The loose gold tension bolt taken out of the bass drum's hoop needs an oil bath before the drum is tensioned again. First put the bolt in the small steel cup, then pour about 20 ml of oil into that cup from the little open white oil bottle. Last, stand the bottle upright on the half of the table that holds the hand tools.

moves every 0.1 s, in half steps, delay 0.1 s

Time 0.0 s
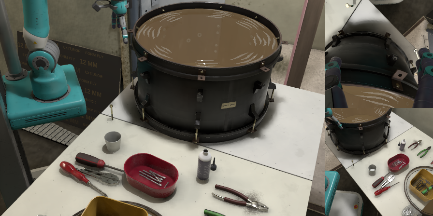C538 R465653548500600500466500594106t500437622i510562623m490562623e399601544

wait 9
Rt500501500i500499500m500499500
R499500498t500509500i500491500m500491500
R497500495t500512500i500488500m500488500
R495500491t500511500i500489500m500489500
R493500488t500509499i500490499m500490499
R490500483t500507499i500490499m500490499
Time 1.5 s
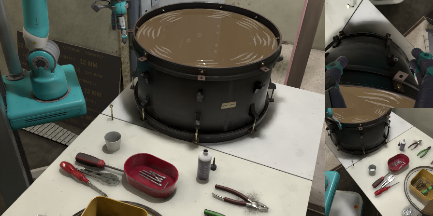C538 R464653547500600500466500594090t500447623i510551624m490551624e398601543

R488502479500502500500t500506500i500489500m500489500
R486506476500506500500t500506500i500488500m500488500
R484512472500510500500t500506500i500488500m500488500
R483516471500514500500t500507500i500489500m500489500
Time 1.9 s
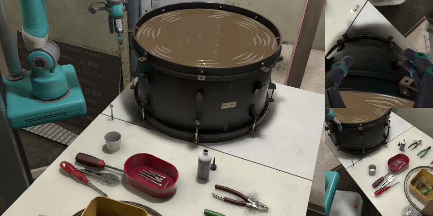C538 R461654542500600501469500595068t500456622i510538623m490538623e395601543

R483520471498518501500t500508500i500495500m500495500
R485524470498522501500t500509500i500496500m500496500
R485526467500524500500t500509500
R484530465500526500500t500501500i500495500m500495500
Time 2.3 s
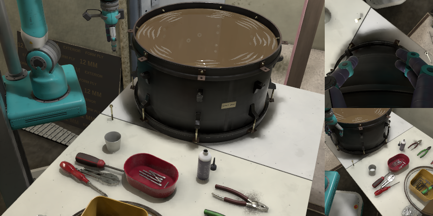C538 R458659535500600500483500599051t500465622i510530623m490530623e392601544

R485532467498530501500t500511498i500488498m500488498
R488534468498532501500t500503500i500498500m500498500
R491536468500534500500i500503500m500503500
R492540470500534500500
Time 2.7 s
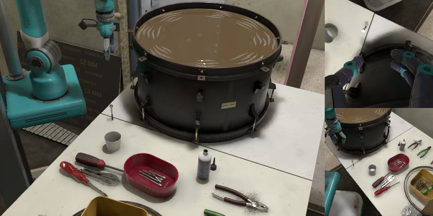C538 R455665529500600500502500600037t500472622i510523622m490523622e391601544

R493542472498534501500
R496542472498536501500t500499500
R498540473499536498500
R501540478499536498500
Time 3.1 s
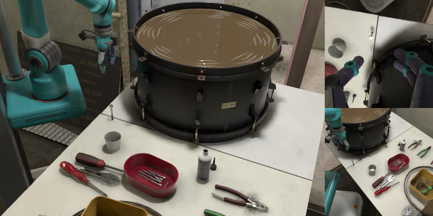C538 R453674523499600501528500596044t500470622i510529623m490529623e394601543

R503538482500534500500
R507536484498532501500
R506536487498532501500
R504534491500530500500
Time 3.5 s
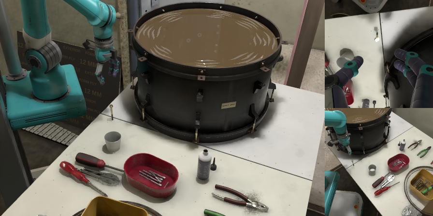C538 R454682518500600500551500586045t500470622i510529623m490529623e398601542

R502532492499528498500
R501528495499524498500
R501526497500522500500
R501520497500518500500
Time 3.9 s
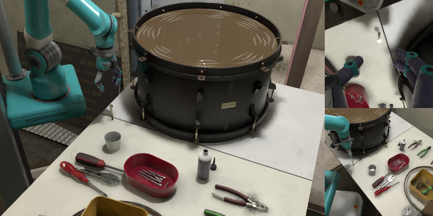C538 R455689517500600500568500573045t500470622i510529623m490529623e402601540

R499516498500514500500
R500512500500510500500
R500508500500508500500
hold
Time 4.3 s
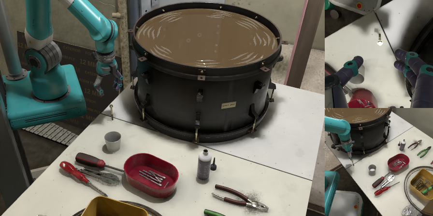C538 R455693516500600500576500565045t500470622i510529623m490529623e404602539

hold
hold
R500504500t500505500i500495500m500495500
R501508502
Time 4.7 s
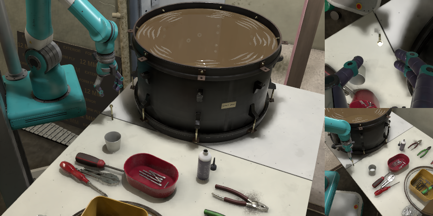C538 R455694516500600500577500564045t500470622i510529623m490529623e404602539

R501514502t500505500
R500520500t500505500i500495500m500495500
R499526498t500505500i500495500m500495500
R500528500t500502500i500498500m500498500
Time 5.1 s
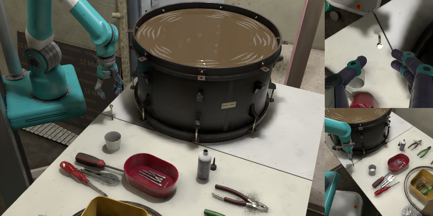C538 R455698516500600500577500564032t500477622i510523623m490523623e407602538

R500530500t500504499i500497500m500497500
R500532500t500502500
R499530498t500504499
R498528501t500499500i500501500m500501500
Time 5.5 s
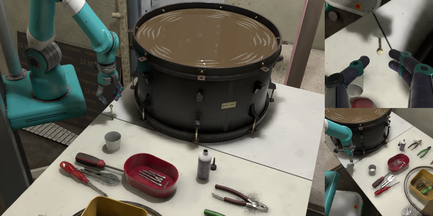C538 R455704516500600500577500564027t500479622i510520623m490520623e410603536

R500526500t500499500i500499500m500499500
R502524499
R500516500i500499500m500499500
R500510500
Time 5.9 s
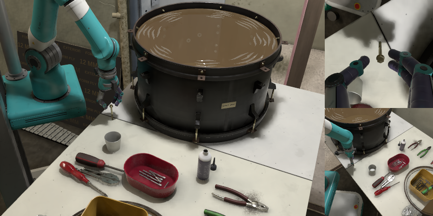C538 R455709516500600500577500564026t500479622i510520623m490520623e414604534

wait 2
R500500500
hold
Rt500503500i500496500m500496500
Rt500504500
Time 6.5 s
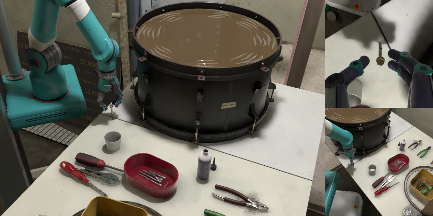C538 R455710516500600500577500564026t500479622i510519623m490519623e415604534

Ri500495500m500495500
Rt500504500i500495500m500495500
Rt500504500i500495500m500495500
Rt500504500i500495500m500495500
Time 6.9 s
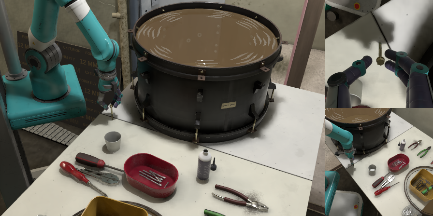C538 R455710516500600500577500564016t500484622i510514623m490514623e415604534

Rt500504500i500495500m500495500
Rt500504500i500495500m500495500
Rt500504500i500495500m500495500
Rt500504500i500495500m500495500
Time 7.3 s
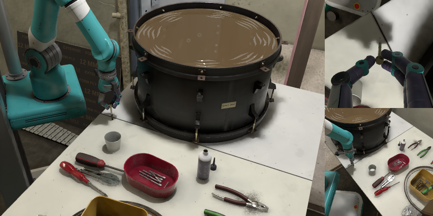C538 R455710516500600500577500564007t500488622i510509623m490509623e415604534

Rt500500501i500499500m500499500
Rt500503499i500497499m500498499
Rt500507496i500495497m500496497
Rt500510495i500493496m500494497
hold
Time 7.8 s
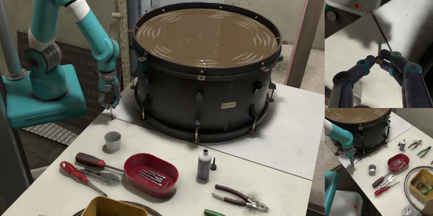C538 R455710516500600500577500564004t500489622i510508623m490507623e415604534

Ri500492497
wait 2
R500498500
R500496500
R502492499
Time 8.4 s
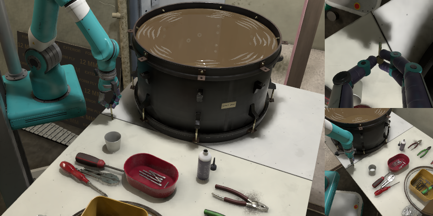C538 R455710516500600500577500564001t500491621i510507623m490505622e415604534

R500488500500504500500
R500482500500510500500t500505498i500497499m500496499
R498478501500514500500
R498476497500518500500
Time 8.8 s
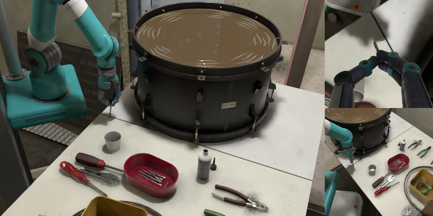C538 R455707516500600500580500560000t500493620i510503622m490505622e413604535

R498476492500522500500t500505498m500495498
R498474489500526500500i500496498
R499474487500526500500
R497474483500528500500
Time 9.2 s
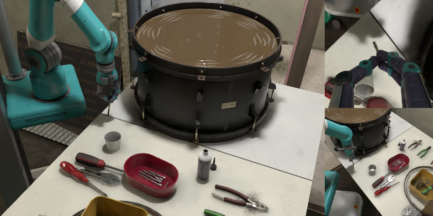C538 R454701514500600500589500546000t500494620i510503622m490505622e409603536

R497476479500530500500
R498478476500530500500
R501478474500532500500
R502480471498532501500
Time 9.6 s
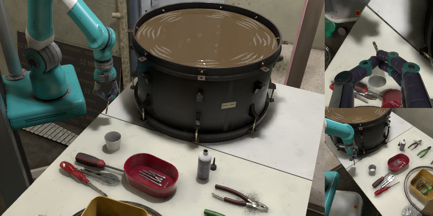C538 R454695509501600500598499522000t500494620i510503622m490505622e406602536

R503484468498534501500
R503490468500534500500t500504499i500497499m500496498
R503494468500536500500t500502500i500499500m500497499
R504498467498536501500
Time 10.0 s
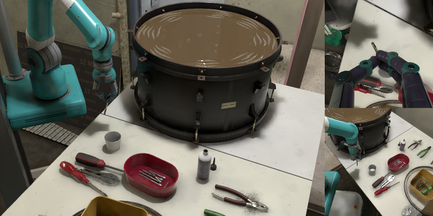C538 R454693503500600500600500500000t500494620i510502621m490506623e407602535

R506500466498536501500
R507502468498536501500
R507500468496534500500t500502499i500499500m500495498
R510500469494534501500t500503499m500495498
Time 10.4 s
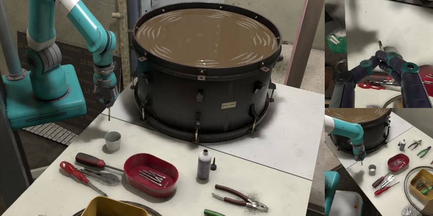C538 R455693496499600499596500473000t500494621i510502622m490504622e410604531

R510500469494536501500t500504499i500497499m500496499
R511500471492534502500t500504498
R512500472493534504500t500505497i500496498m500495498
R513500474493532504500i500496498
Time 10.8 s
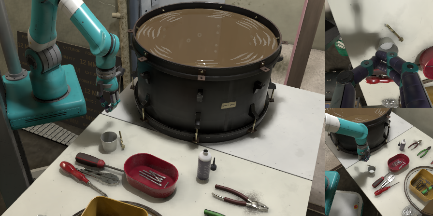C538 R457693490497600495587500450000t500496620i510502622m490502622e413605528

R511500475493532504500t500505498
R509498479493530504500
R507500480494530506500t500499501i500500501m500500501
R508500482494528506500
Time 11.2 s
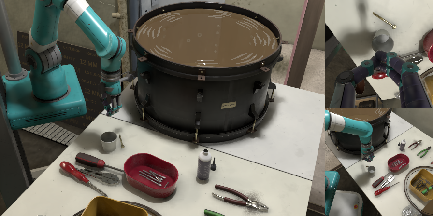C538 R459693485492599492572500431000t500496620i510502621m490502622e417607525

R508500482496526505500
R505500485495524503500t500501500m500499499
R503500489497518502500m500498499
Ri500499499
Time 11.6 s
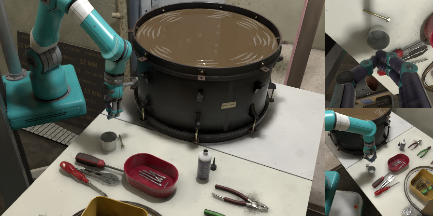C538 R461693481487599491557500418000t500495621i510502623m490502623e421609523

R502500499500502500500
hold
R500500500i500499500
Rt500498501i500503501m500503501
Rt500483506i500516506m500517505
Rt500464507i500536506m500539506
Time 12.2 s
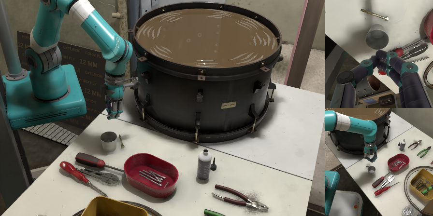C538 R461693481487599491556500417000t500494622i510503623m490503623e421609522

Rt500453503i500554501m500551502
Rt500457496i500540498m500546496
Rt500472494i500526496m500529494
Rt500485495i500516495m500515495
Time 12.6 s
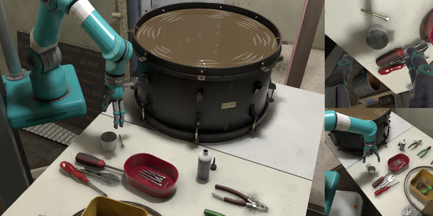C538 R461693481487599491556500417090t500447626i510551627m490552627e421609522

Rt500493498i500510497
Rt500497499i500505498m500502499
Rt500508500i500493499m500492500
R501500502500498500500t500512500i500489500m500488500
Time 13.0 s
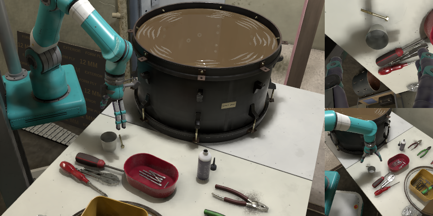C538 R461693481487599491556500417106t500438623i510560624m490560624e421609522

R499500503500494500500t500510499i500490499
R499500503500488500500t500508499i500490499m500490499
R499498503500484500500t500507499i500490498m500490497
R500498504502482499500t500507499i500489494m500489494
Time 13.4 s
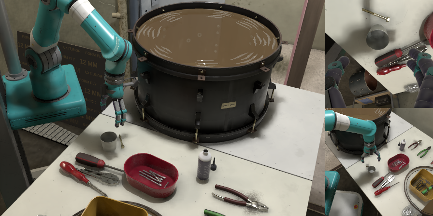C538 R461693481487599490561500421084t500450623i510548623m490547623e421609523

R501500506502480499500t500506499i500488489m500488489
R500500507502478499500t500507496i500488487m500488488
R500500507502474499500t500507493i500489491m500489491
R501500509502472499500t500508491i500489495m500489495
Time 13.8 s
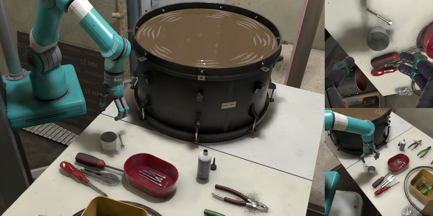C538 R461693482490599489573500432059t500458621i510532612m490532612e420608524

R503502510502470499500t500512489i500490498m500490498
R505504509502468499500t500510492i500488500m500489500
R502506508502468499500t500508495i500495500m500495500
R501510509502468499500t500505498i500495500m500495500
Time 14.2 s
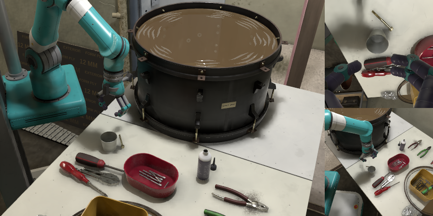C538 R461693484493599488587500450035t500471609i510520609m490520609e418607525

R502512511502468499500t500505500i500497500
R502514511502468499500t500509500m500497500
R501514509503468498500t500505499i500499499m500499499
R502516511503468498500t500506499i500498499m500498499
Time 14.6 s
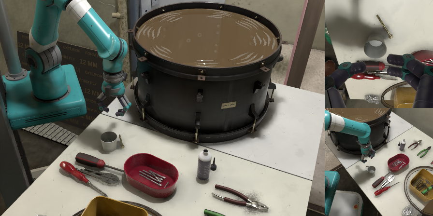C538 R462696486496599488596500472025t500478608i510517609m490517609e418607526

R503518510502470499500t500504500i500499500m500499500
R505520509503470501500t500501500i500498500m500498500
R505520509503472501500t500502500i500500501m500500501
R503520510503476501500i500499500m500499500
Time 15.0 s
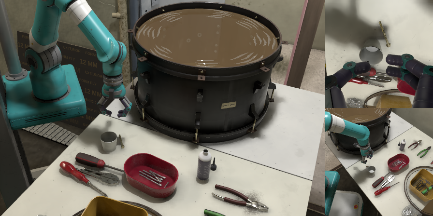C538 R463700488499599490600500494020t500482608i510515609m490516609e418607526

R502520508502478499500i500501500m500501500
R504520507502480499500
R504520507502484499500
R504518507503488501500
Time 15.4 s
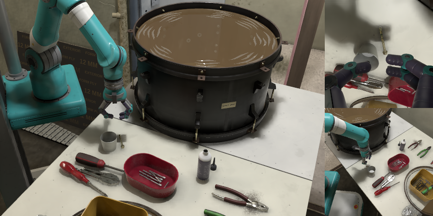C538 R463705490501600491599500511019t500483608i510516609m490516609e420608525

R505516504503492501500
R505516504
R504514502
R501512502
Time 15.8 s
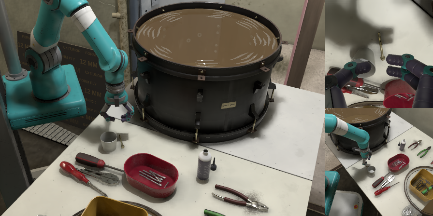C538 R464708491501600493599500515019t500483608i510516609m490516609e422609524

R501508502
R503506501
hold
hold
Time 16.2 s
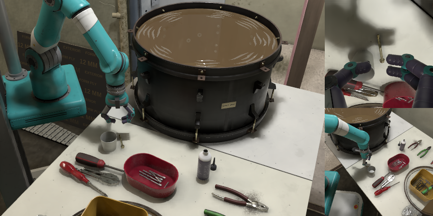C538 R465710491501600493599500515019t500483608i510516609m490516609e423610523

hold
R498502501500498500500
R498504501
R498508501503498501500
R497512502503496501500
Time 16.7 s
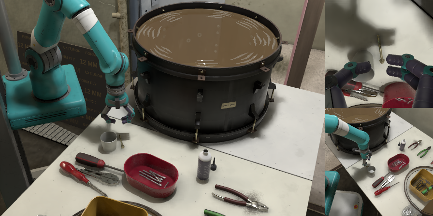C538 R464710491501600493599500516019t500483608i510516609m490516609e423610523

R497516502
R498518501500498500500
R500520500500498500500
R502522499
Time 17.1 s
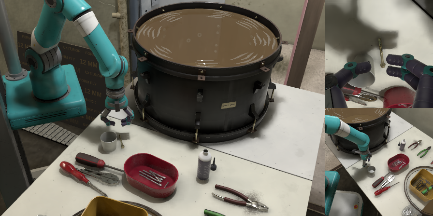C538 R464713492501600494598500518019t500483608i510516609m490516609e425611522

R500522500
R500524500
R499524498
R499524498
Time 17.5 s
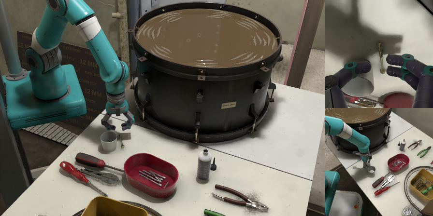C538 R464719492501600494598500519019t500483608i510516609m490516609e428613520

R502524499
R500524500
R502522499
R500518500
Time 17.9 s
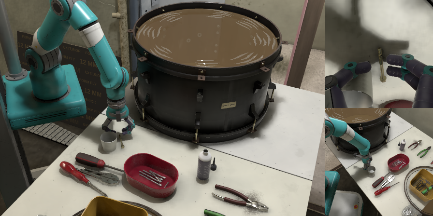C538 R464724491501600494598500518019t500483608i510516609m490516609e430615518

R502516499
R502514499
R501510497
R499506498
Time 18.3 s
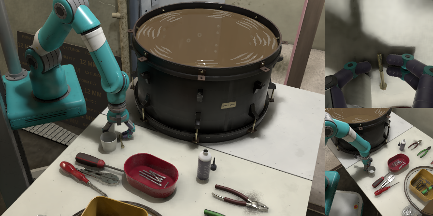C538 R464727491501600494598500518019t500483608i510516609m490516609e432617517

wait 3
R500502500
hold
R500502500
Ri500501501
R500502500
hold
Rt500504500i500497501m500496500
Rt500505500i500496501m500495500
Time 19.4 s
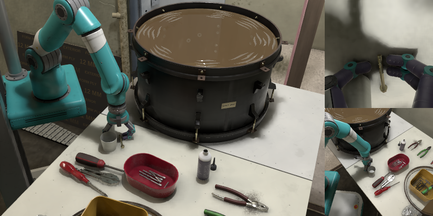C538 R464728491501600494598500518019t500483608i510516608m490516609e433618516

hold
Rt500503501i500496501m500495500
Rt500503501i500496501m500495500
Rt500503500i500496501m500495500
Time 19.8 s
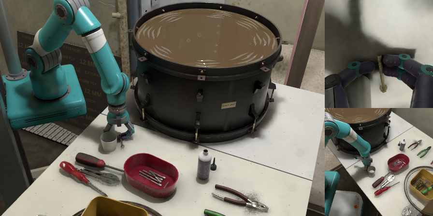C538 R464728491501600494598500518008t500488608i510511609m490510609e433618516

Rt500503500i500496501m500495500
Rt500503500i500496501m500495500
Rt500499500i500496501m500500499
Ri500496501m500501500
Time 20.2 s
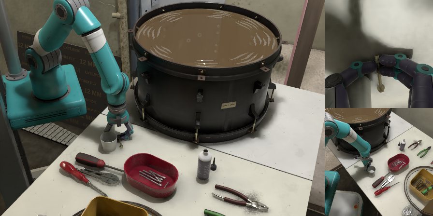C538 R464728491501600494598500518002t500490608i510507609m490507610e433618516

Rt500501499i500500499m500498499
Rt500504498i500500499m500496499
hold
hold
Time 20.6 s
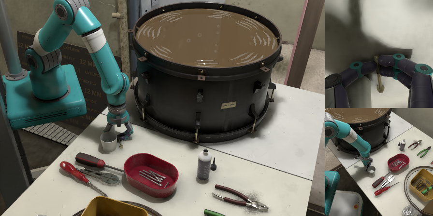C538 R464728491501600494598500518001t500490608i510506608m490506609e433618516

R500496500i500499500
R500492500
R501486502
R499480503
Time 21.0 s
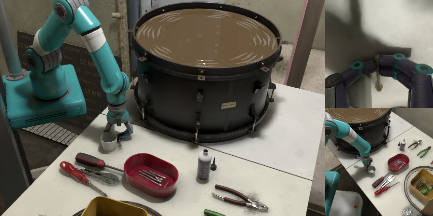C538 R464727491501600494598500518000t500491608i510506608m490506609e432617516

R498480501
R500484500
hold
hold
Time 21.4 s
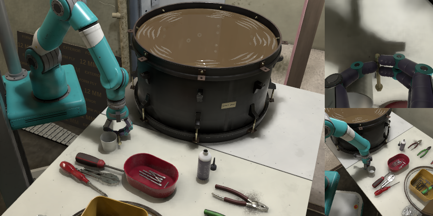C538 R464723491501600494598500518000t500491608i510506608m490505609e430615518

R500500500
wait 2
R501496502
R504490502
R506486503
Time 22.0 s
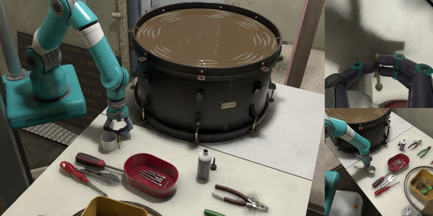C538 R464722492501600494598500518000t500491608i510506608m490505609e430615519

R509482504
R506482503i500498499m500497498
R501482502
R500482500
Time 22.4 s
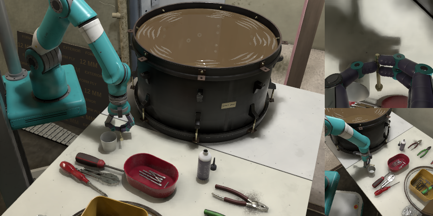C538 R465719492501600494598500518000t500491608i510506608m490505609e428613520

R500480500
R500480500
R500482500
R499482503
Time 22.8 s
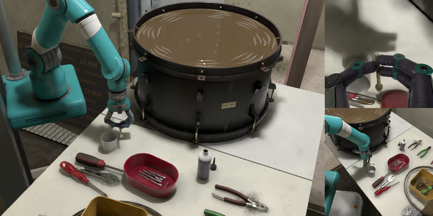C538 R465715492501600494598500518000t500491608i510506608m490505609e427612521

R498482504
R497484502505504501500
R497488499510510501500
R495492499513514502500
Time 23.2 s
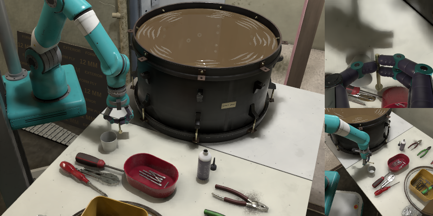C538 R465711493500600496599500516000t500491608i510506608m490505609e425611523

R494492501513516502500
R491492501514516501500
R489492497514518501500
R488494495517520502500
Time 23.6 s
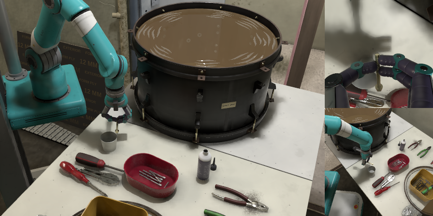C538 R463709493500600508600500503000t500491608i510506608m490505609e423611520

R491494496519520501500
R493492495520522498500
R493492495520522498500
R494490494520524498500
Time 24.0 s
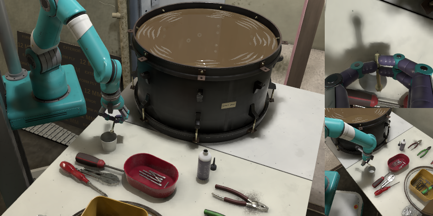C538 R461708492502598520599500489000t500491608i510506608m490505609e422612517

R496490493521524497500
R499492491520524495500
R501492490522526494500
R506492490521526492500
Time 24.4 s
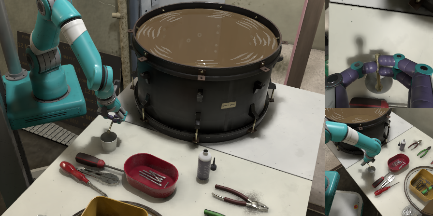C538 R461706491511593535595500469000t500491608i510506608m490505609e421614511

R506492490521526492500
R506494490520526491500
R506496490519526489500
R505496488519526489500
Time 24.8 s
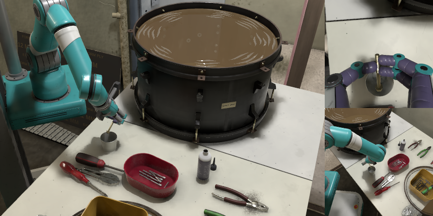C538 R462704489523587544588500453000t500491608i510506608m490505609e420615508

R503496489519526489500
R503498489518524487500
R501500490517524486500
R501498490515524487500
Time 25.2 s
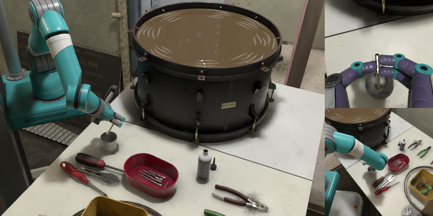C538 R464704487539578549578500438000t500491608i510506608m490505609e417617503

R498498489515524487500
R498498489514522488500
R498498489513522486500
R498498492511520487500
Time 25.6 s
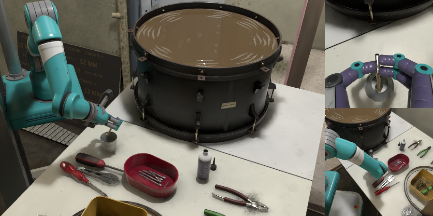C538 R464703484555568549567500425000t500491608i510506608m490505609e414618500

R498500492511518487500
R498500492509518488500t500502500m500496498
R496498493507516489500
R494498494506514490500
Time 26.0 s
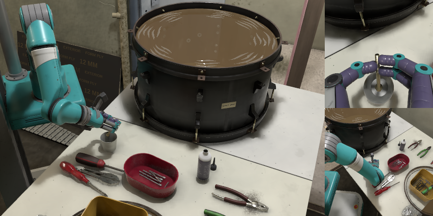C538 R463703482568558545555500417000t500491608i510506608m490505609e411619497

R497500495506512490500
R498500497503508494500
hold
hold
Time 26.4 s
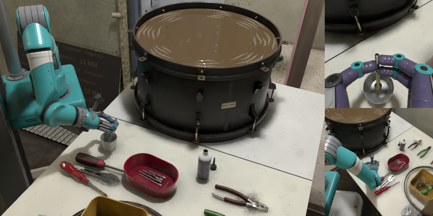C538 R463702481574553542549500413000t500491609i510506608m490505609e409620496

hold
R500504500
R501508502
R500512500
R500516500
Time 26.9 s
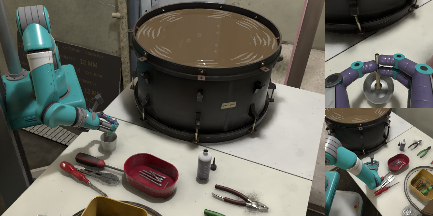C538 R463703482574553542549500413000t500491609i510506608m490505609e409620495

R499520498
R499522498
R499520498
R499518498
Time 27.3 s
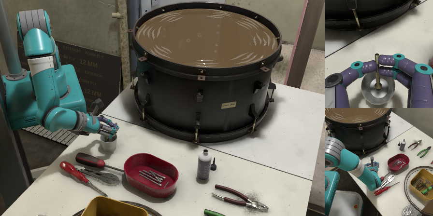C538 R463707481574553542549500413000t500491609i510506608m490505609e410623493

R497516499
R498512501
Rt500503498i500499500m500496497
hold
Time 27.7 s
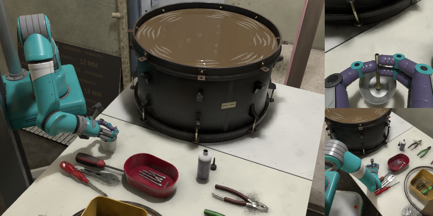C538 R462711481574553542549500413000t500491609i510506608m490505609e410625491

hold
Rt500502500i500499500m500498499
Rt500500501i500500499m500499500
Rt500498500i500502500m500502500
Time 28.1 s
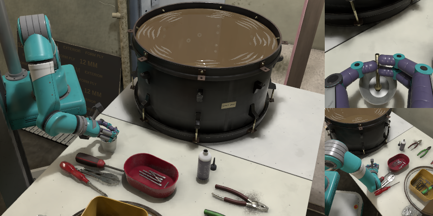C538 R462711481574553542549500413000t500491608i510506609m490505609e410625491

Rt500497500i500503500m500503500
Rt500495499i500505500m500505499
Rt500491499i500510500m500512500
Rt500493500i500509500
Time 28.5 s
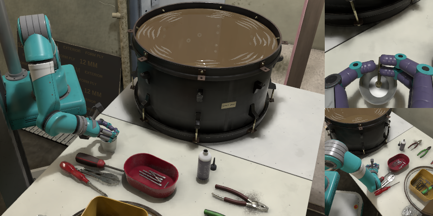C538 R462711481574553542549500413007t500487609i510509609m490508609e410625491

Rt500495500
hold
hold
Ri500501500
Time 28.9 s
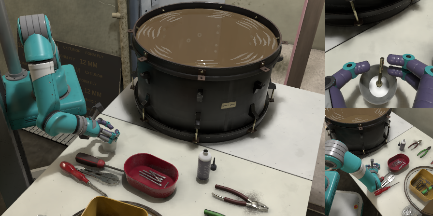C538 R462711481574553542549500413022t500481608i510517609m490518609e410625491

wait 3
R500496500t500492500i500508500m500508500
R500492500t500486502i500517504m500516504
R500484500t500483508i500524514m500524513
R500476500t500477513i500524513m500524513
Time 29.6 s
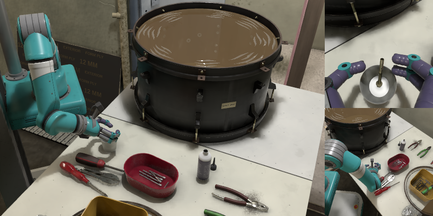C538 R462709481574553542549500413047t500470611i510531614m490531614e410624492

R500470500t500473511i500528509m500529509
R503470501t500474507i500519504m500518504
R503468498
R505470497t500491500i500507500m500507500
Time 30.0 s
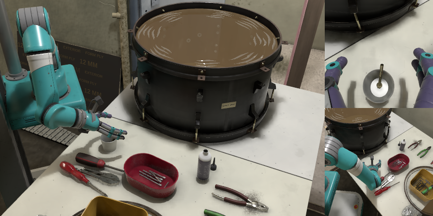C538 R463703481574553542549500413101t500442623i510558624m490558624e409621495

R510474497
R517482493
R524490489500504500500t500499500
R529496486500506500500
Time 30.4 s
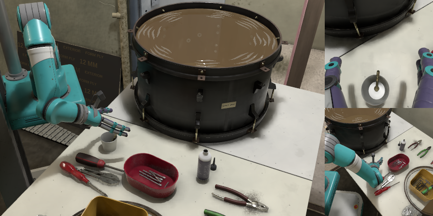C538 R465698480574553542549500413106t500437622i510562623m490563623e409619497

R534498483500508500500
R537500481500512500500
R539502480500516500500
R544500479502518499500
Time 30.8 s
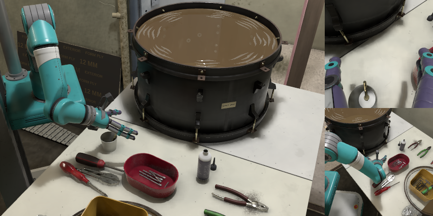C538 R474698475577553535541500409106t500436622i510563623m490563623e413620497

R546498476501518497500
R548498475499520498500
R548500472499522498500
R549502474501524497500
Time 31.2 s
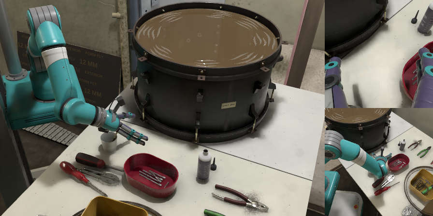C538 R483698471581553526530500405106t500436622i510563623m490563624e416621497

R549504474501524497500
R549504474499526498500
R552506474498526497500
R555508475500526496500
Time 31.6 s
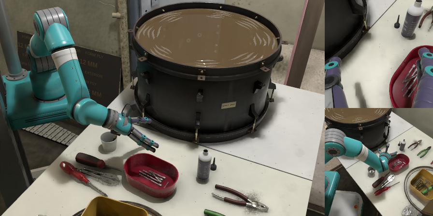C538 R494699464585551511513500401106t500436622i510563623m490563624e421623498

R553510476500526496500
R551510477498524497500
R549512476498524497500
R547514477499524498500
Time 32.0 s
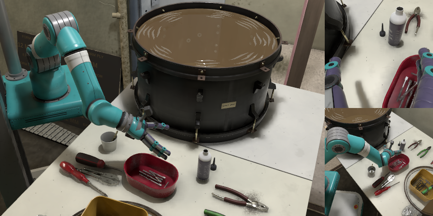C538 R505701459587549496496500400106t500436622i510563623m490563624e427626498

R542516480499522498500
R538516482498520497500
R534512483498518497500
R530510485499516498500
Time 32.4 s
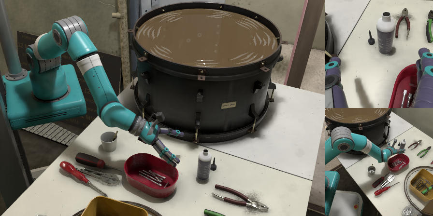C538 R514704454587547483481500402106t500436622i510563623m490563624e433630499

R525508488499514498500
R519508489499512498500
R512504493499508498500
R509502495499504498500
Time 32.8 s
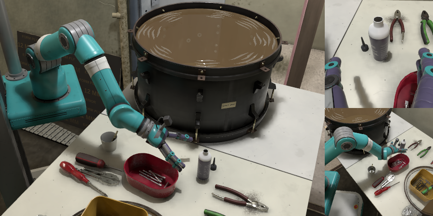C538 R519706452585546475472500404106t500436622i510563623m490563624e437633499

hold
hold
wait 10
R503500501t500504500i500496500m500496500
R506502499t500512500i500488500m500488500
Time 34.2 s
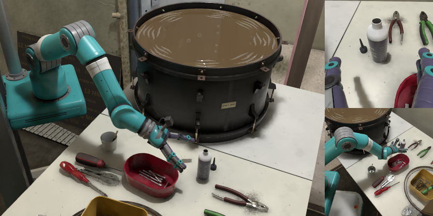C538 R519706451585545474471500404106t500436622i510563623m490563624e438634499

R510504497
R512506497t500510499i500490499m500490499
R515508498t500508499i500490499m500491499
R519510496t500506500i500489500m500490500
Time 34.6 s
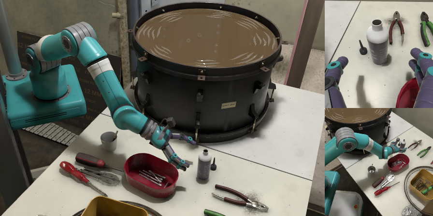C538 R521707451585545474471500404089t500448623i510550624m490551624e439636499

R520510495t500506500i500488500m500489500
R523508496t500506500i500495500m500490500
R523510496t500507500i500495500m500496500
R522510494t500508500i500497500m500497500
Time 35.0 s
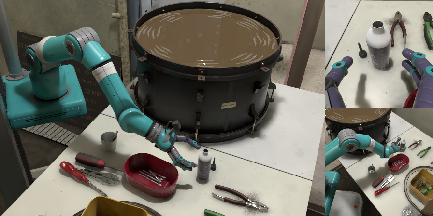C538 R526709450585546474471500404068t500456622i510539623m490538623e442641498

R519510493t500499500m500498500
R519510493t500504500i500492499m500492499
R518508494t500502500i500499500m500499500
R514508496t500502500i500499500m500499500
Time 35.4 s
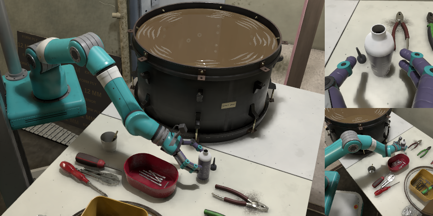C538 R531711448585546474471500404059t500460622i510534623m490534623e444645498

R511506498t500502500i500503500m500503500
R506504499i500502500
hold
hold
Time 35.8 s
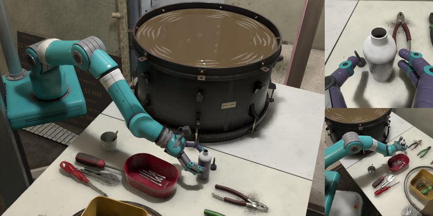C538 R533712448585545474471500404059t500462622i510535623m490535623e445646498

hold
Rt500505500i500495500m500495500
hold
Rt500505500i500495500m500495500
Rt500505500i500495500m500495500
Rt500505500i500495500m500495500
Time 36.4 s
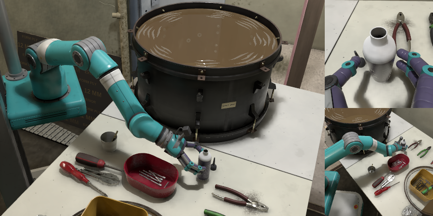C538 R533712448585545474471500404050t500467622i510532623m490532623e445647498

Rt500505500i500495500m500495500
Rt500505500i500495500m500495500
Rt500505500i500495500m500495500
Rt500506500i500495500m500495500
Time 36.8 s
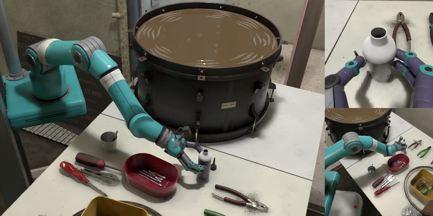C538 R533712448585545474471500404040t500472622i510527623m490527623e445647498

Rt500506500i500495500m500495500
Rt500504499i500497500m500497500
Rt500511497i500492498m500492498
Rt500518493i500487496m500487496
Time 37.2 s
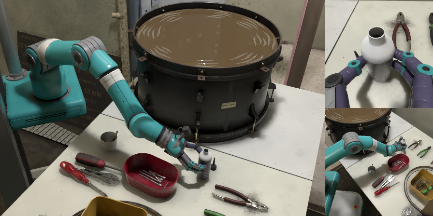C538 R532712448585545474471500404035t500475623i510524624m490525624e445647498

Rt500519493i500485496m500485496
Rt500519493i500484496m500484496
hold
hold
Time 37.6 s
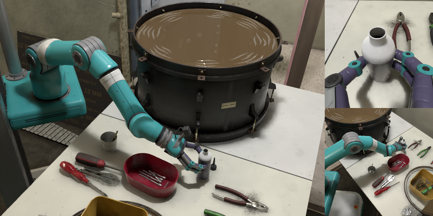C538 R533712448585545474471500404033t500477622i510524623m490524623e445647498

R501496502i500484495
R501494502
R500490500
R499486498
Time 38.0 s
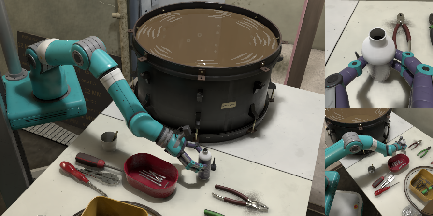C538 R533712448585545474471500404032t500477622i510523623m490524623e445646498

R500482500
R500480500
R500480500
R498484501
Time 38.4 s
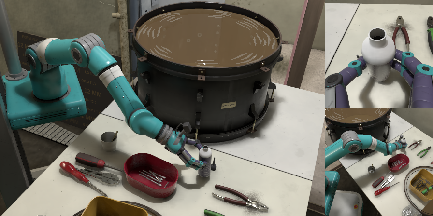C538 R533708448585545474471500404032t500477622i510523623m490524623e444643499

R499490503
hold
hold
hold
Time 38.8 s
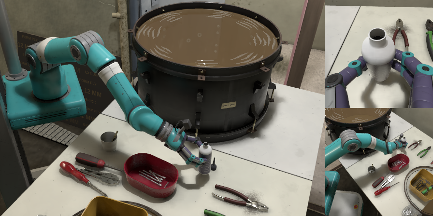C538 R533706448585545474471500404032t500477622i510523623m490524623e444642499

hold
hold
hold
hold
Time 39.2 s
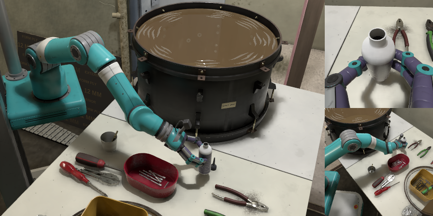C538 R533706448585545474471500404032t500477622i510523623m490524623e444642499

hold
hold
hold
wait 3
R502492499
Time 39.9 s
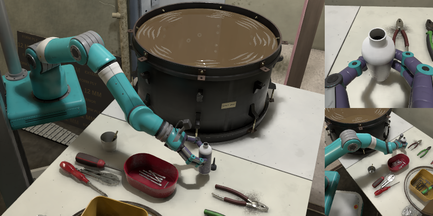C538 R533706448585545474471500404032t500477622i510523623m490524623e444642499

R502486499
R502482499
R500480500
R497478502
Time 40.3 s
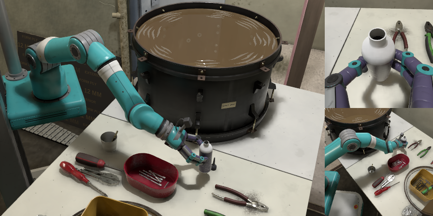C538 R533704448585545474471500404032t500477622i510523623m490524623e444641499

R492478502
R489478504
R483476507
R477474509
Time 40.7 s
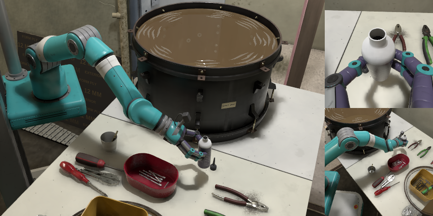C538 R531699449585545474471500404032t500477622i510523623m490524623e442638500

R474476508
R471478510501500502500
R468480512502500503500
R462482515501500506500
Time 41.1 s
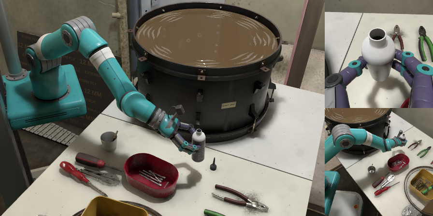C538 R525694451585546474470500404032t500477622i510523623m490524623e437629503

R459486517501500506500
R455490519502500508500
R454494520502500508500
R449496520502500508500
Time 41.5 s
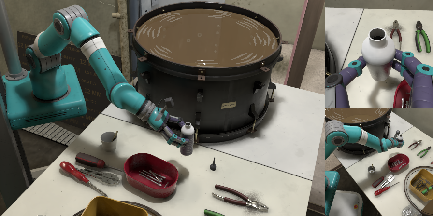C538 R517691454583550474470500405032t500477622i510523623m490524623e432624506

R447498519503500510500
R445498520504500511500
R443500521504500511500
R441500522505500513500
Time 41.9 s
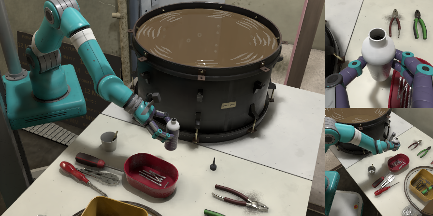C538 R506690458579555475470500405032t500477622i510523623m490524623e426617510

R442500524504498514500
R441500525504498514500
R440500523505500513500
R440502523506500515500
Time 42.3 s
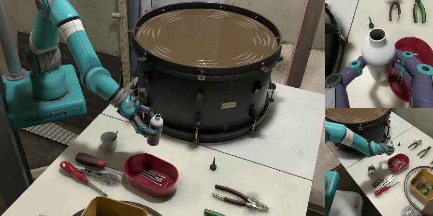C538 R493690463574563477470500404032t500477622i510523623m490524623e419611514

R440504523505500516500
R441502522505500516500
R443500521506500518500
R443500521506500518500
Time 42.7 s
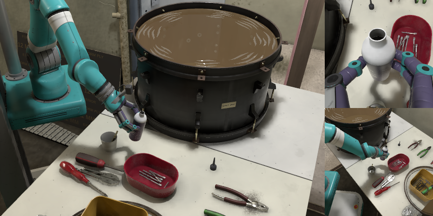C538 R480691469567571479470500405032t500477622i510523623m490524623e412607520

R443500521506500518500
R443500521506500518500
R445500520506500518500
R448498521506500518500
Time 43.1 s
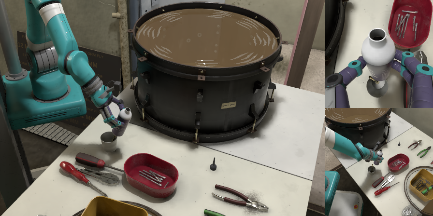C538 R468691473558579482470500405032t500477622i510523623m490524623e406604526

R449498520506500518500
R453498518506500518500
R454498517506500518500
R458500515506500518500
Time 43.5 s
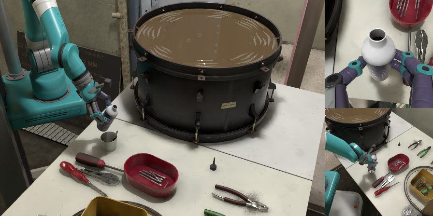C538 R457691478548586485470500405032t500477622i510523623m490524623e401602531

R462500515505500516500
R466504513505500516500
R470508513505500516500
R475514510505500516500
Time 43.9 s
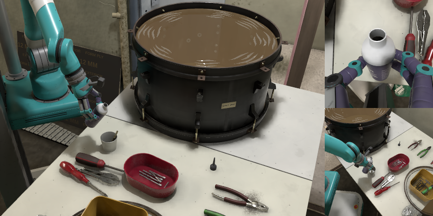C538 R448691482538592488470500405032t500477622i510523623m490524623e399602535

R482518508505500516500
R487522505505500516500
R490524503504500514500
R496528500504500511500
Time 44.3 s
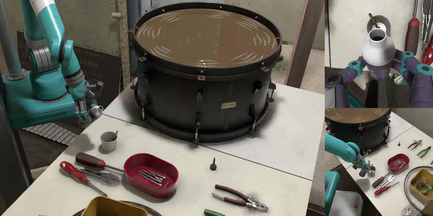C538 R444695483528596491470500405032t500477622i510523623m490524623e400602534

R497530499504500511500
R499530498504500511500
R500528500503500510500
R500528500503500510500
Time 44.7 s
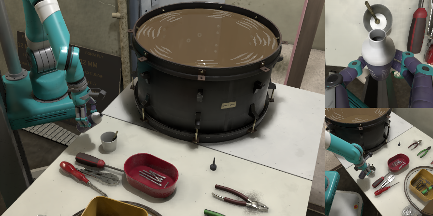C538 R443702483519598495470500405032t500477622i510523623m490524623e405603527

R500526500501500509500
R500526500501500506500t500518495m500484495
R501524502501500506500
R500520500501500506500
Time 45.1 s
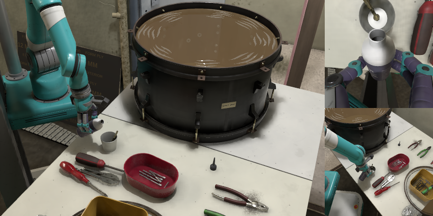C538 R443707483513599496470500405032t500477622i510523623m490524623e408605524

R500514500
R500510500501500502500
R500508500501500502500
hold
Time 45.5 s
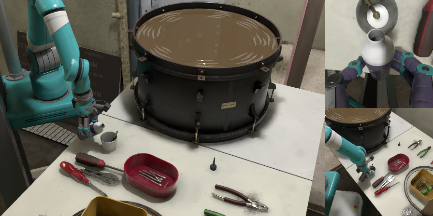C538 R443711484510599497470500405032t500476623i510523623m490523623e410606521

hold
hold
R500500500501500502500
hold
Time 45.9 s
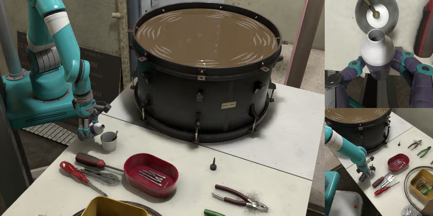C538 R443711483510599497470500405032t500476623i510523623m490523623e411606521

R500498500500500504500
R500498500501500506500
R500500500502500508500
R500500500503500510500
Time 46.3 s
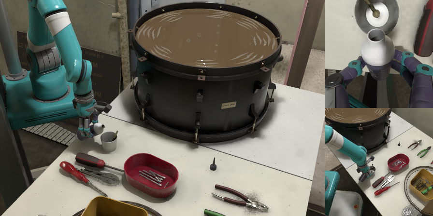C538 R443711483506600498470500405032t500476623i510523623m490523623e412607520

R500500500504500511500
R500500500504500511500
R500500500503500512500
R502498499504500514500
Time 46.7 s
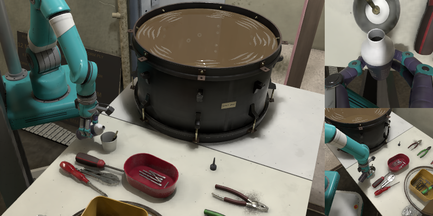C538 R442711484499600500470500405032t500476623i510523623m490523623e414608519

R502498499504500514500
R501498497504500514500
R500498500504500514500
R503496501505500513500
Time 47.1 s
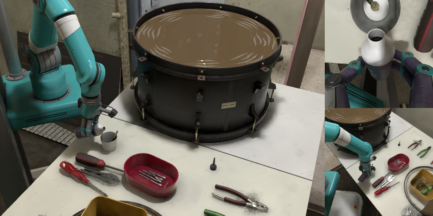C538 R442711483488599503470500405032t500476623i510523623m490523623e418610517

R503496501505500513500
R502498499504500511500
R502498499503500512500
R500498500503500510500
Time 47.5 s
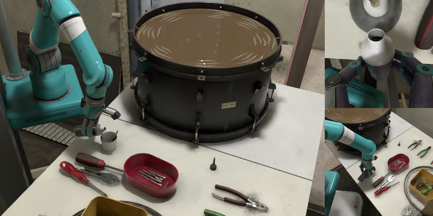C538 R443710483479598507470500405032t500476623i510523623m490523623e421612515

R500498500502500508500
R500498500502500508500
hold
R501500502502500503500
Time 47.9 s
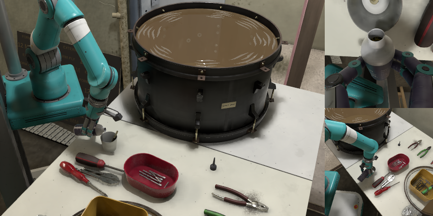C538 R442710483473596508470500405032t500476623i510523623m490523623e422613514

R500498500
hold
hold
hold
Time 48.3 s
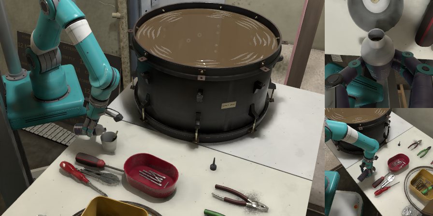C538 R443710483472596509470500405032t500476623i510523623m490523623e423613514

hold
hold
hold
hold
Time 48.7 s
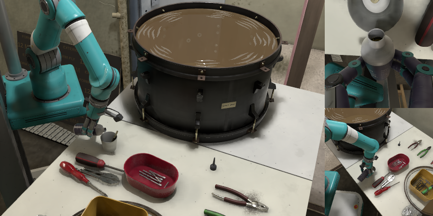C538 R442710483472596509470500405032t500476623i510523623m490523623e423613514

hold
R500498500499500503500
R500498500500500504500
R500498500501500506500
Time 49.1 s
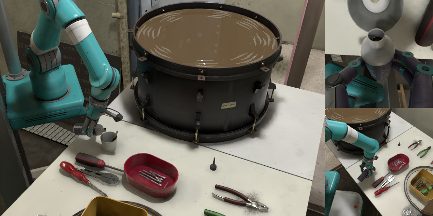C538 R442710483471595509470500405032t500476623i510523623m490523623e423613514

R500500500502500508500
R502500499502500508500
R502498499502500508500
R501498502504500507500
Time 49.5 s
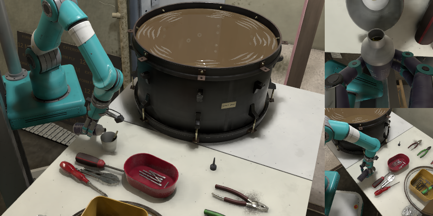C538 R442710483466594510470500405032t500476623i510523623m490523623e425615513

R501498502503500505500
Rt500520493m500485496
hold
R500500500
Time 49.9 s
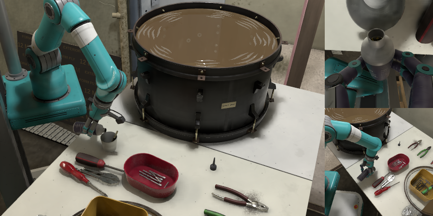C538 R443709484463592512470500405032t500476623i510523623m490523623e426616512

hold
hold
hold
hold
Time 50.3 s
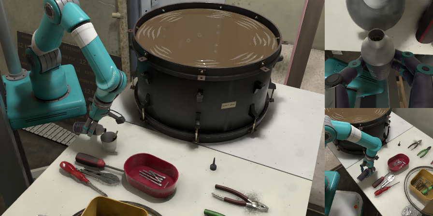C538 R443709484463592512470500405032t500476623i510523623m490523623e426616512

hold
hold
hold
R500498500501500502500
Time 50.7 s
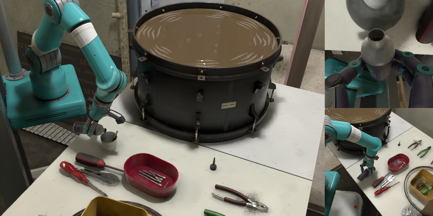C538 R443709484463592512470500405032t500476623i510523623m490523623e426616512

hold
R502498499500500504500
R502498499500500504500
R500500500500500504500
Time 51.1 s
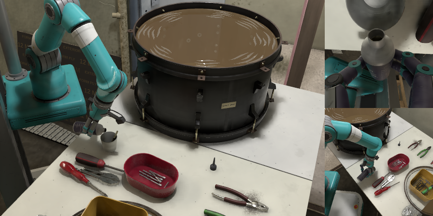C538 R443709483461591512470500405032t500476623i510523623m490523623e427616512

R500500500501500506500
R500498500
R500498500502500503500
R500498500502500503500
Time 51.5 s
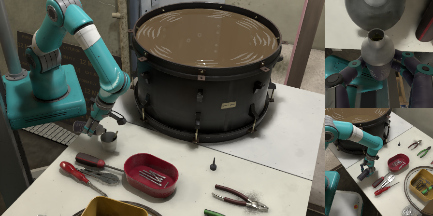C538 R443709483458590513470500405032t500476623i510523623m490523623e428617512

hold
hold
hold
hold
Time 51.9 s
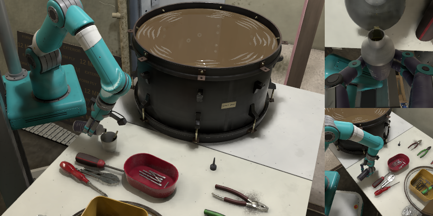C538 R443709483457589514470500405032t500476623i510523623m490523623e429618511

hold
hold
hold
hold
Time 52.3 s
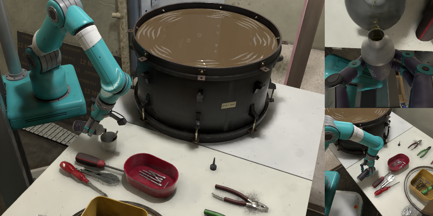C538 R443709483457589514470500405032t500476623i510523623m490523623e429618511

hold
hold
hold
hold
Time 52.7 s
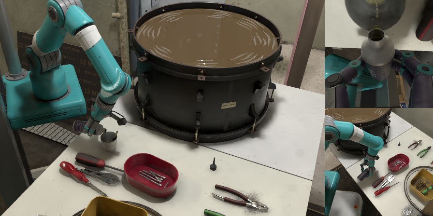C538 R443709483457589514470500405032t500476623i510523623m490523623e429618511

hold
hold
hold
hold
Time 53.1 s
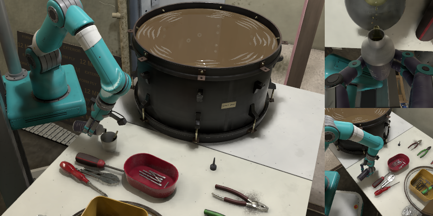C538 R443709483457589514470500405032t500476623i510523623m490523623e429618511

hold
hold
hold
hold
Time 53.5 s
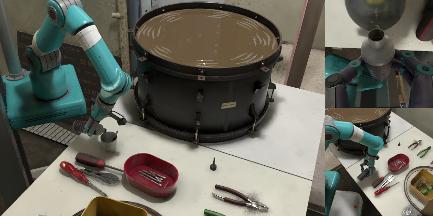C538 R443709483457589514470500405032t500476623i510523623m490523623e429618511

hold
hold
hold
hold
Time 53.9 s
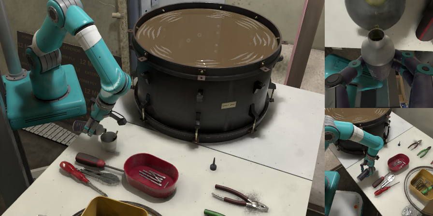C538 R443709483457589514470500405032t500476623i510523623m490523623e429618511

hold
hold
hold
hold
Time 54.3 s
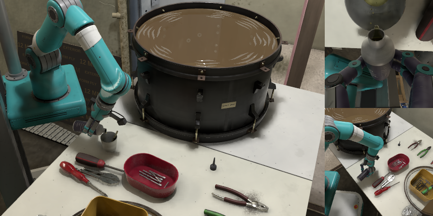C538 R443709483457589514470500405032t500476623i510523623m490523623e429618511

hold
hold
hold
hold
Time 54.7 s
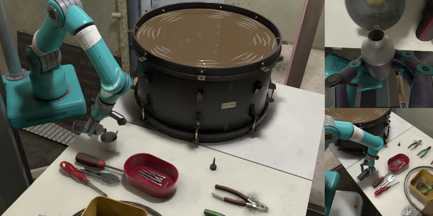C538 R443709483457589514470500405032t500476623i510523623m490523623e429618511

hold
hold
hold
hold
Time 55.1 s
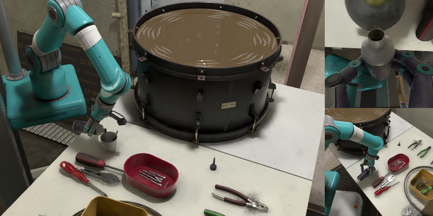C538 R443709483457589514470500405032t500476623i510523623m490523623e429618511

hold
hold
hold
hold
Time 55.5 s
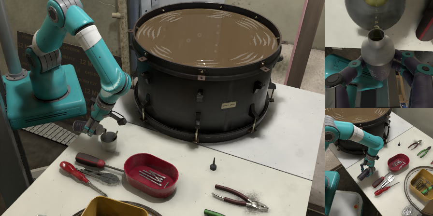C538 R443709483457589514470500405032t500476623i510523623m490523623e429618511

hold
hold
hold
hold
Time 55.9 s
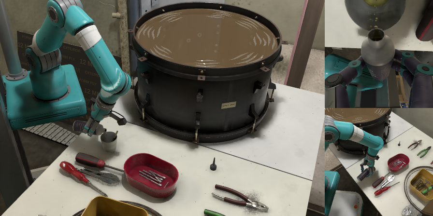C538 R443709483457589514470500405032t500476623i510523623m490523623e429618511

hold
hold
hold
hold
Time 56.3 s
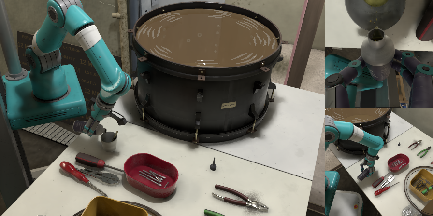C538 R443709483457589514470500405032t500476623i510523623m490523623e429618511

hold
hold
hold
hold
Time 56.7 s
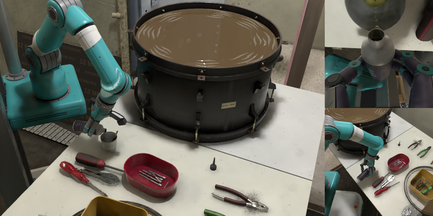C538 R443709483457589514470500405032t500476623i510523623m490523623e429618511

hold
hold
hold
hold
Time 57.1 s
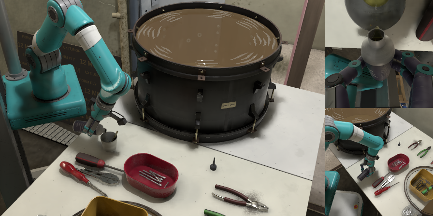C538 R443709483457589514470500405032t500476623i510523623m490523623e429618511

hold
hold
hold
R500500500501500502500
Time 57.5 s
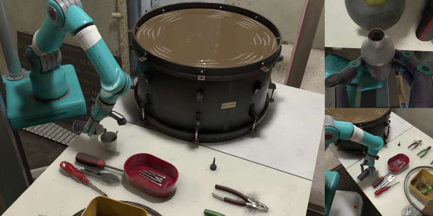C538 R443709483457589514470500405032t500476623i510523623m490523623e429618511

hold
R500498500499500503500
R500498500500500504500
hold
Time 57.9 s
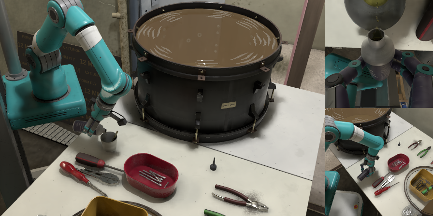C538 R443708483456589514470500405032t500476623i510523623m490523623e429618511

R502500499502500503500
hold
hold
hold
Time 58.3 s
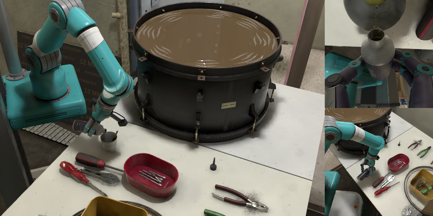C538 R443708483454587515470500405032t500476623i510523623m490523623e430619510

hold
hold
hold
hold
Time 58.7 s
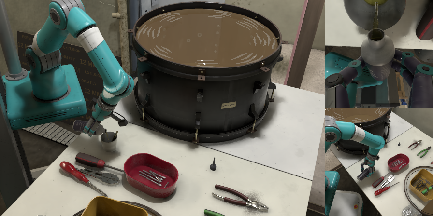C538 R443708483454587515470500405032t500476623i510523623m490523623e430619510

hold
hold
hold
hold
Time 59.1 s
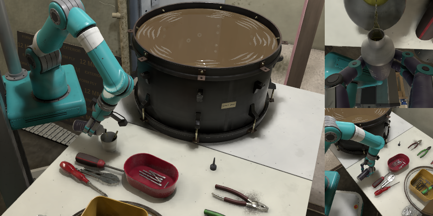C538 R443708483454587515470500405032t500476623i510523623m490523623e430619510

hold
hold
hold
hold
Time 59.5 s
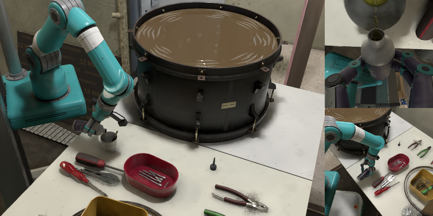C538 R443708483454587515470500405032t500476623i510523623m490523623e430619510

hold
hold
hold
hold
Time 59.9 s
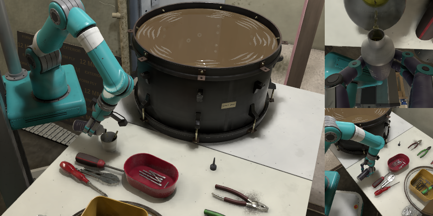C538 R443708483454587515470500405032t500476623i510523623m490523623e430619510

hold
hold
hold
hold
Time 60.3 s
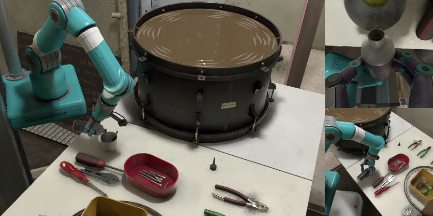C538 R443708483454587515470500405032t500476623i510523623m490523623e430619510

hold
hold
hold
hold
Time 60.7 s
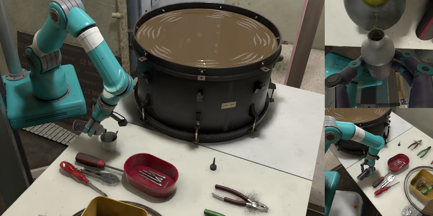C538 R443708483454587515470500405032t500476623i510523623m490523623e430619510

hold
hold
hold
hold
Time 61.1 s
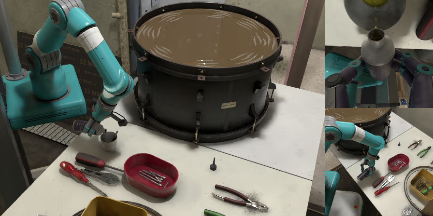C538 R443708483454587515470500405032t500476623i510523623m490523623e430619510

hold
hold
hold
hold
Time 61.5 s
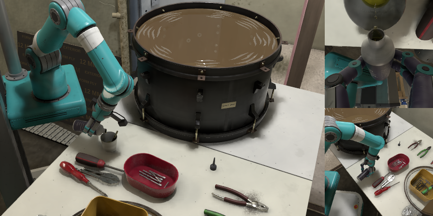C538 R443708483454587515470500405032t500476623i510523623m490523623e430619510

hold
hold
hold
hold
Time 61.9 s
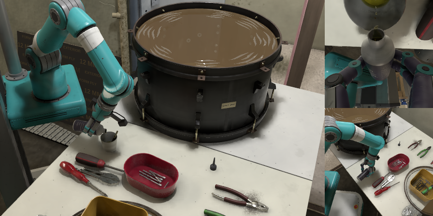C538 R443708483454587515470500405032t500476623i510523623m490523623e430619510

hold
hold
hold
hold
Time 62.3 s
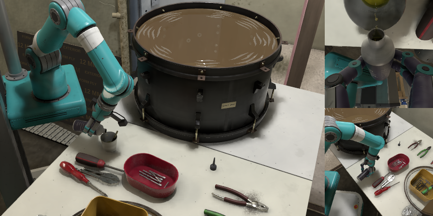C538 R443708483454587515470500405032t500476623i510523623m490523623e430619510

hold
hold
hold
hold
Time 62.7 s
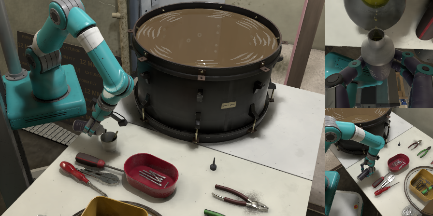C538 R443708483454587515470500405032t500476623i510523623m490523623e430619510

hold
hold
R500500500501500502500
hold
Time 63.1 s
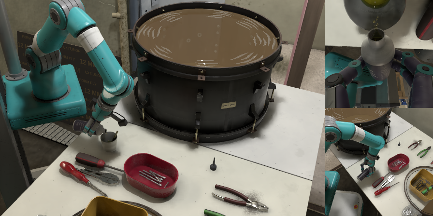C538 R443708483454587515470500405032t500476623i510523623m490523623e430619510

R500498500499500503500
R500498500499500503500
hold
hold
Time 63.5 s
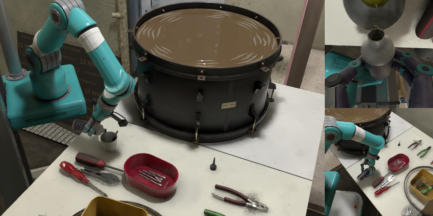C538 R443708483452587515470500405032t500476623i510523623m490523623e431620510

hold
hold
hold
hold
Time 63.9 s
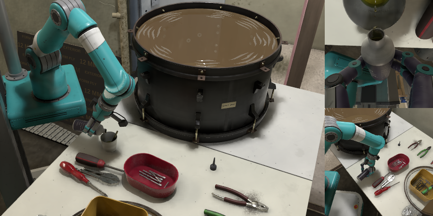C538 R443708483452587515470500405032t500476623i510523623m490523623e431620510

hold
hold
hold
hold
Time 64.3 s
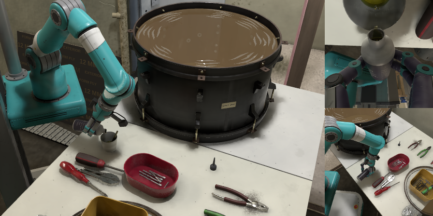C538 R443708483452587515470500405032t500476623i510523623m490523623e431620510

hold
hold
hold
hold
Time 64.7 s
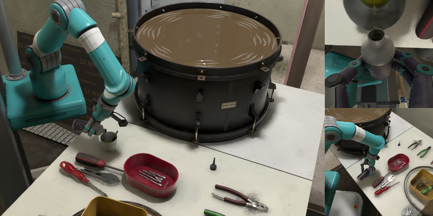C538 R443708483452587515470500405032t500476623i510523623m490523623e431620510

hold
hold
hold
hold
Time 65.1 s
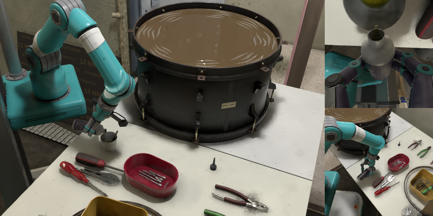C538 R443708483452587515470500405032t500476623i510523623m490523623e431620510

hold
hold
hold
hold
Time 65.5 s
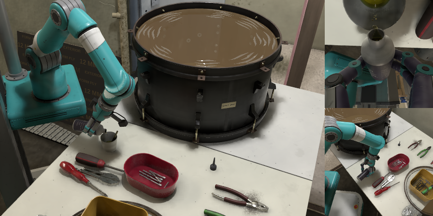C538 R443708483452587515470500405032t500476623i510523623m490523623e431620510

hold
hold
hold
hold
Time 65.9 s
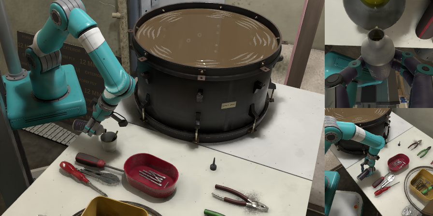C538 R443708483452587515470500405032t500476623i510523623m490523623e431620510

hold
hold
hold
hold
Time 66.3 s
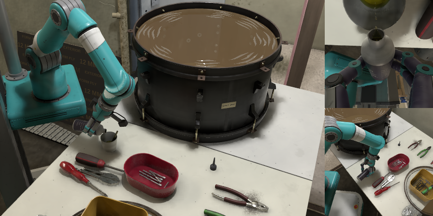C538 R443708483452587515470500405032t500476623i510523623m490523623e431620510

hold
hold
hold
hold
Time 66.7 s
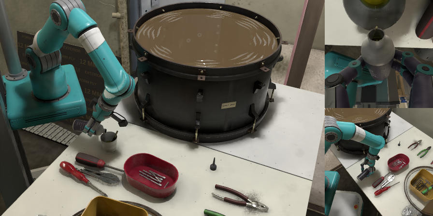C538 R443708483452587515470500405032t500476623i510523623m490523623e431620510

hold
hold
hold
hold
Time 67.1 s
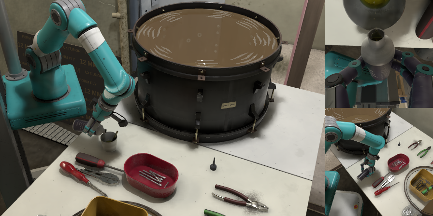C538 R443708483452587515470500405032t500476623i510523623m490523623e431620510

hold
hold
hold
hold
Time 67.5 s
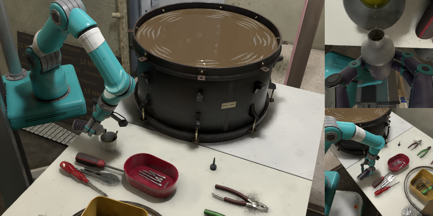C538 R443708483452587515470500405032t500476623i510523623m490523623e431620510

hold
hold
hold
hold
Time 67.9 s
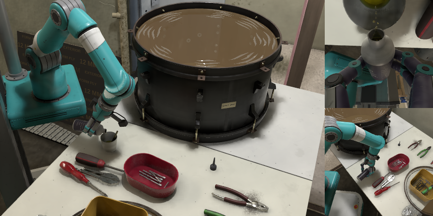C538 R443708483452587515470500405032t500476623i510523623m490523623e431620510

hold
hold
hold
hold
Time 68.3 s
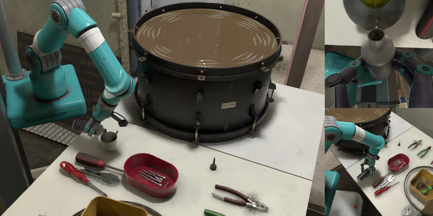C538 R443708483452587515470500405032t500476623i510523623m490523623e431620510

hold
hold
hold
hold
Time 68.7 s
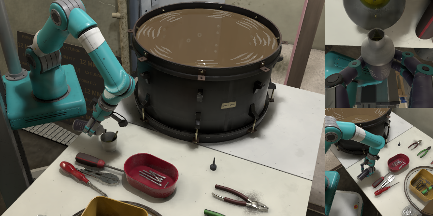C538 R443708483452587515470500405032t500476623i510523623m490523623e431620510

hold
hold
hold
hold
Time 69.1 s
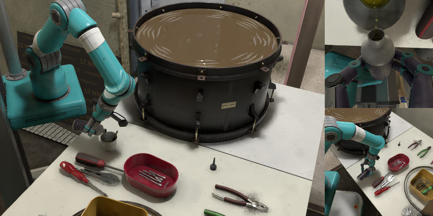C538 R443708483452587515470500405032t500476623i510523623m490523623e431620510

hold
hold
hold
hold
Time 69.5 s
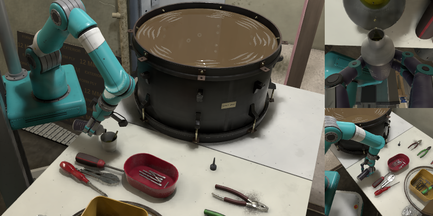C538 R443708483452587515470500405032t500476623i510523623m490523623e431620510

hold
hold
hold
hold
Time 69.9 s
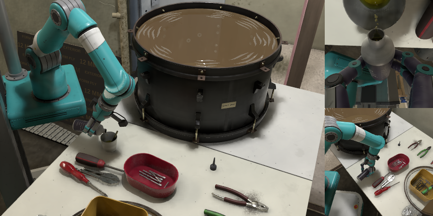C538 R443708483452587515470500405032t500476623i510523623m490523623e431620510

hold
hold
hold
hold
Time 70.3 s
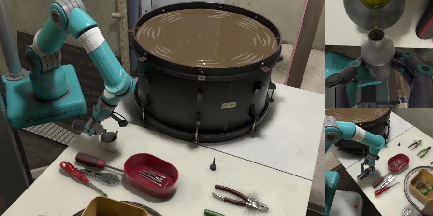C538 R443708483452587515470500405032t500476623i510523623m490523623e431620510

hold
hold
hold
hold
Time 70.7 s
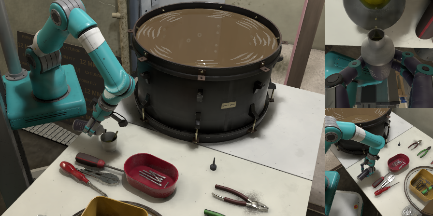C538 R443708483452587515470500405032t500476623i510523623m490523623e431620510

hold
hold
hold
hold
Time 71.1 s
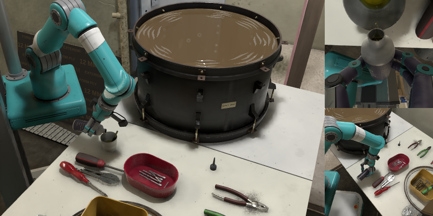C538 R443708483452587515470500405032t500476623i510523623m490523623e431620510

hold
hold
hold
R498502501500500496500
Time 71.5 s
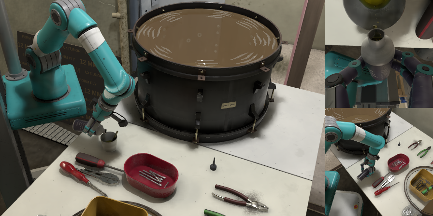C538 R443708483452587515470500405032t500476623i510523623m490523623e431620510

R498502501497500490500
R498502501496500486500
R497502499495500484500
R497504499493500481500
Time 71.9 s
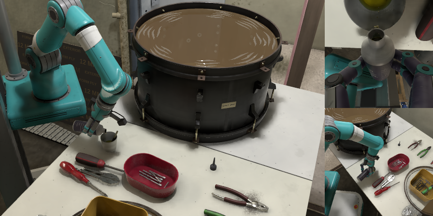C538 R443709483459590513470500405032t500476623i510523623m490523623e427617512

R500504500493500476500
R500502500493500476500
R498502501493500476500
R498504501492500474500
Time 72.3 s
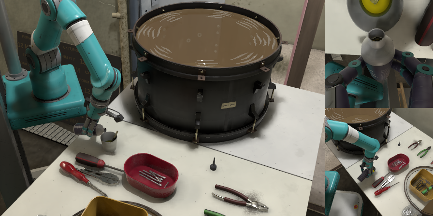C538 R443710483472596509470500405032t500476623i510523623m490523623e423613514

R498504501492500474500
R498502501493500476500
R498502501492500479500
R498502501492500479500
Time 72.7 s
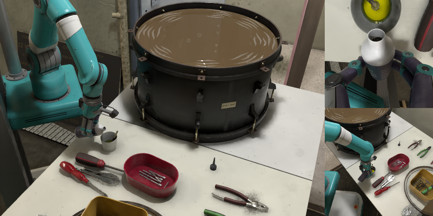C538 R443711483492600503470500405032t500476623i510523623m490523623e415609518

R500500500493500481500
R500500500495500484500
R500500500498500489500
R500500500499500494500
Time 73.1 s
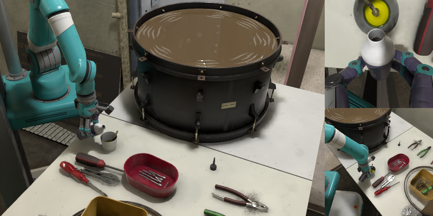C538 R443711483504600498470500405032t500476623i510523623m490523623e412607520

hold
R500498500
hold
hold
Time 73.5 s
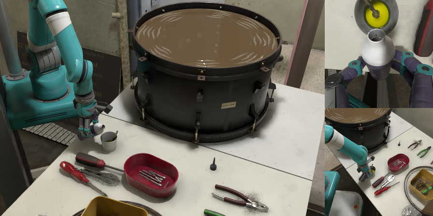C538 R443711483506600498470500405032t500476623i510523623m490523623e411607520

hold
hold
hold
R500496500
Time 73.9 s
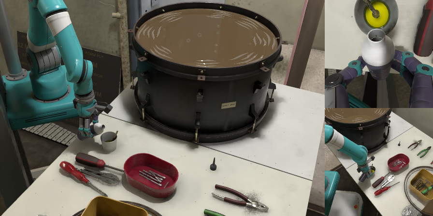C538 R443711483506600498470500405032t500476623i510523623m490523623e411607521

R500494500499500498500
R500488500
R500482500500500496500
R500476500499500494500
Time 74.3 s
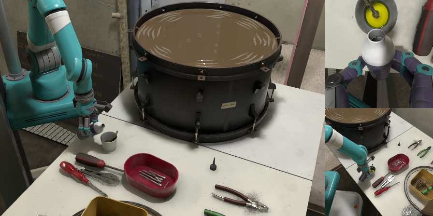C538 R443709483507600497470500405032t500476623i510523623m490523623e411606522

R501472502499500494500
R499470503499500494500
R498468501498500492500
R499466498497500490500
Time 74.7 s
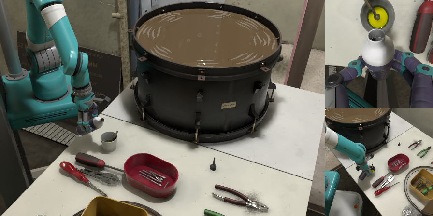C538 R443704483512599496470500405032t500476623i510523623m490523623e407604526

R499466498497500490500
R503468498498500489500
R508470498497500488500
R515472494495500487500
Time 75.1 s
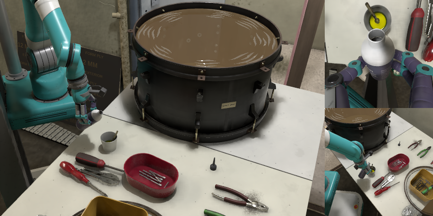C538 R443697483519598494470500405032t500476623i510523623m490523623e402602531

R519476493495500487500
R525480490496500486500
R528486488496500486500
R533494485495500484500
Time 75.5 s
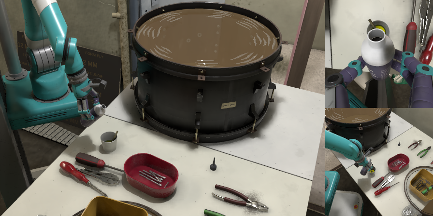C538 R448691481530595491470500405032t500476623i510523623m490523623e401602533

R539498484495500484500
R543500482495500484500
R546500483494500482500
R552500482494500482500
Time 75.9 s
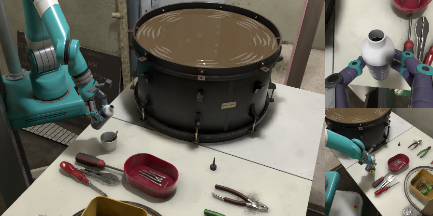C538 R456691478539591488470500405032t500476623i510523623m490523623e403602530

R556500481494500482500
R557500479494500482500
R558498476494500482500
R559498475494500482500
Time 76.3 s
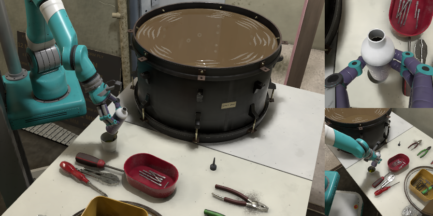C538 R467691474550585484470500405032t500476623i510523623m490523623e407604526

R562500476494500482500
R563500477494500482500
R563500477494500482500
R564500475495500484500
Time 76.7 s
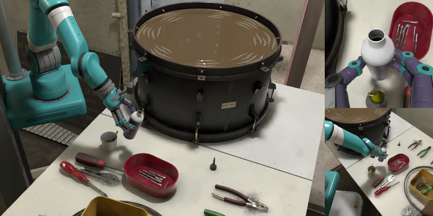C538 R482691468561577481470500405032t500476623i510523623m490523623e415608519

R564500475495500484500
R564500475495500484500
R564500475494500485500
R562500476494500485500
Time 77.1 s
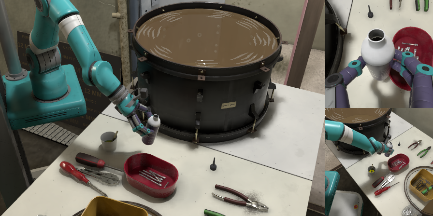C538 R496691462569569479470500405032t500476623i510523623m490523623e422613513

R562498476495500484500
R561498474496500486500
R559498475496500486500
R556498477496500489500
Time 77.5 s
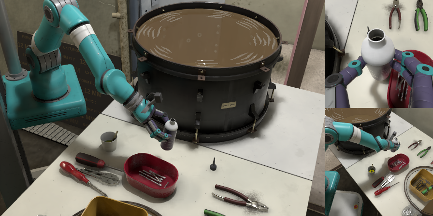C538 R507691457574563477470500405032t500476623i510523623m490523623e427618509

R554498478496500489500
R551500480497500490500
R547504482497500490500
R543508487498500492500
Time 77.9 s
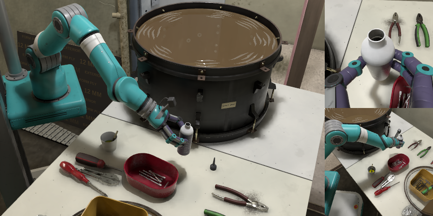C538 R519691453579557475470500405032t500476623i510523623m490523623e433625505

R539512487499500494500
R534516487499500494500
R528520488
R523524491
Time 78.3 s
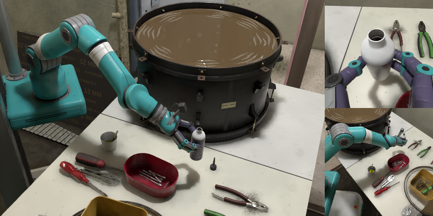C538 R528694449581552475470500404032t500476623i510523623m490523623e439633502

R518524494
R511526496
R508526498
R503528498
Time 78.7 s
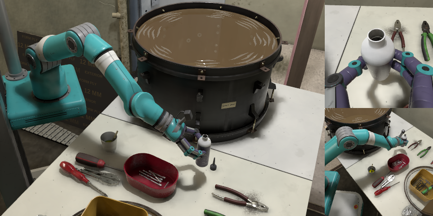C538 R531699448582552475470500404032t500476623i510523623m490523623e442637501

R502526499
R500524500
R500522500
R500518500
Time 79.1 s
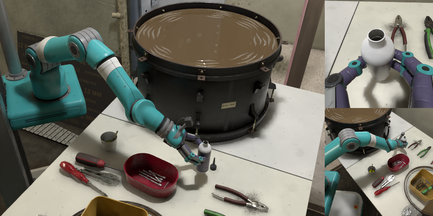C538 R531705448582552475470500404032t500476623i510523623m490523623e443641499

R500514500
R500512500
R500508500
hold
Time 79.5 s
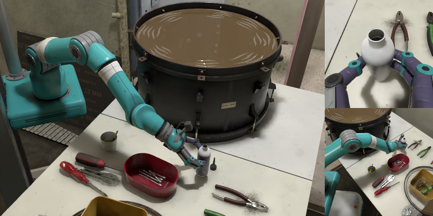C538 R531708448582552475470500404032t500476623i510523623m490523623e444643499

hold
hold
R500502500499500498500
hold
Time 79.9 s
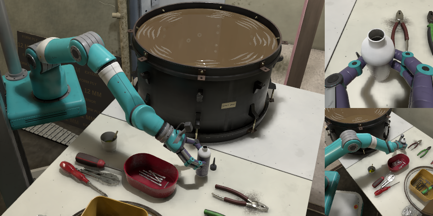C538 R531709448582552475470500404032t500476623i510523623m490523623e444643499

R497504499
R498506501
R500510500
R500510500
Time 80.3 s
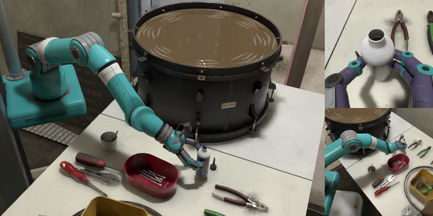C538 R531709448582551475470500404032t500476623i510523623m490523623e444643498

R500510500
R500510500
R501508502
hold
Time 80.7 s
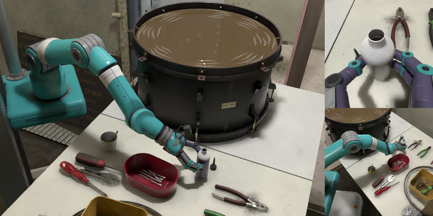C538 R531712448582551475470500404032t500476623i510523623m490523623e445645498

hold
R500500500
hold
hold
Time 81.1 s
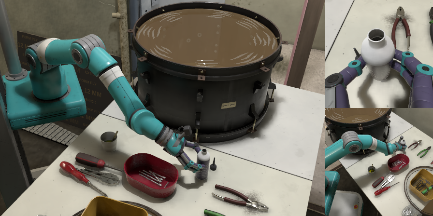C538 R531712448582551475470500404032t500476623i510523623m490523623e445645498

Rt500511497i500492498m500492498
Rt500500501i500499500m500499500
Rt500498500i500502500m500502500
Rt500497500i500503500m500503500
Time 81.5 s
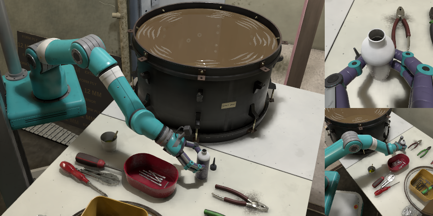C538 R531712448582551475470500404034t500476623i510523623m490524623e445645498

Rt500497499i500504500m500504500
Rt500492499i500507500m500507500
Rt500486499i500513500m500513500
Rt500488500
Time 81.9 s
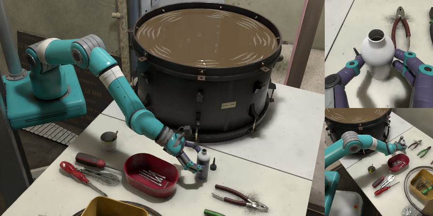C538 R531712448582551475470500404045t500470622i510529623m490529623e445645498

hold
Rt500497500
hold
Ri500501500
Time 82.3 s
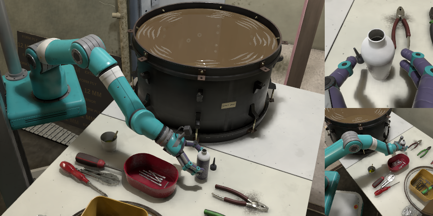C538 R531712448582551475470500404064t500460622i510538623m490538623e445645498

hold
hold
R496498500t500492500i500509500m500509500
R492492502t500483500i500517500m500517500
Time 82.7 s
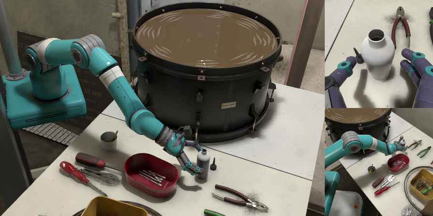C538 R531712448582551475470500404065t500460622i510539623m490539623e445645498

R484484505t500478500i500522500m500522500
R478478506
R471472510i500510499m500510499
R463468512
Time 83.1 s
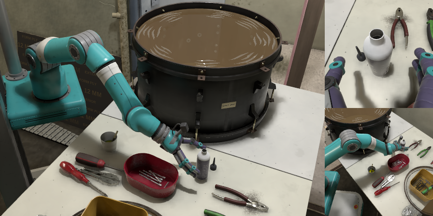C538 R528709449582551474470500405106t500440623i510559624m490560624e443641499

R459462512t500499500i500501500m500501500
R459458512
R457456513
R457456513
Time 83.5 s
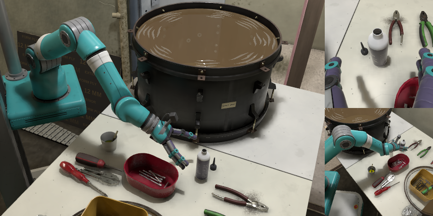C538 R519700452582551474470500405106t500436622i510563623m490563623e435628503

R460458511
R465460511
R468462512
R471464510
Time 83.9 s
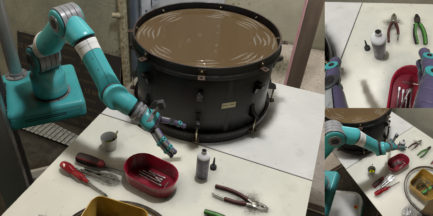C538 R510691454582551474470500405106t500436622i510563623m490563623e428620507

R479468508
R486474504
R494482501
R498490501
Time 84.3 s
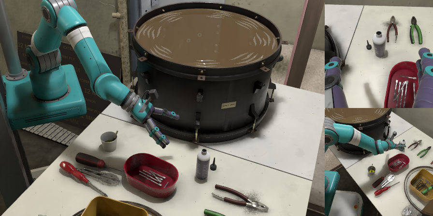C538 R506685456582551474470500405106t500436622i510563623m490563623e425617509

R500494500
R500498500
hold
hold
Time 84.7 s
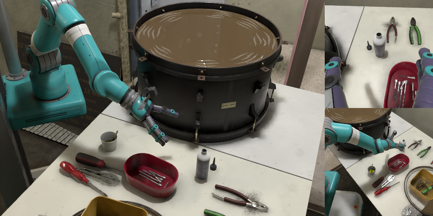C538 R506684456582551475470500404106t500436622i510563623m490563623e424616510

hold
hold
hold
hold
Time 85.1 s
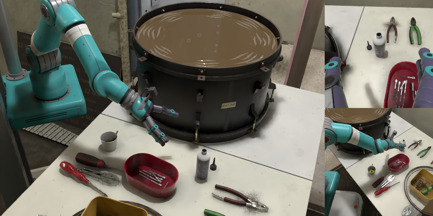C538 R506684456582551475470500404106t500436622i510563623m490563623e424616510

hold
hold
hold
hold
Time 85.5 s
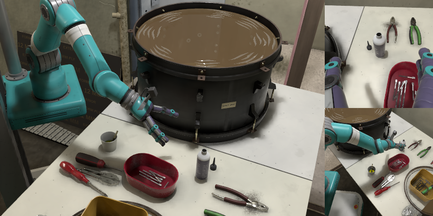C538 R506684456582551475470500404106t500436622i510563623m490563623e424616510

hold
hold
hold
hold
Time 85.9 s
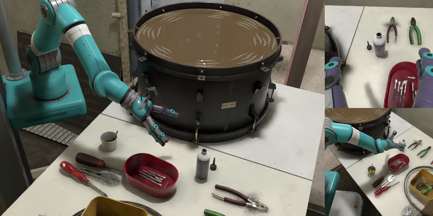C538 R506684456582551475470500404106t500436622i510563623m490563623e424616510

done
